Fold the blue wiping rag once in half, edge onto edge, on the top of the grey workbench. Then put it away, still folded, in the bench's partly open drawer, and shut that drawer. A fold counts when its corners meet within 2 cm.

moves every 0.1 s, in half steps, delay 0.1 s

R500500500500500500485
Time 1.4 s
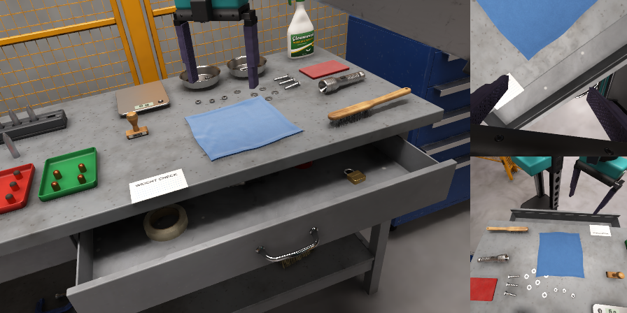C534 R485573414500600500590500456128e504511399

R499510502502490499500
R494524508504476499469
R492534510506468500500
R492536510506466500472
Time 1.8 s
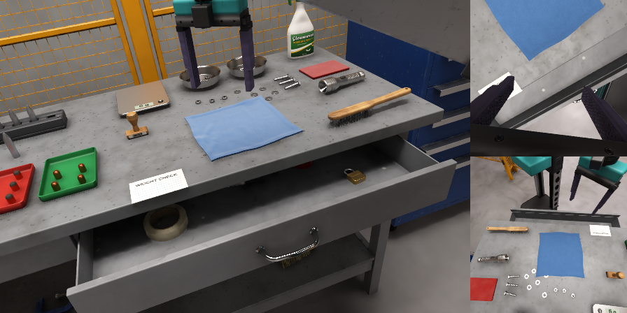C534 R484577415500600502594501467099e503513399

R492536510506466500500
R492536510506464500485
R492538510506464500500
R492536510506466498484
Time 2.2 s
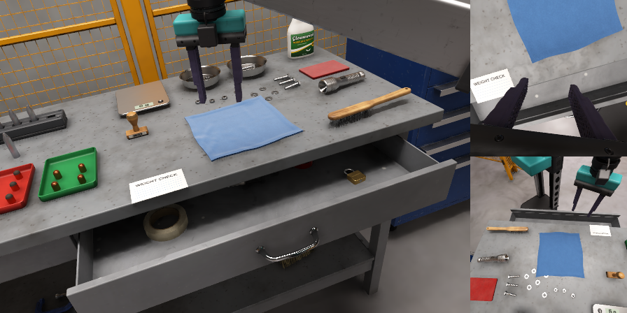C534 R483585417499600506600502493067e503520398

R492534510506466498500
R490536511506466500485
R491536513506466500500
R489534513506466500496
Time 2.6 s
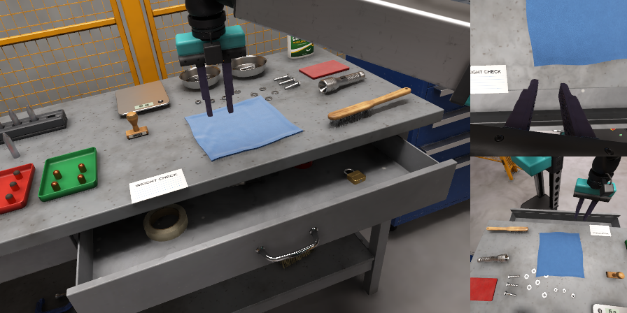C534 R481593420497599510598501519035e502527397

R484538519504472501500
R479550529504480499500
R467556540502490499500
R459560546
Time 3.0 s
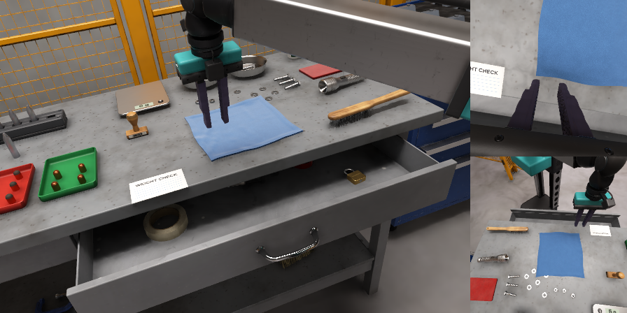C534 R477602424495599513593500537030e500535399

R467544538
R486520516
R499502502
hold
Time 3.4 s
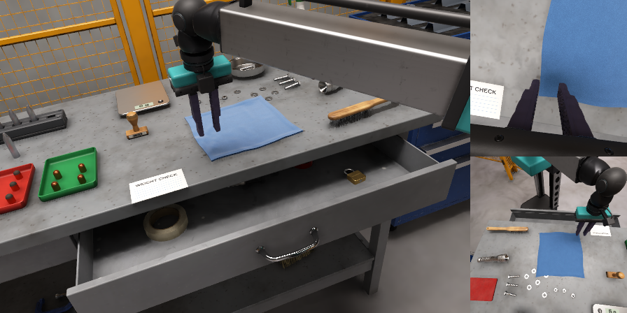C534 R471610431495599513593500537030e494543406

hold
R497516503
R496544509
R495558512
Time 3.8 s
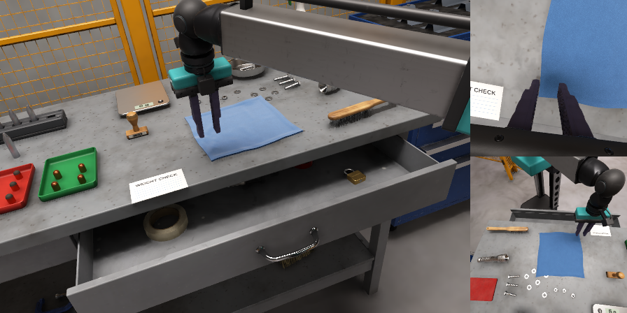C534 R471612431495599513593500537030e494544406

R494556510
R497544505
R501536502
R501522502
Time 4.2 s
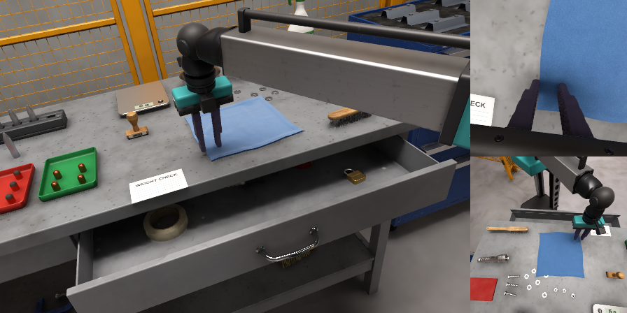C534 R470624433495599513593500537030e493555408

R500508500
hold
R500502500
R500502500500498500492
hold
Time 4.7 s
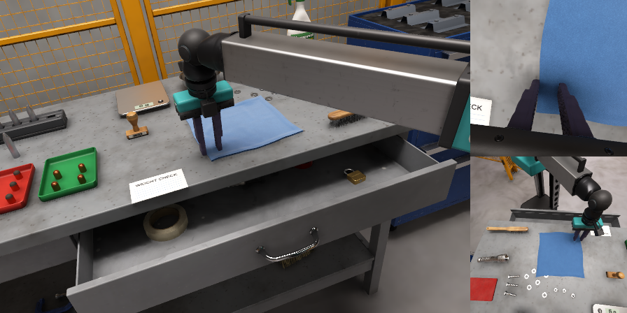C534 R470626433495599513593500537030e493557408

R502504501500500500490
R505504503
R505504503
R505504503500500500490
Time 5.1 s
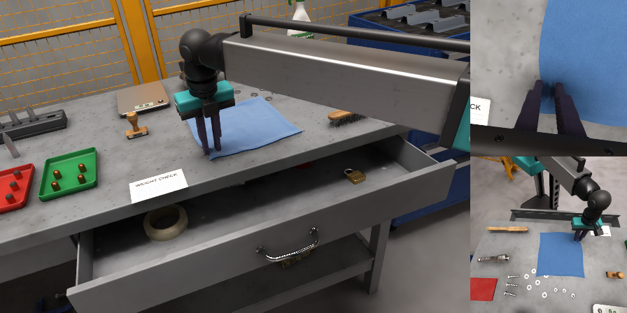C534 R471626433495599513593500537020e494557408

R505504503500500500490
R505504503500500500495
R505504503500500500495
R505504503
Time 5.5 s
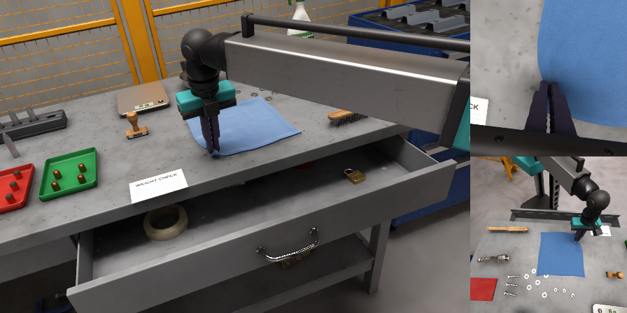C534 R472626433495599513593500537005e494557409

R505504503
R505504503
R505504503500500500490
hold
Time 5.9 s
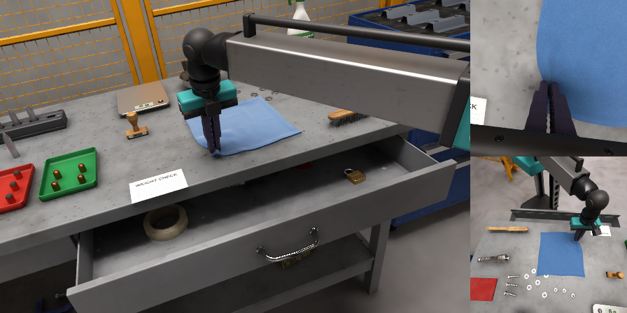C534 R472626434495599513593500538004e495557409

hold
R503500503
R514476507
R528448511
R537434515
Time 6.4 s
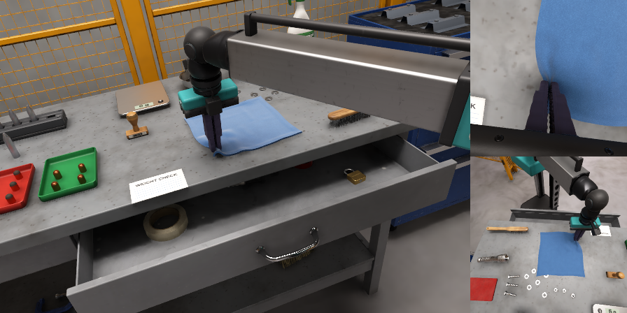C534 R473624434495599513593500538004e496556409

R542434516
R551438519
R563442525
R570444529
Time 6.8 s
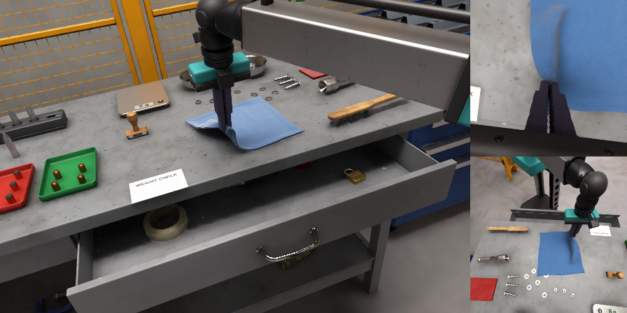C534 R483610438495599513593500538004e505543412

R567452525
R543470515
R516490506
hold
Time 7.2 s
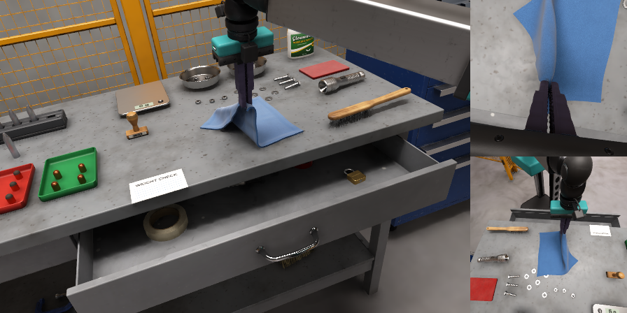C534 R495600443494599513593500538004e517535416

hold
hold
hold
R538516509500498500500
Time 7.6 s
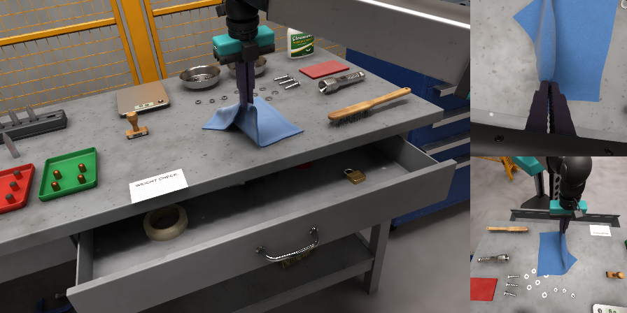C534 R496600443495599513593500538004e517535416

R575534517
R587544522499498502500
R579550522500498500500
R563554520
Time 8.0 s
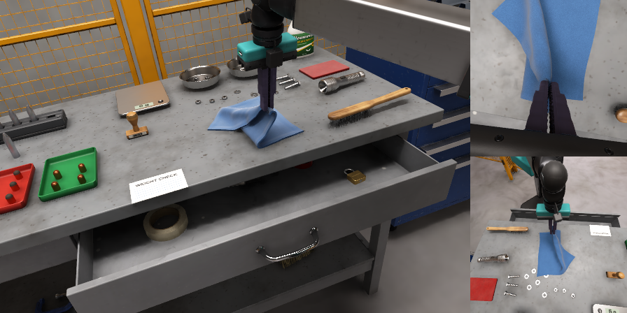C534 R510607447494599513592501539004e528540419

R551558519
R538552519
R528542511
R514522507
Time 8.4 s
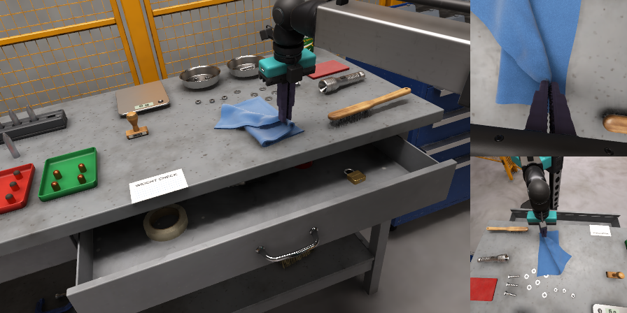C534 R520619450494599513592500539004e539551422

R505506503
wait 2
R502500499500498500526
R504500501
hold
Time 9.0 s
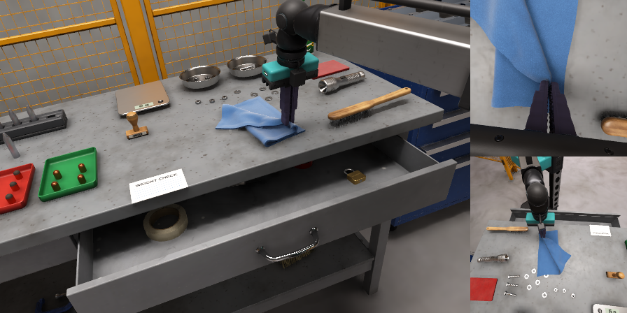C534 R521621451494599513592500540004e540553422

R502498501
R502494501
R500484500
R485454498
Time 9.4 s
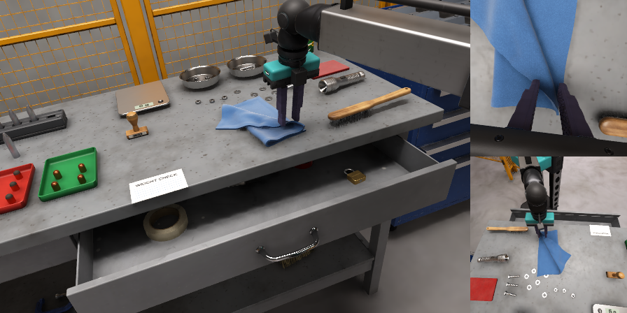C534 R522620451494599513592500540030e541553422

R464430497502498501500
R429446507505490503500
R401476516510484506500
R385496521512482507500
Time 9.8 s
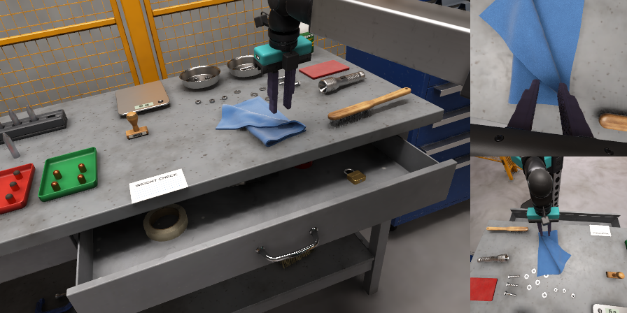C534 R514610451493599515590500543030e535544422

R385500521512480507500
R386500522512480507500
R392500521510482508500
R433500512507490504500
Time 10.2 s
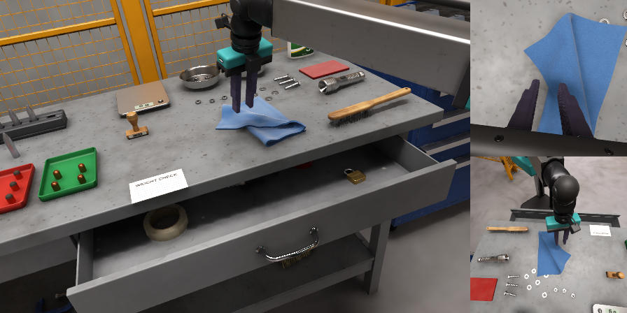C534 R489609456486597521583500555030e516544423

R478498504503496503500
hold
hold
R485526512502504501500
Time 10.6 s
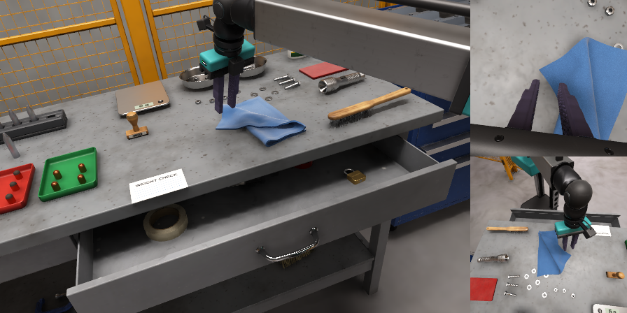C534 R481609457483596523581500559030e510545423

R471552524505506503500
R469564529505506503500
R475556523502506501500
R487546512
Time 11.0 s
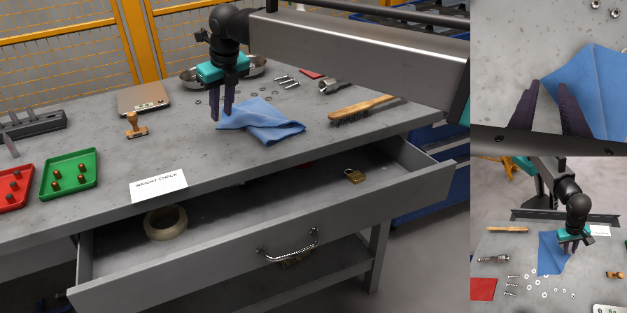C534 R476618461482595526583500556030e506553425

R495536505501502502492
R502520501
R504506501500500500485
R503506503
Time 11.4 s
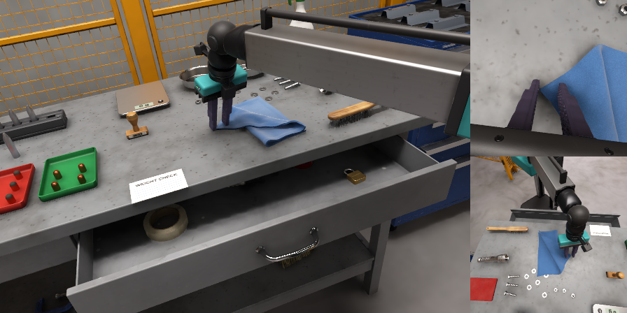C534 R474625463482595527584500555030e504560426

R503504503500500500490
R502504501500500500494
R505506503500500500492
R505504503500500500492
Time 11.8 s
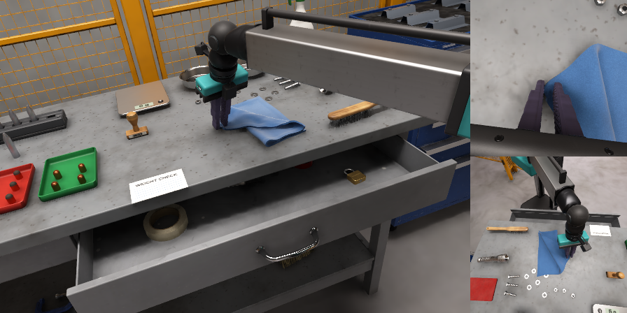C534 R475625463482594528584500555015e505560427

R505504503498500501495
hold
R505506503
hold
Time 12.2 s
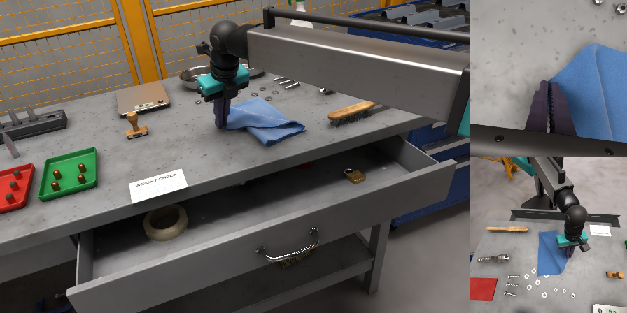C534 R475625464482594527584500555005e506560427

hold
hold
R506476507
R514448515500498500500
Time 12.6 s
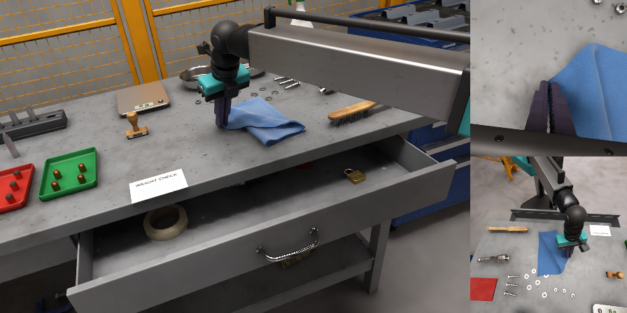C534 R476625464482594527584500555005e506560427

R522432521500494500500
R528434528500492500500
R538444542502492499500
R548458553502490499500
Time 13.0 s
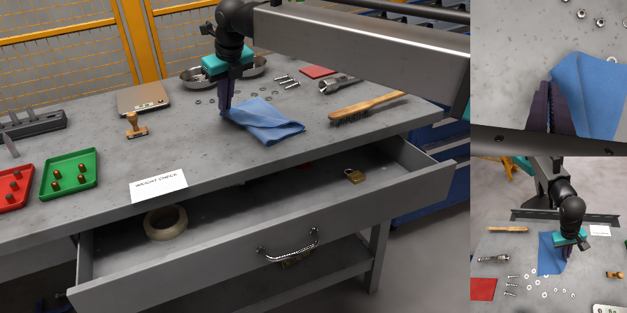C534 R480613468481595526582500558005e510549432

R552494554501488502500
R549530551501488502500
R540546541502490499500
R529544531502494499500
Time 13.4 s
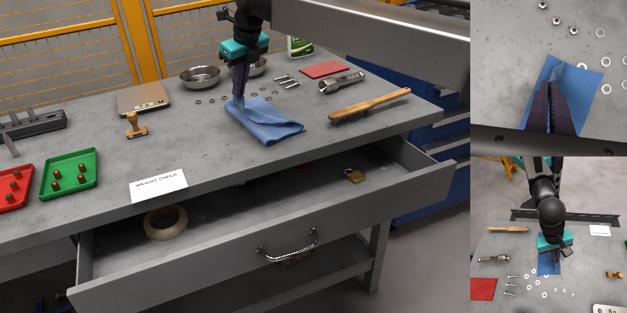C534 R490611480478594526577500564005e521547442

R523538525500496500500
R517536518500496500525
R511522510
R507506504
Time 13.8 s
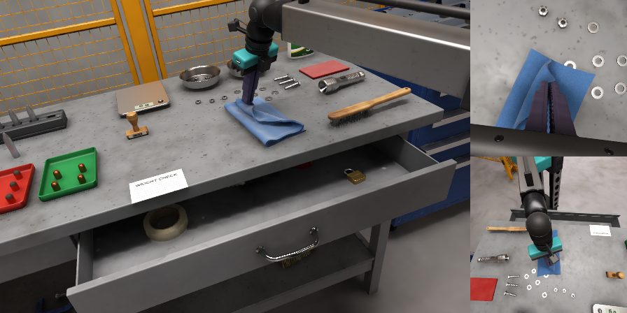C534 R496620485477594525574500567004e526555448

hold
R502498501
R502494501
R503484497500502500500
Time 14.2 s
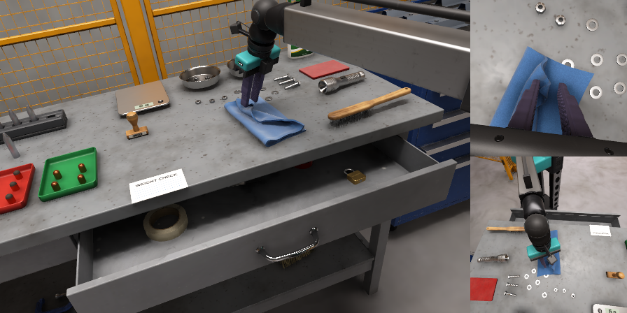C534 R497620486477594525574500568029e527556448

R504462476496514501500
R504444453494528502500
R505446443494534502500
R506458445492536502500
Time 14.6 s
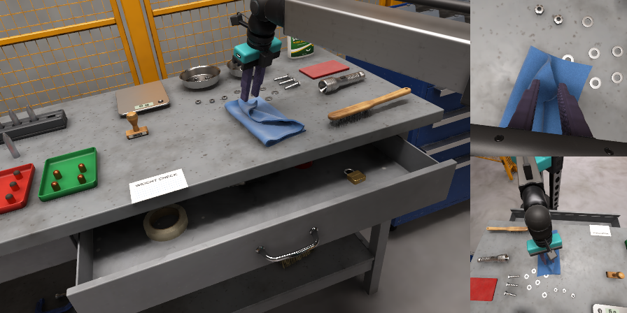C534 R497613481479594525580502559029e527549443

R505474457492536502500
R506486467492536500503
R504492468492534500500
R504494468492534502500
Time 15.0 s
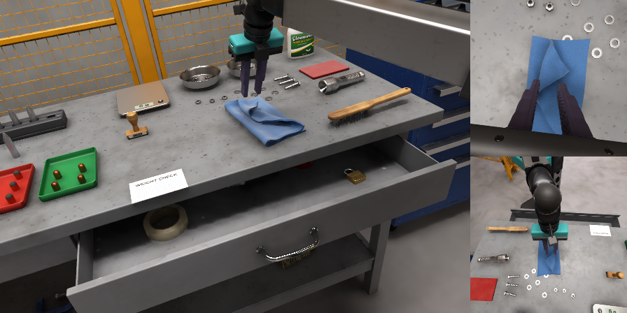C534 R499607471485596525593505536029e525543434

R506496467492536502500
R506498467492536502500
R506498467492534500500
R506498467492534500500
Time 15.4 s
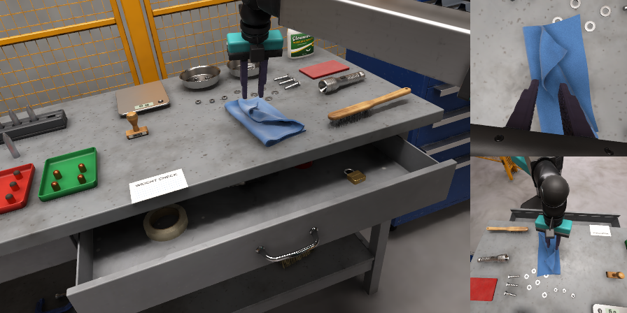C534 R500606464490597523599508509032e523541429

R506498467492536502500
R506496467492536502500
R505496465490534503500
R505498465492534502503
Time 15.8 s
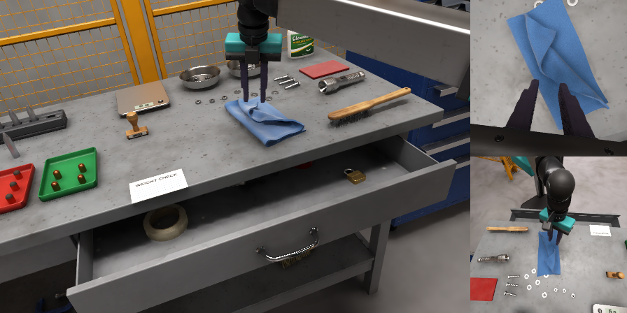C534 R501605457495598520598509482032e521540425

R506498467492536502500
R506496467492536502500
R508498467492534500500
R508500469492534500500
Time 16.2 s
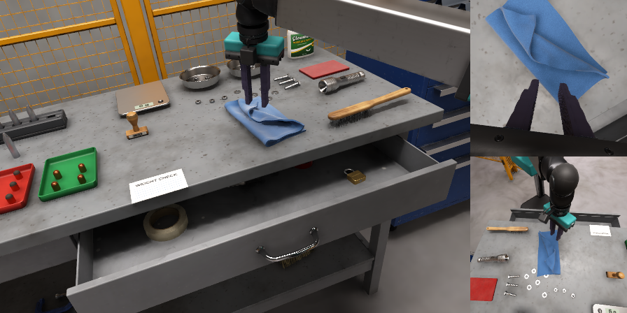C534 R502604450498599515590509456035e521539421

R511502470492536502500
R513504470492536502500
R514508469492534502500
R515510471492534502500
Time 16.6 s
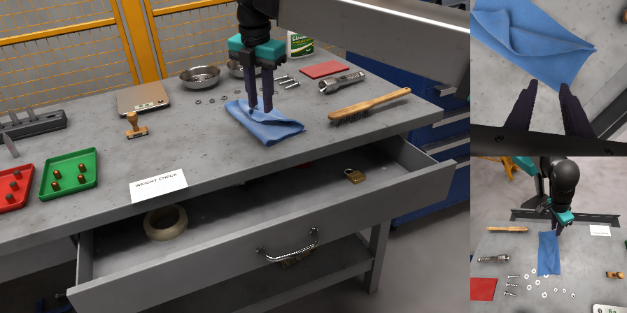C534 R505605443500600510575506434036e521539418

R517510473492536502500
R520512474492536500500
R520514474490534501500
R518512474492532502500
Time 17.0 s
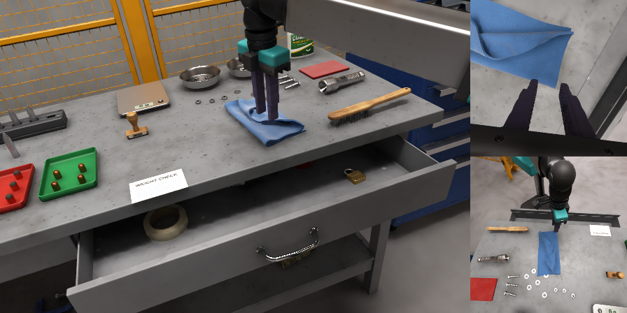C534 R508607437501600504555503416036e525541416

R512506484496520501500
R504502493
hold
hold
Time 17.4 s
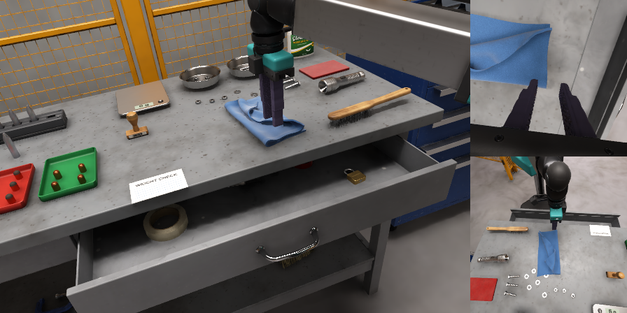C534 R511609433500600500541500409035e527542415

R497498513502484499500
R497496526506468498500
R496496532506462500500
R496496532506462500497
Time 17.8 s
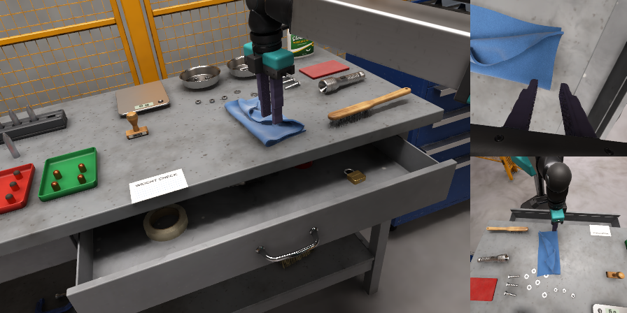C534 R510609437500600503554502416036e527542416

R496494532508462498497
R496494532508464498500
R498496532508464500500
R498496532508462500500
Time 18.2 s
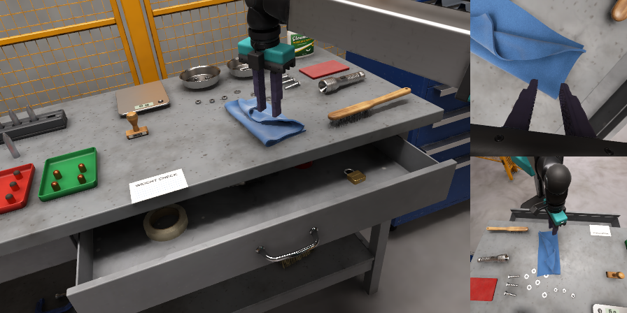C534 R509608443500600508576505435032e526541419

R496494530508462498500
R496494530506464498500
R496496532506464500500
R498496532508462500500
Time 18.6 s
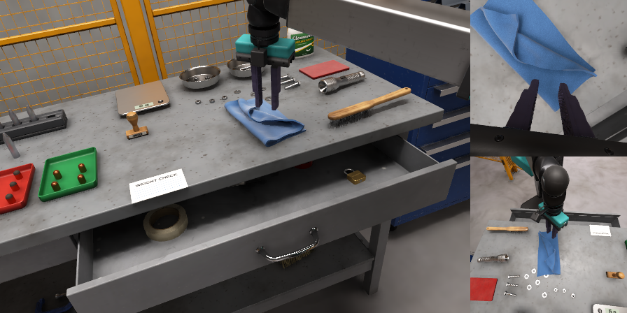C534 R508607450497599513591508459033e526540422

R498498530508462498497
R496498530508462498500
R496500530506464500497
R496500530506464500500
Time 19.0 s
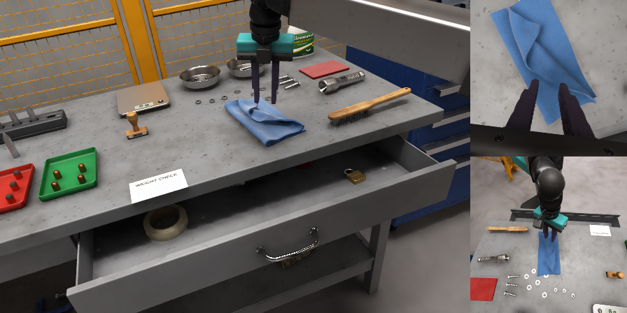C534 R508606457494598517599508487030e528540426

R498500532508462500500
R498502532508462498500
R498502532506464498500
R496502532506464500500
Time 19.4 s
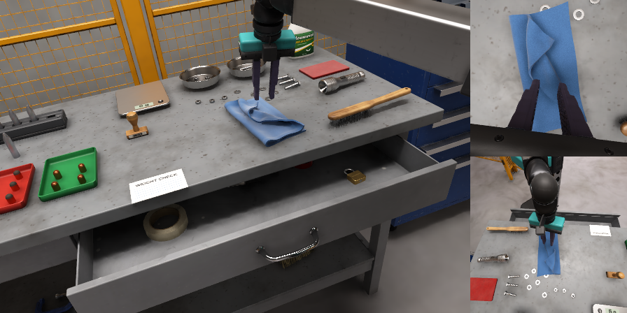C534 R507606463490598519599507515030e530541430

R498504530508462500500
R500506529508462498500
R498506532508462498500
R498504532506462500500
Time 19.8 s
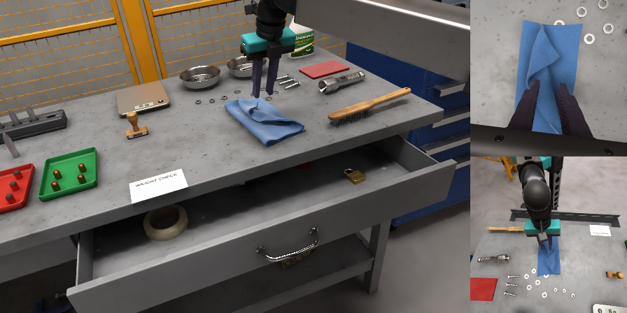C534 R506607470485597521590505543030e532542435

R498504532506464500500
R498504532508464500500
R498506530508462500500
R499504527508466498500
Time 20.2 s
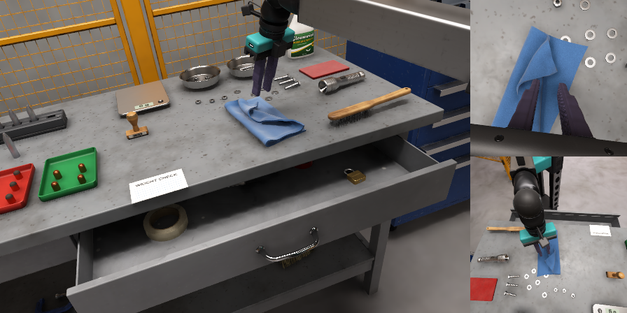C534 R506609477479596521575502566030e535544441

R499502519504478499500
hold
hold
hold
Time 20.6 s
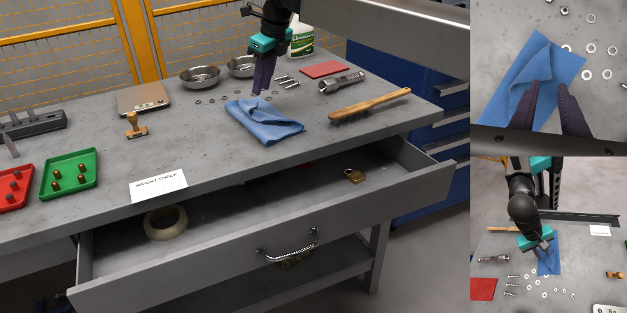C534 R506609480477595520565500576030e536545446

R494516508500514500500
R488532516500526500500
R485538521500530500500
R485536521500528500500
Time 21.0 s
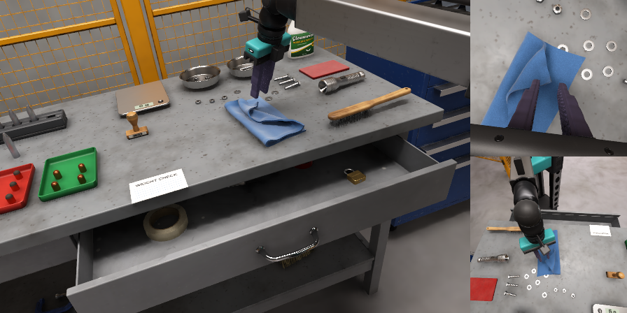C534 R504613482479595523574500567030e534548446

R489534513500522500500
R492534508500514500500
R497530505
R501526502500502500493
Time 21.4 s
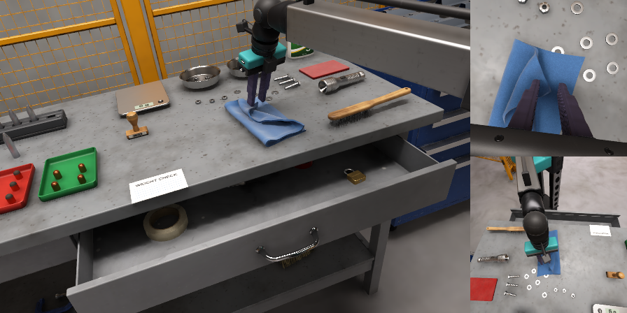C534 R502621485483595525583500556029e529555447

R499516498
R495506497502500499485
R495502497
R495500497500500500494
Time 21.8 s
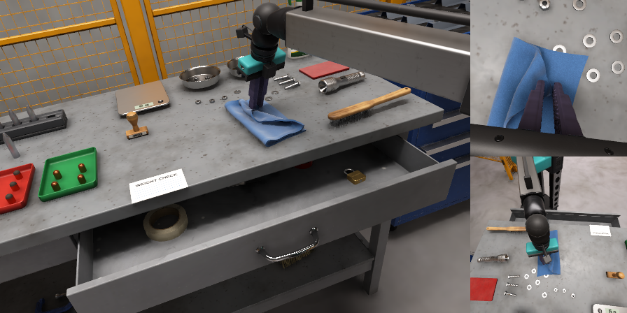C534 R501624485483595526583500556014e528558447

R495500497
R495500497500500500495
R495500497
R495500497
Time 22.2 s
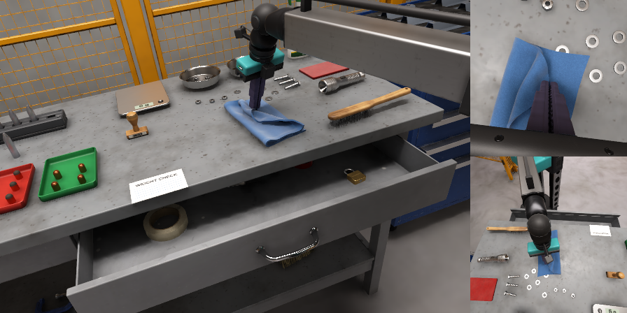C534 R500624484483595526583500556002e527558446

R495500497
R495500497
hold
hold
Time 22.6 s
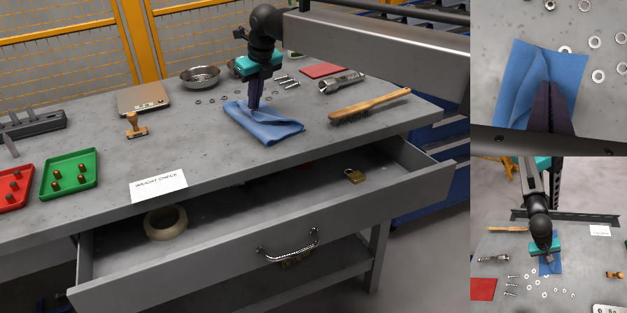C534 R499624483483595526583500556002e526558445

hold
R492472500501494502500
R486444502502490501500
R485434506505486503500
R487440514505482505500
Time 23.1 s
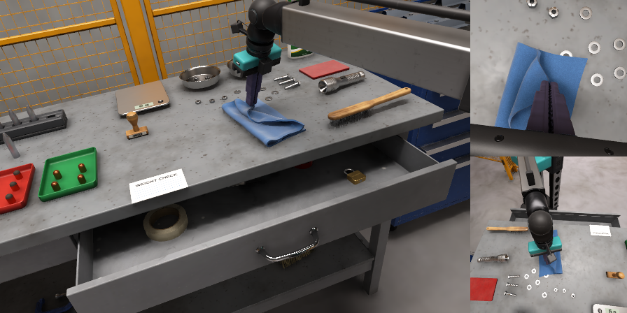C534 R498618483481595526581500559002e526553445

R495456528509476510500
R503472543512472513500
R515504550512470513500
R522530550511472511500
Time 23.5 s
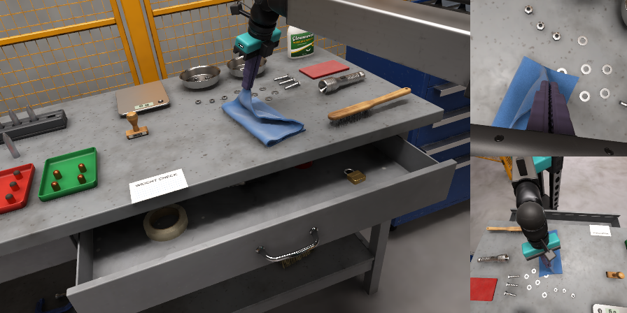C534 R496608489471592528570500572002e531546449

R524542543509478510500
R521540532506482509500
R519540524504486507500
R516534521503488505500
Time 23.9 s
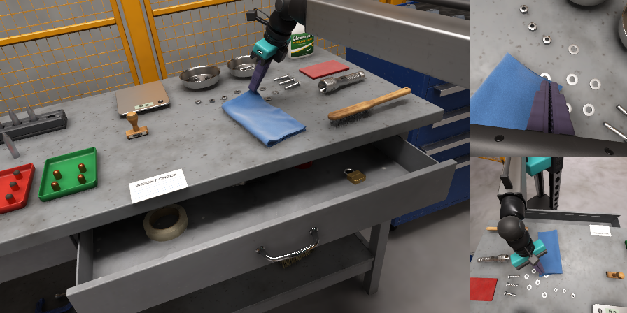C534 R501616498460587527556500583002e542556458

R509522512
R503508503
hold
hold
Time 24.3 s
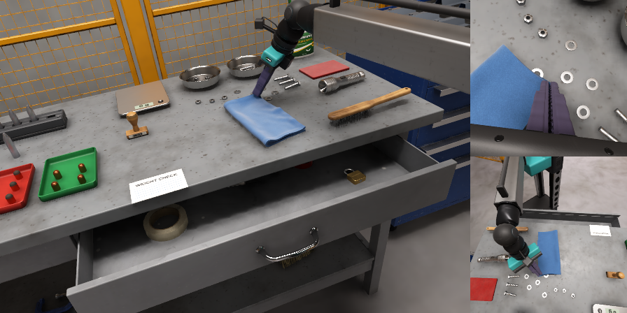C534 R503621501456586526552500586002e546561461

hold
R502498501500500500527
hold
R502498501
R502498501
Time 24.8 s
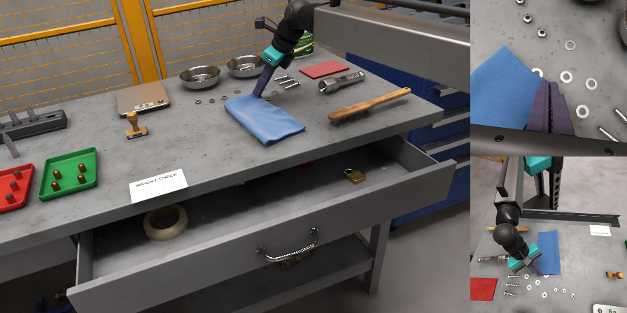C534 R503620501456586526552500586010e546561461

R504494501
R503486497500502500500
R503468481496514501500
R504452460492528500500
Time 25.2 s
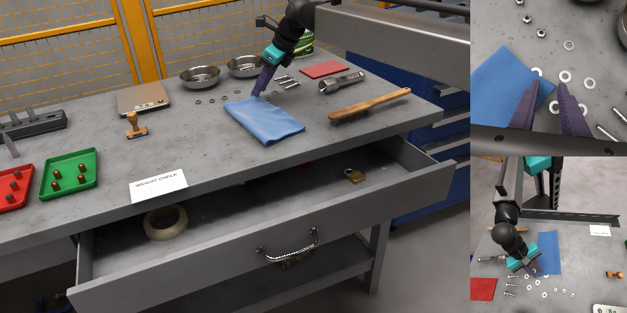C534 R504619501456586527552500585029e547559461

R504448447490534501500
R504454447488536501500
R505472457488536501500
R502484468488534501500
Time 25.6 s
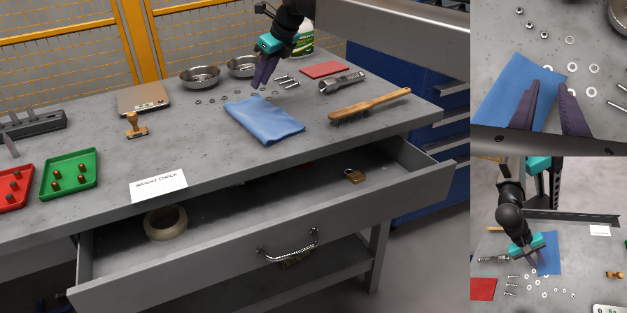C534 R505609491462588530571506571029e545549449

R503490472490534501500
R503494474489534499503
R503496472487536499500
R503496472488536501500
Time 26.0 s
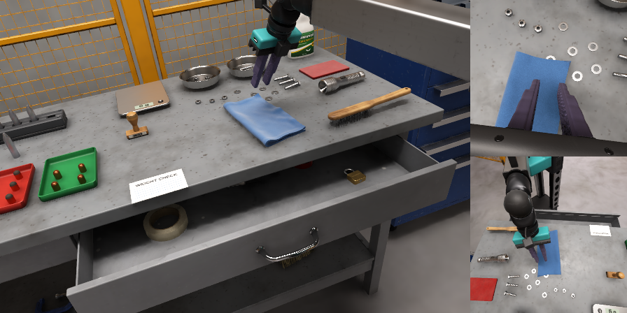C534 R506606484470590532586511549029e541546442

R504496470490534501500
R504496470490534501500
R504498470488534501500
R504498470488536501500
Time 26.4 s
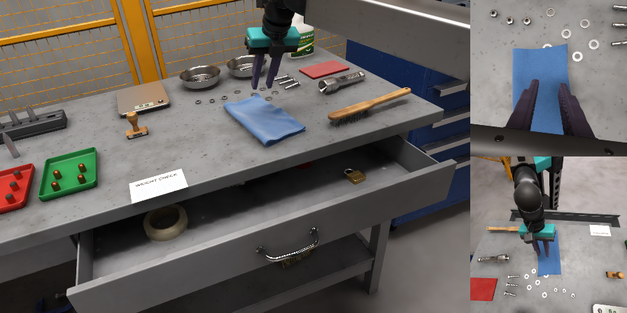C534 R506605478478592531596515524032e537544436

R504498470490536501500
R504498470490534501500
R504498470487534499500
R504498470487534499503
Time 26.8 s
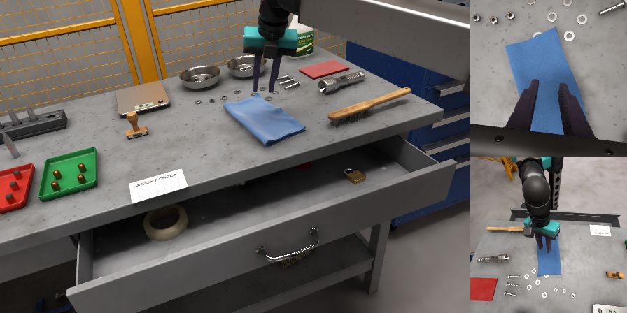C534 R507605472485595529598517496032e533542432

R504498470488534501500
R504498470490536501500
R505498472490536501500
R505500472488534501500
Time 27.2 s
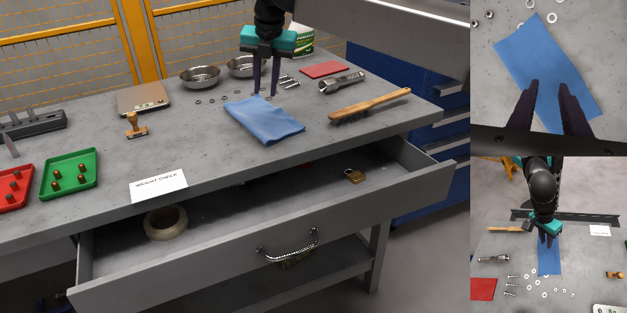C534 R508604465491597523594516469032e530540429

R507500473488534501500
R509502473490534501500
R509504473490534501500
R512506474488536501500
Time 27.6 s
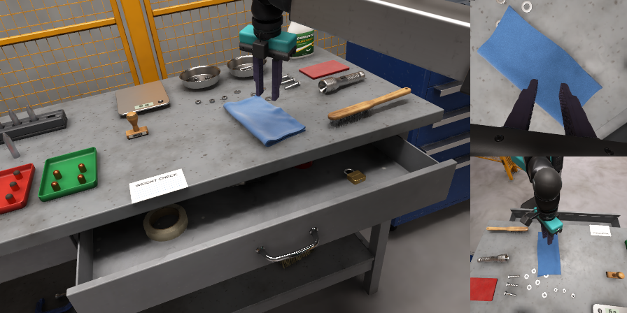C534 R510605459496598517582513445035e528539428

R514506475487536499500
R516508475487534499500
R516510475488534501500
R516512475490534501500
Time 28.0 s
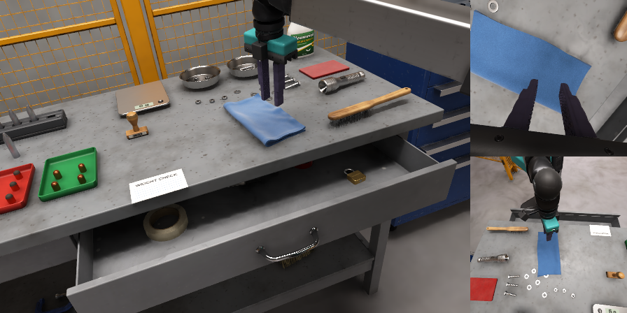C534 R513606453500600509565507424035e529540428

R517512477490534501500
R515510477490532501500
R511506487492520500500
R505502495496508501500
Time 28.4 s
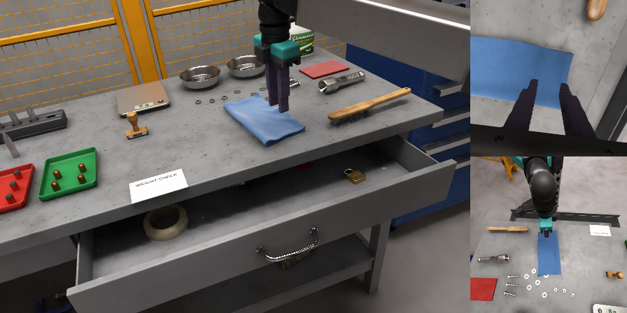C534 R516609448500600502543501410035e532542428

hold
hold
R498530494500496500500
R497560490500494500500
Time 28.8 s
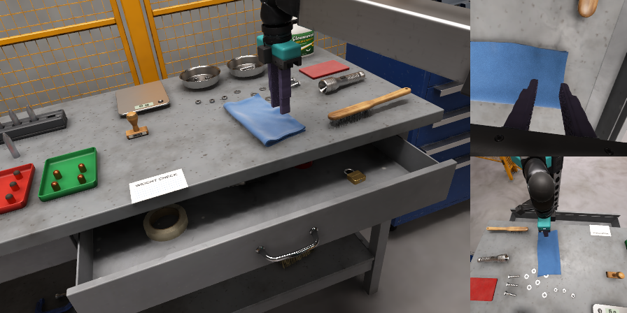C534 R517609448500600500540500408035e532542428

R497566490500494500500
R498554492500496500500
R498542494
R498534499502498499500
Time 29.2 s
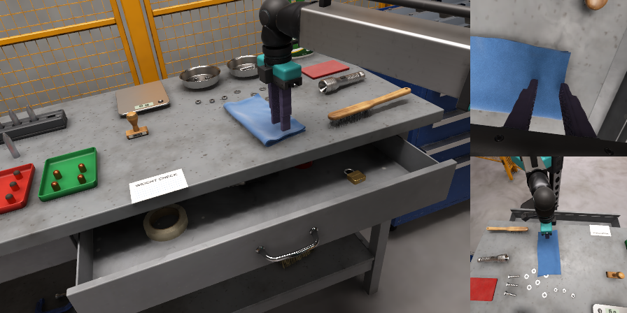C534 R516621446500600500543500410035e532553426

R500520500
R500506500500500500500
R501506502498500501492
hold
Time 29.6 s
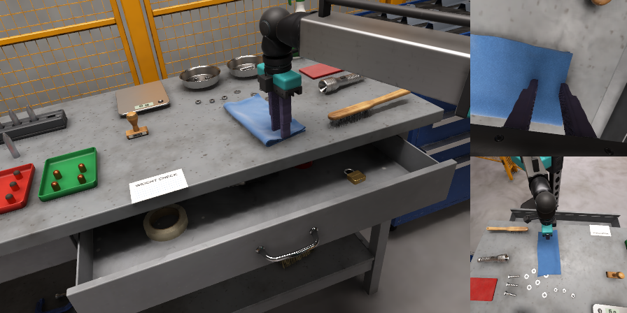C534 R516625445500600501544501410035e532556426

R500506500
hold
hold
R500506500500500500497
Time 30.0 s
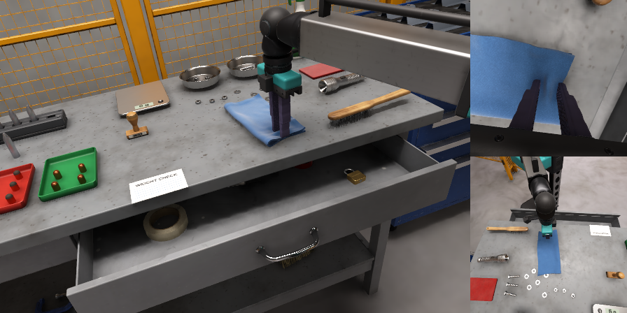C534 R516625445500600500544500410028e532556426

hold
hold
R500506500499500498493
hold
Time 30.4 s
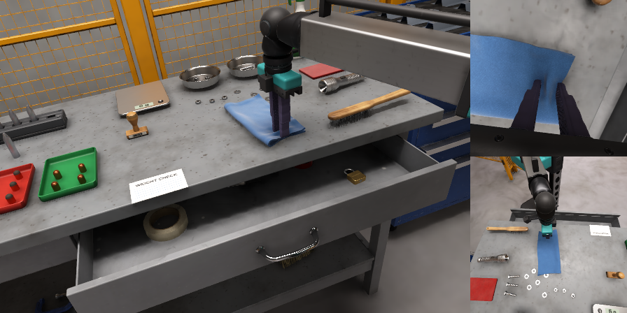C534 R516625445500600500544501410025e532556426

R500506500500500500491
hold
R502506499498500501494
R502506499498500501494
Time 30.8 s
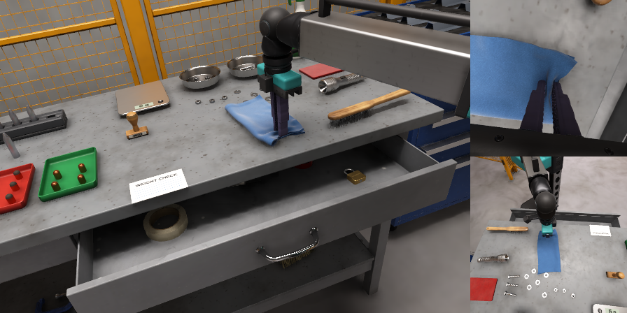C534 R516625445500600501544501410012e532556425

R502506499500500500495
R502506499499500498495
R502506499499500498495
hold
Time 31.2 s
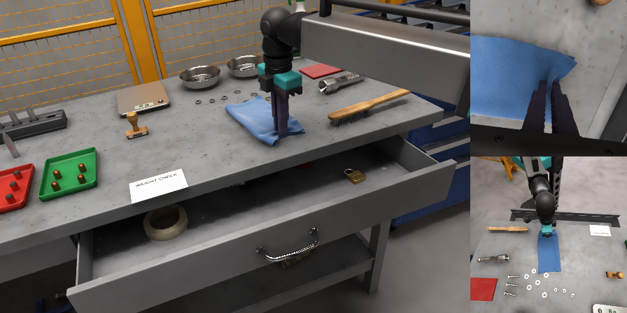C534 R516625445500600501544501410009e532556426

hold
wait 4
R504470493
R507434486
R509414479
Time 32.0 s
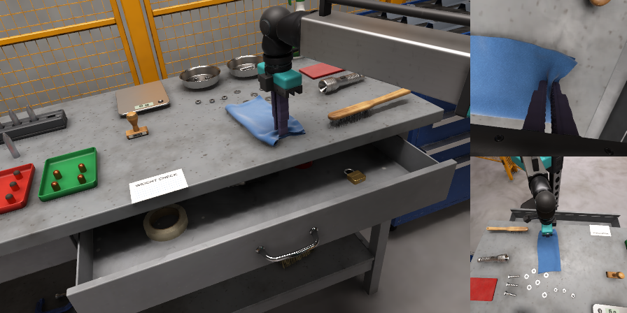C534 R516623445500600501544500410008e532554425

R508414475
R507414463498498501500
R507412448498494501500
R506412438500492500500
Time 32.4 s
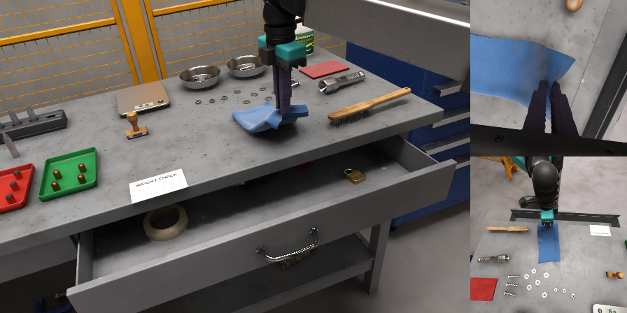C534 R518605439500600500545500411008e534538420

R505416434499492498500
R505418432499490498500
R503420433498490501500
R491438434498484501500
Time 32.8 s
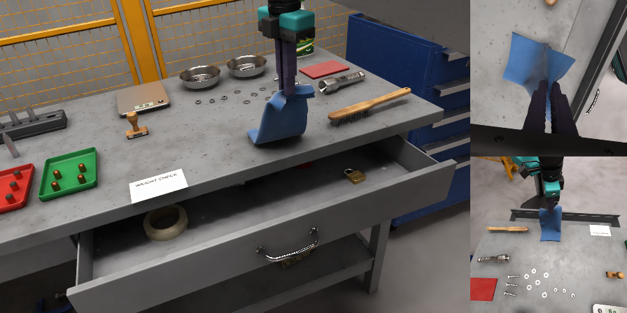C534 R519586425500600501551501414008e535522407

R478464440499478498500
R466490449499470498500
R459506457498464501500
R456518460498462501500
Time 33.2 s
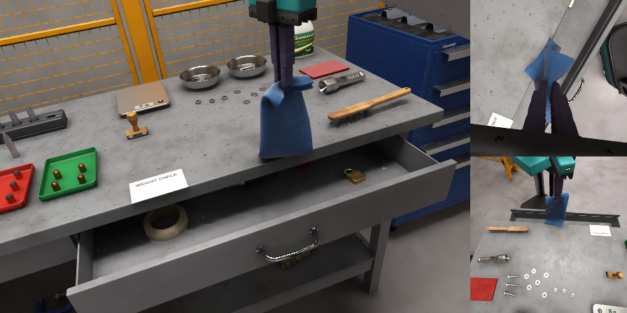C534 R515577412500600501564500423008e532515395

R452522461500464500500
R450524462500464500500
R453522463499462502500
R453524463499462502500
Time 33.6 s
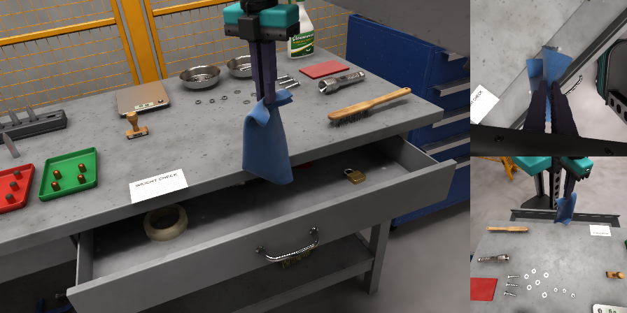C534 R505581403501600500582500443008e523518388

R451526465500462500500
R450526470500464500500
R451526474500464500500
R455528479501462502500
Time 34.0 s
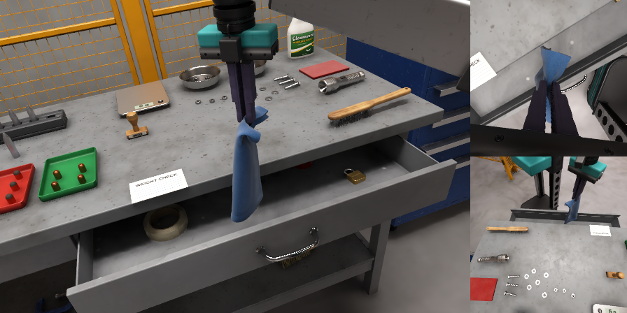C534 R495587396500600500595500468008e514523381

R455528481501462502500
R455528485498464501500
R453530488498464501500
R453530486500462500500
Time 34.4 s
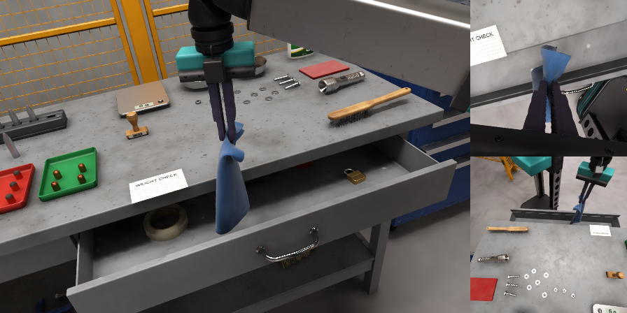C534 R485593391500600500600500495008e505528378

R455528485500462500500
R455528485501462502500
R457528487501466502500
R473518493500480500500
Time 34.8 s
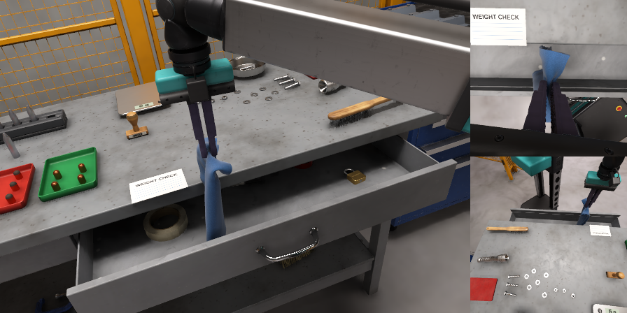C534 R475600388500600500597500524007e496534376

R491506498500492500500
R500500500
hold
hold
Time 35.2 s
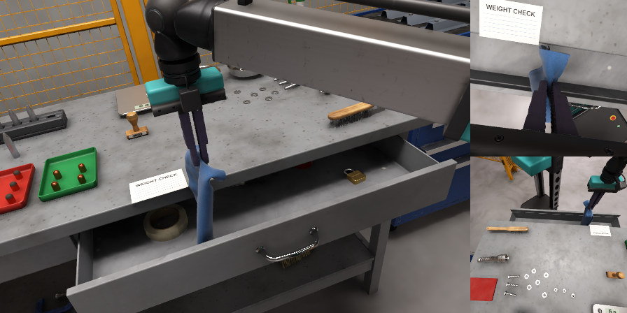C534 R471602387500600500594500533007e493536375

hold
hold
hold
hold
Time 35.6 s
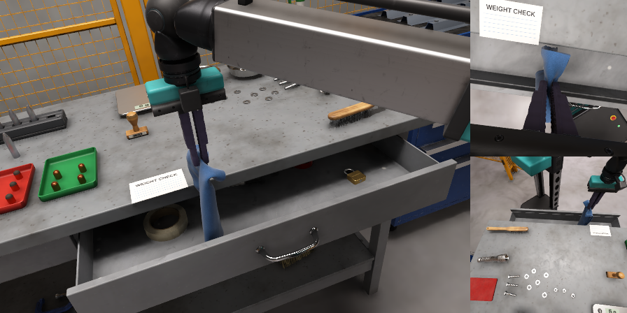C534 R471602387500600500595500533007e493536375

hold
hold
hold
hold
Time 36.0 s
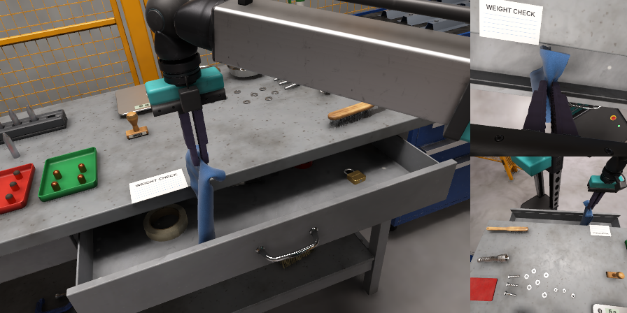C534 R471602387500600500595500533007e493536375

hold
hold
hold
hold
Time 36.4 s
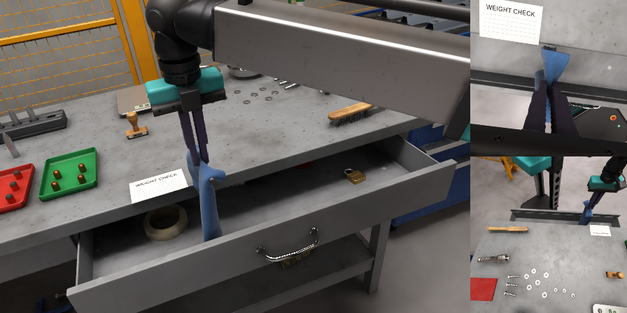C534 R471602387500600500595500533007e493536375

hold
hold
hold
hold
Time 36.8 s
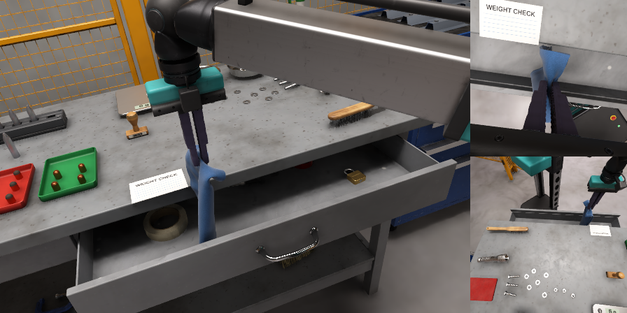C534 R471602387500600500595500533007e493536375

hold
hold
hold
hold
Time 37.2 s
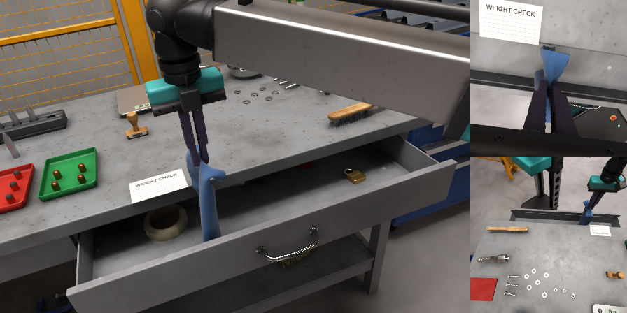C534 R471602387500600500595500533007e493536375

hold
hold
hold
hold
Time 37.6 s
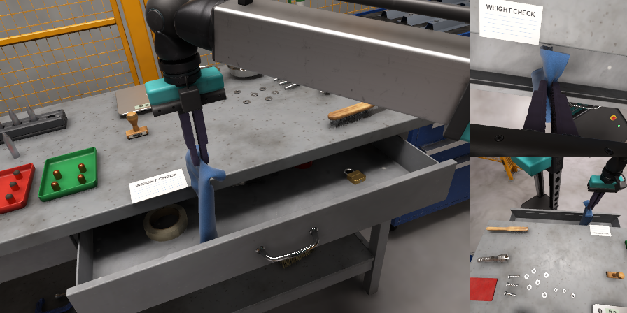C534 R471602387500600500595500533007e493536375

hold
hold
hold
hold
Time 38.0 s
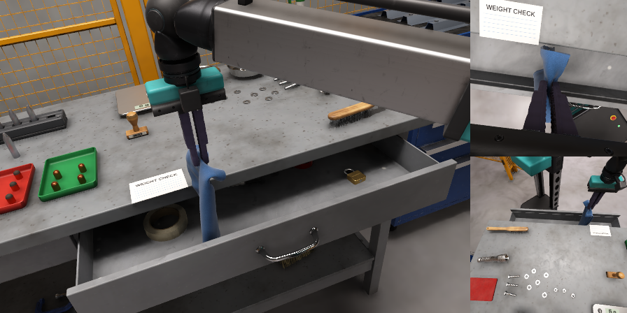C534 R471602387500600500595500533007e493536375

hold
hold
R521524509
R546546519
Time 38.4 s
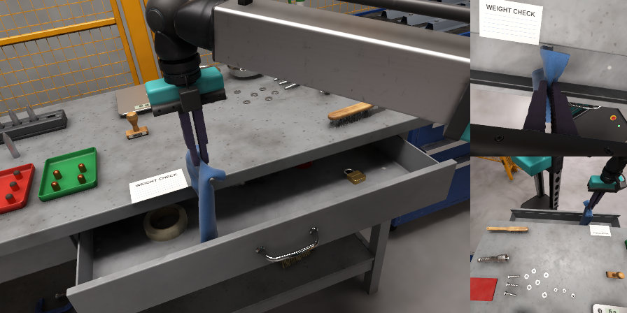C534 R471602387500600500595500533007e493536375

R567552527
R579542531
R585532531
R589524532
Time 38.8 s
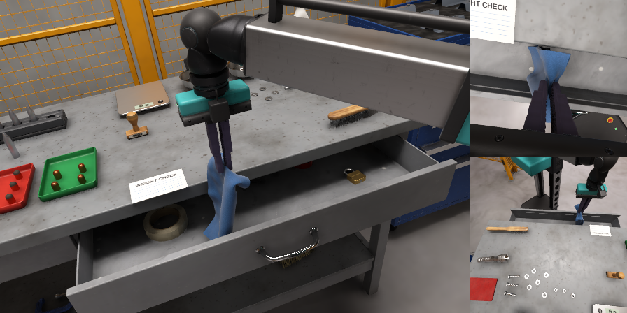C534 R484612393499600500595501533007e505545379

R589522532
R589526532
R583538531
R578550529
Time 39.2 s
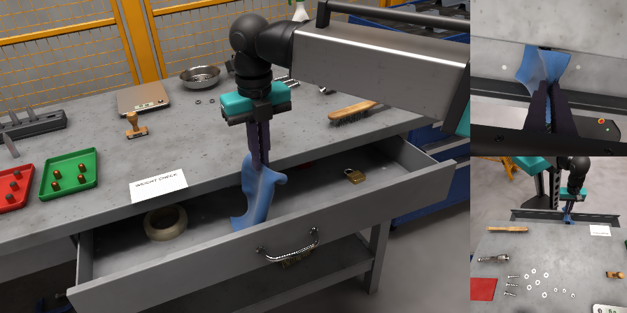C534 R503617399499600500595501533007e523550384

R571560526
R567566525
R563570525
R560572523
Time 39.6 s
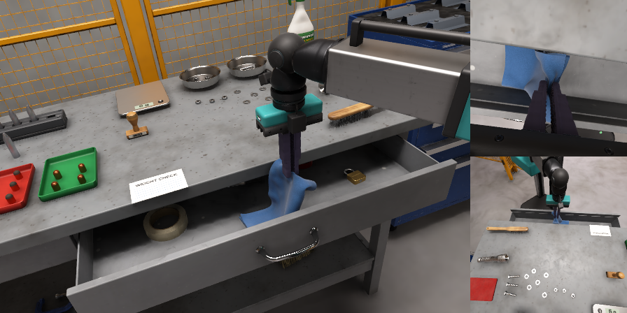C534 R519630405499600500595501533007e537561388

R560572521
R560572521
R555566520
R550558518
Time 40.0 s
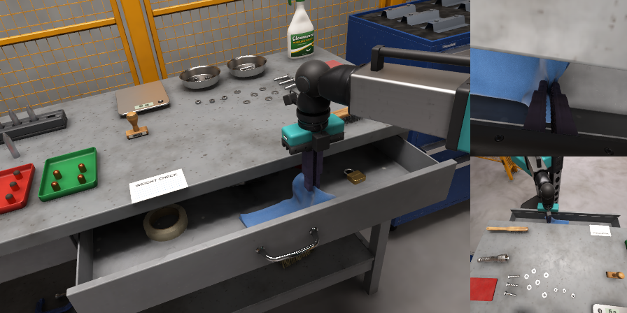C534 R532646410500600500595501533007e549574392

R546546517
R539536514500500500533
R523520510
R509506504
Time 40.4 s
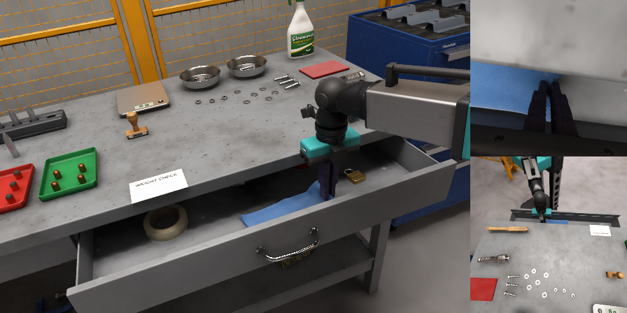C534 R542657414499600500595501532007e558583395

R504498501
R504496501
R502492501
R502490501
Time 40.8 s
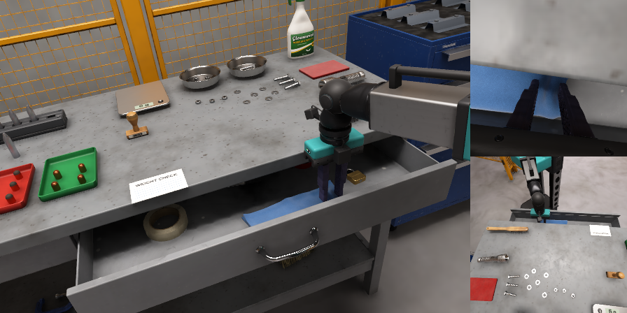C534 R543657414499600500595501533041e559584395

hold
R500498500
hold
hold
R505466497
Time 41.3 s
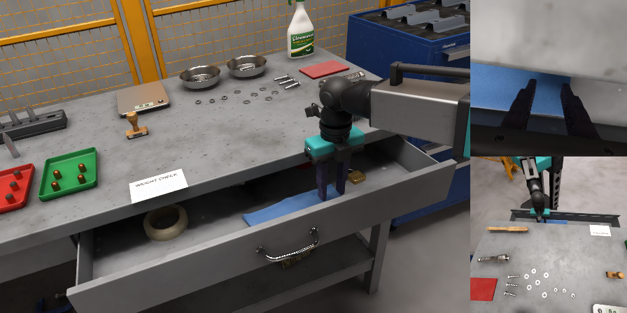C534 R543656415500600500595501533040e559583395

R509430494
R507416488
R504418482
R495420472502500499500
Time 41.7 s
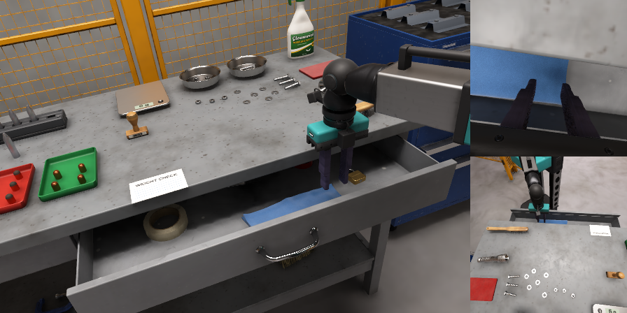C534 R545644413499600500595501533040e560573394

R488420462504500501500
R483424451506500500500
R480428447507500502500
R477430446505500503500
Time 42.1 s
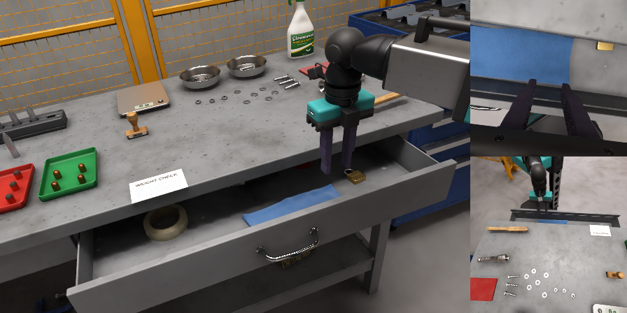C534 R543627405499600503595500532040e560558384

R480434449504500501500
R487460468
R495486489
hold
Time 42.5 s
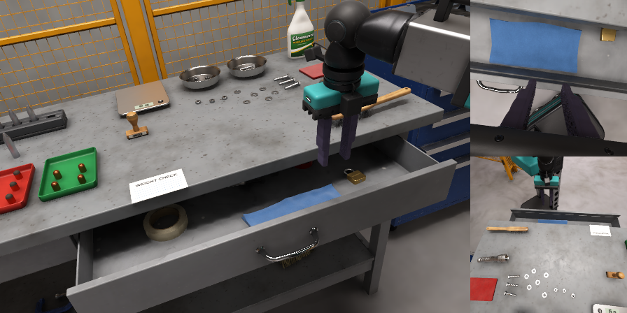C534 R539614395498600507595500533040e558548373

hold
R507524463496500499477
R514550428491500498460
R515566419491500498500
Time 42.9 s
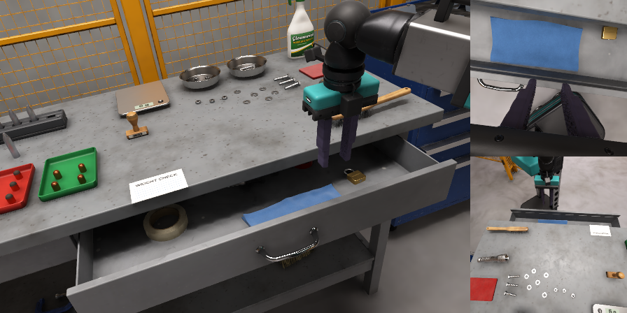C534 R539616392498600505595500533040e558549371

R511572435
R508580461
R504586482502500501500
R501590496505500503500
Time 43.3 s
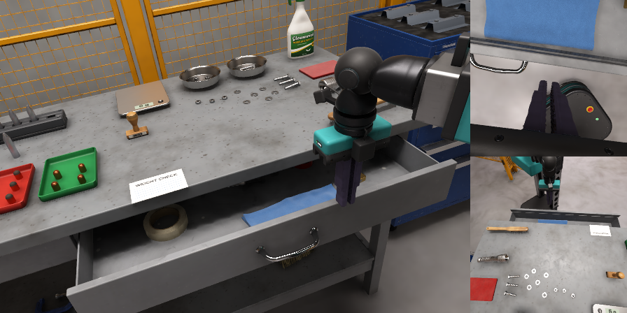C534 R542631379499600502595500533000e561562361

R501586502507500502500
R495566514
R491542527504500501500
R489520534
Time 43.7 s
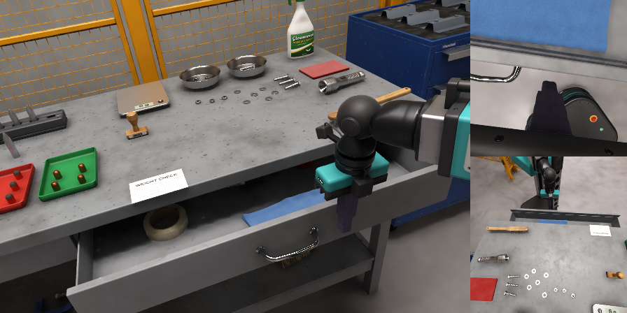C534 R541649379498600506595500533000e562577359

R490506532505500503500
R490500532507500502500
R488498539509500504500
R484498554514500505500
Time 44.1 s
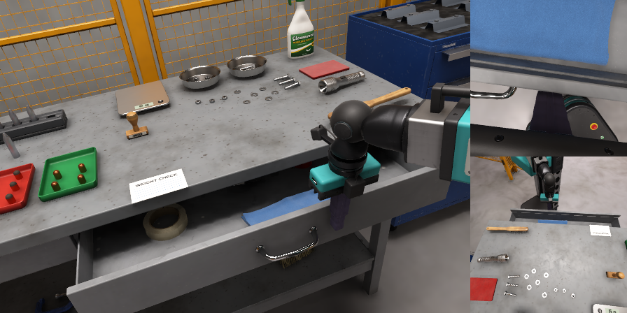C534 R539652385497600508595500533000e560579363

R479498562521500507500
R480498563529500509500
R479496562537500513500
R481496561539500514500
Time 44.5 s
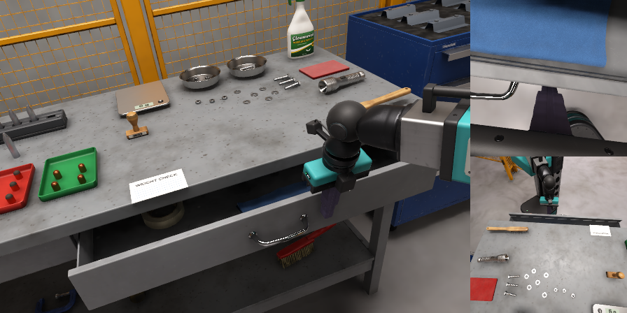C534 R535652396493597521595500532000e559581365

R481496561539500512500
R481496561539500512500
R479494562539500514500
R481494561539500514500
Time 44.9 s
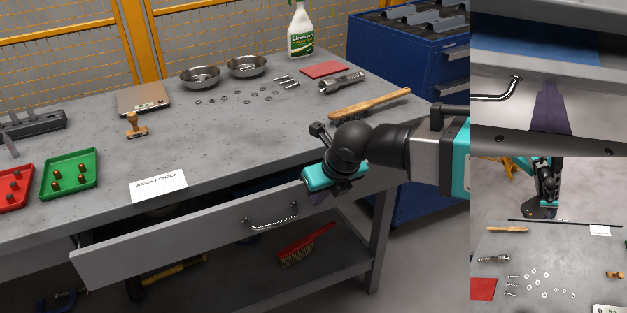C534 R531652408484587547595500532000e561587359

R481494559539500512500
R481496559539500512500
R480496557534498511500
R481496553525498508500
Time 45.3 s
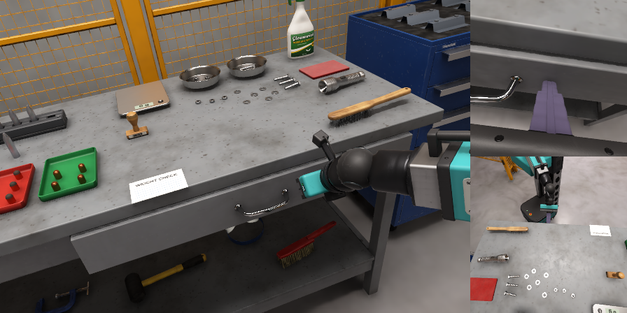C534 R527652420477568570595500532000e562597356

R481498551514500505500
R483498544507500502500
R487498535
R494498522
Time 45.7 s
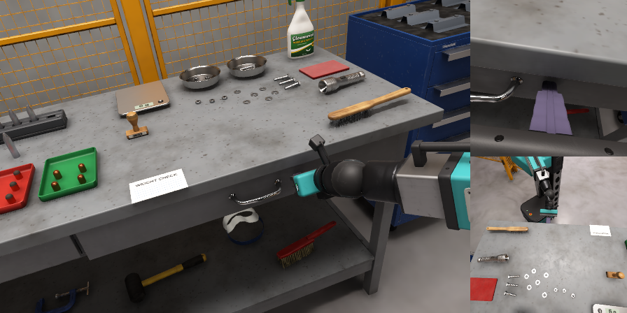C534 R524652431474557577595500532000e560603361

R497500513
R498500507
R497500505
hold
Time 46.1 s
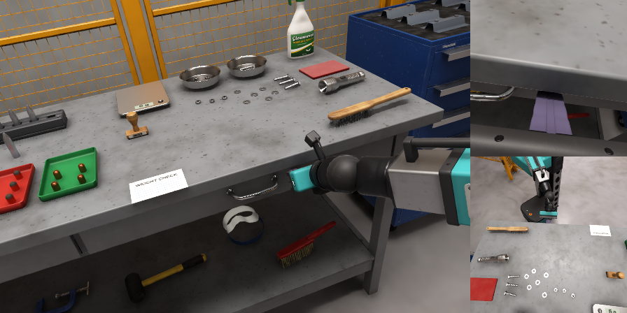C534 R522652434473557578594500533000e559604364

R501500502
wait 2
R499500504
R498500509
hold
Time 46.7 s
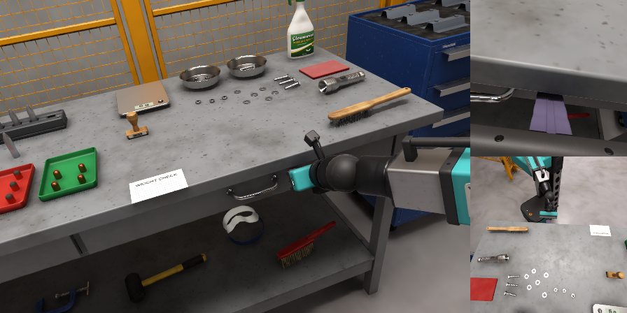C534 R522652435473557577595500533000e558604365

hold
R509494479489500497510
R519490447478500494519
R524484429473500491500
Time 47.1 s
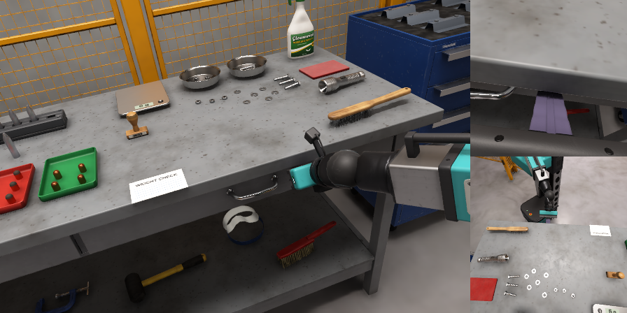C534 R523651432474562574595500533000e559601364

R524478429473500491539
R522468434470500489500
R521456438468500490540
R520446443468500490540
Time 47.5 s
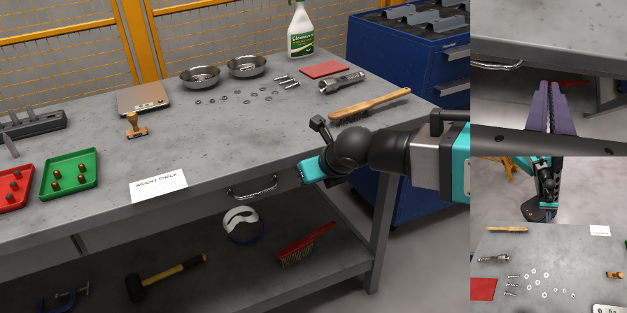C534 R528645417479578559595500533016e561588359

R518442445468500490540
R519438447470500489535
R518440452472500489500
R511464470481500493500
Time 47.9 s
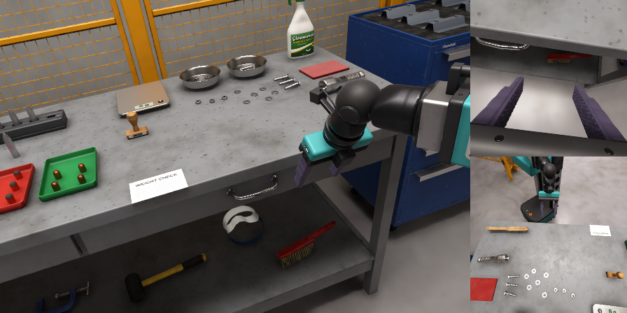C534 R532632405485590541594500533080e561570360

R504488491
hold
hold
hold
hold
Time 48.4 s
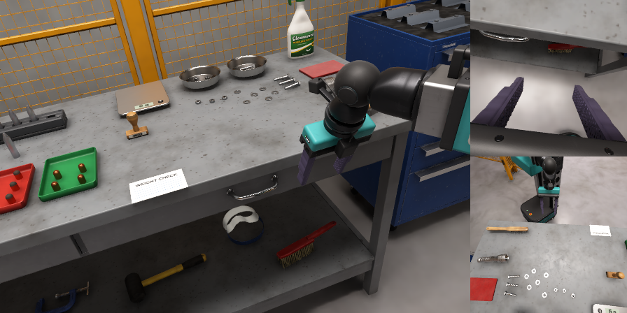C534 R533629402488593536594500533080e561564361

R503500503
hold
hold
hold
hold
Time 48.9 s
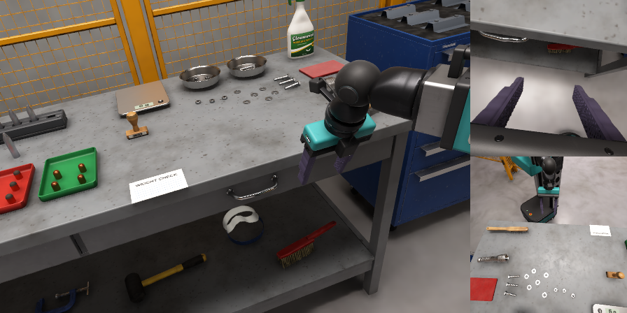C534 R534629403488593536594500533080e561564361

hold
hold
hold
hold
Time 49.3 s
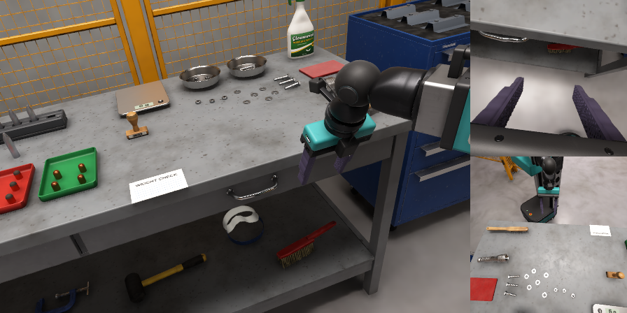C534 R534629403488593536594500533080e561564361

hold
hold
hold
hold
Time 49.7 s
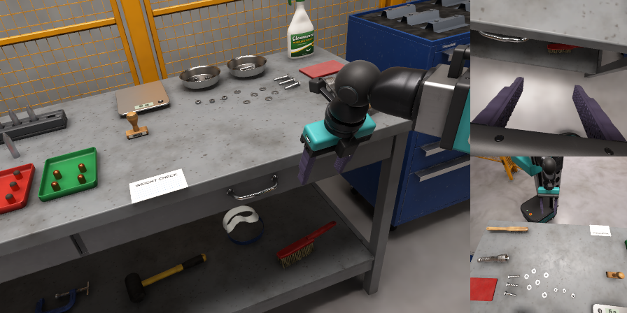C534 R534629403488593536594500533080e561564361

done
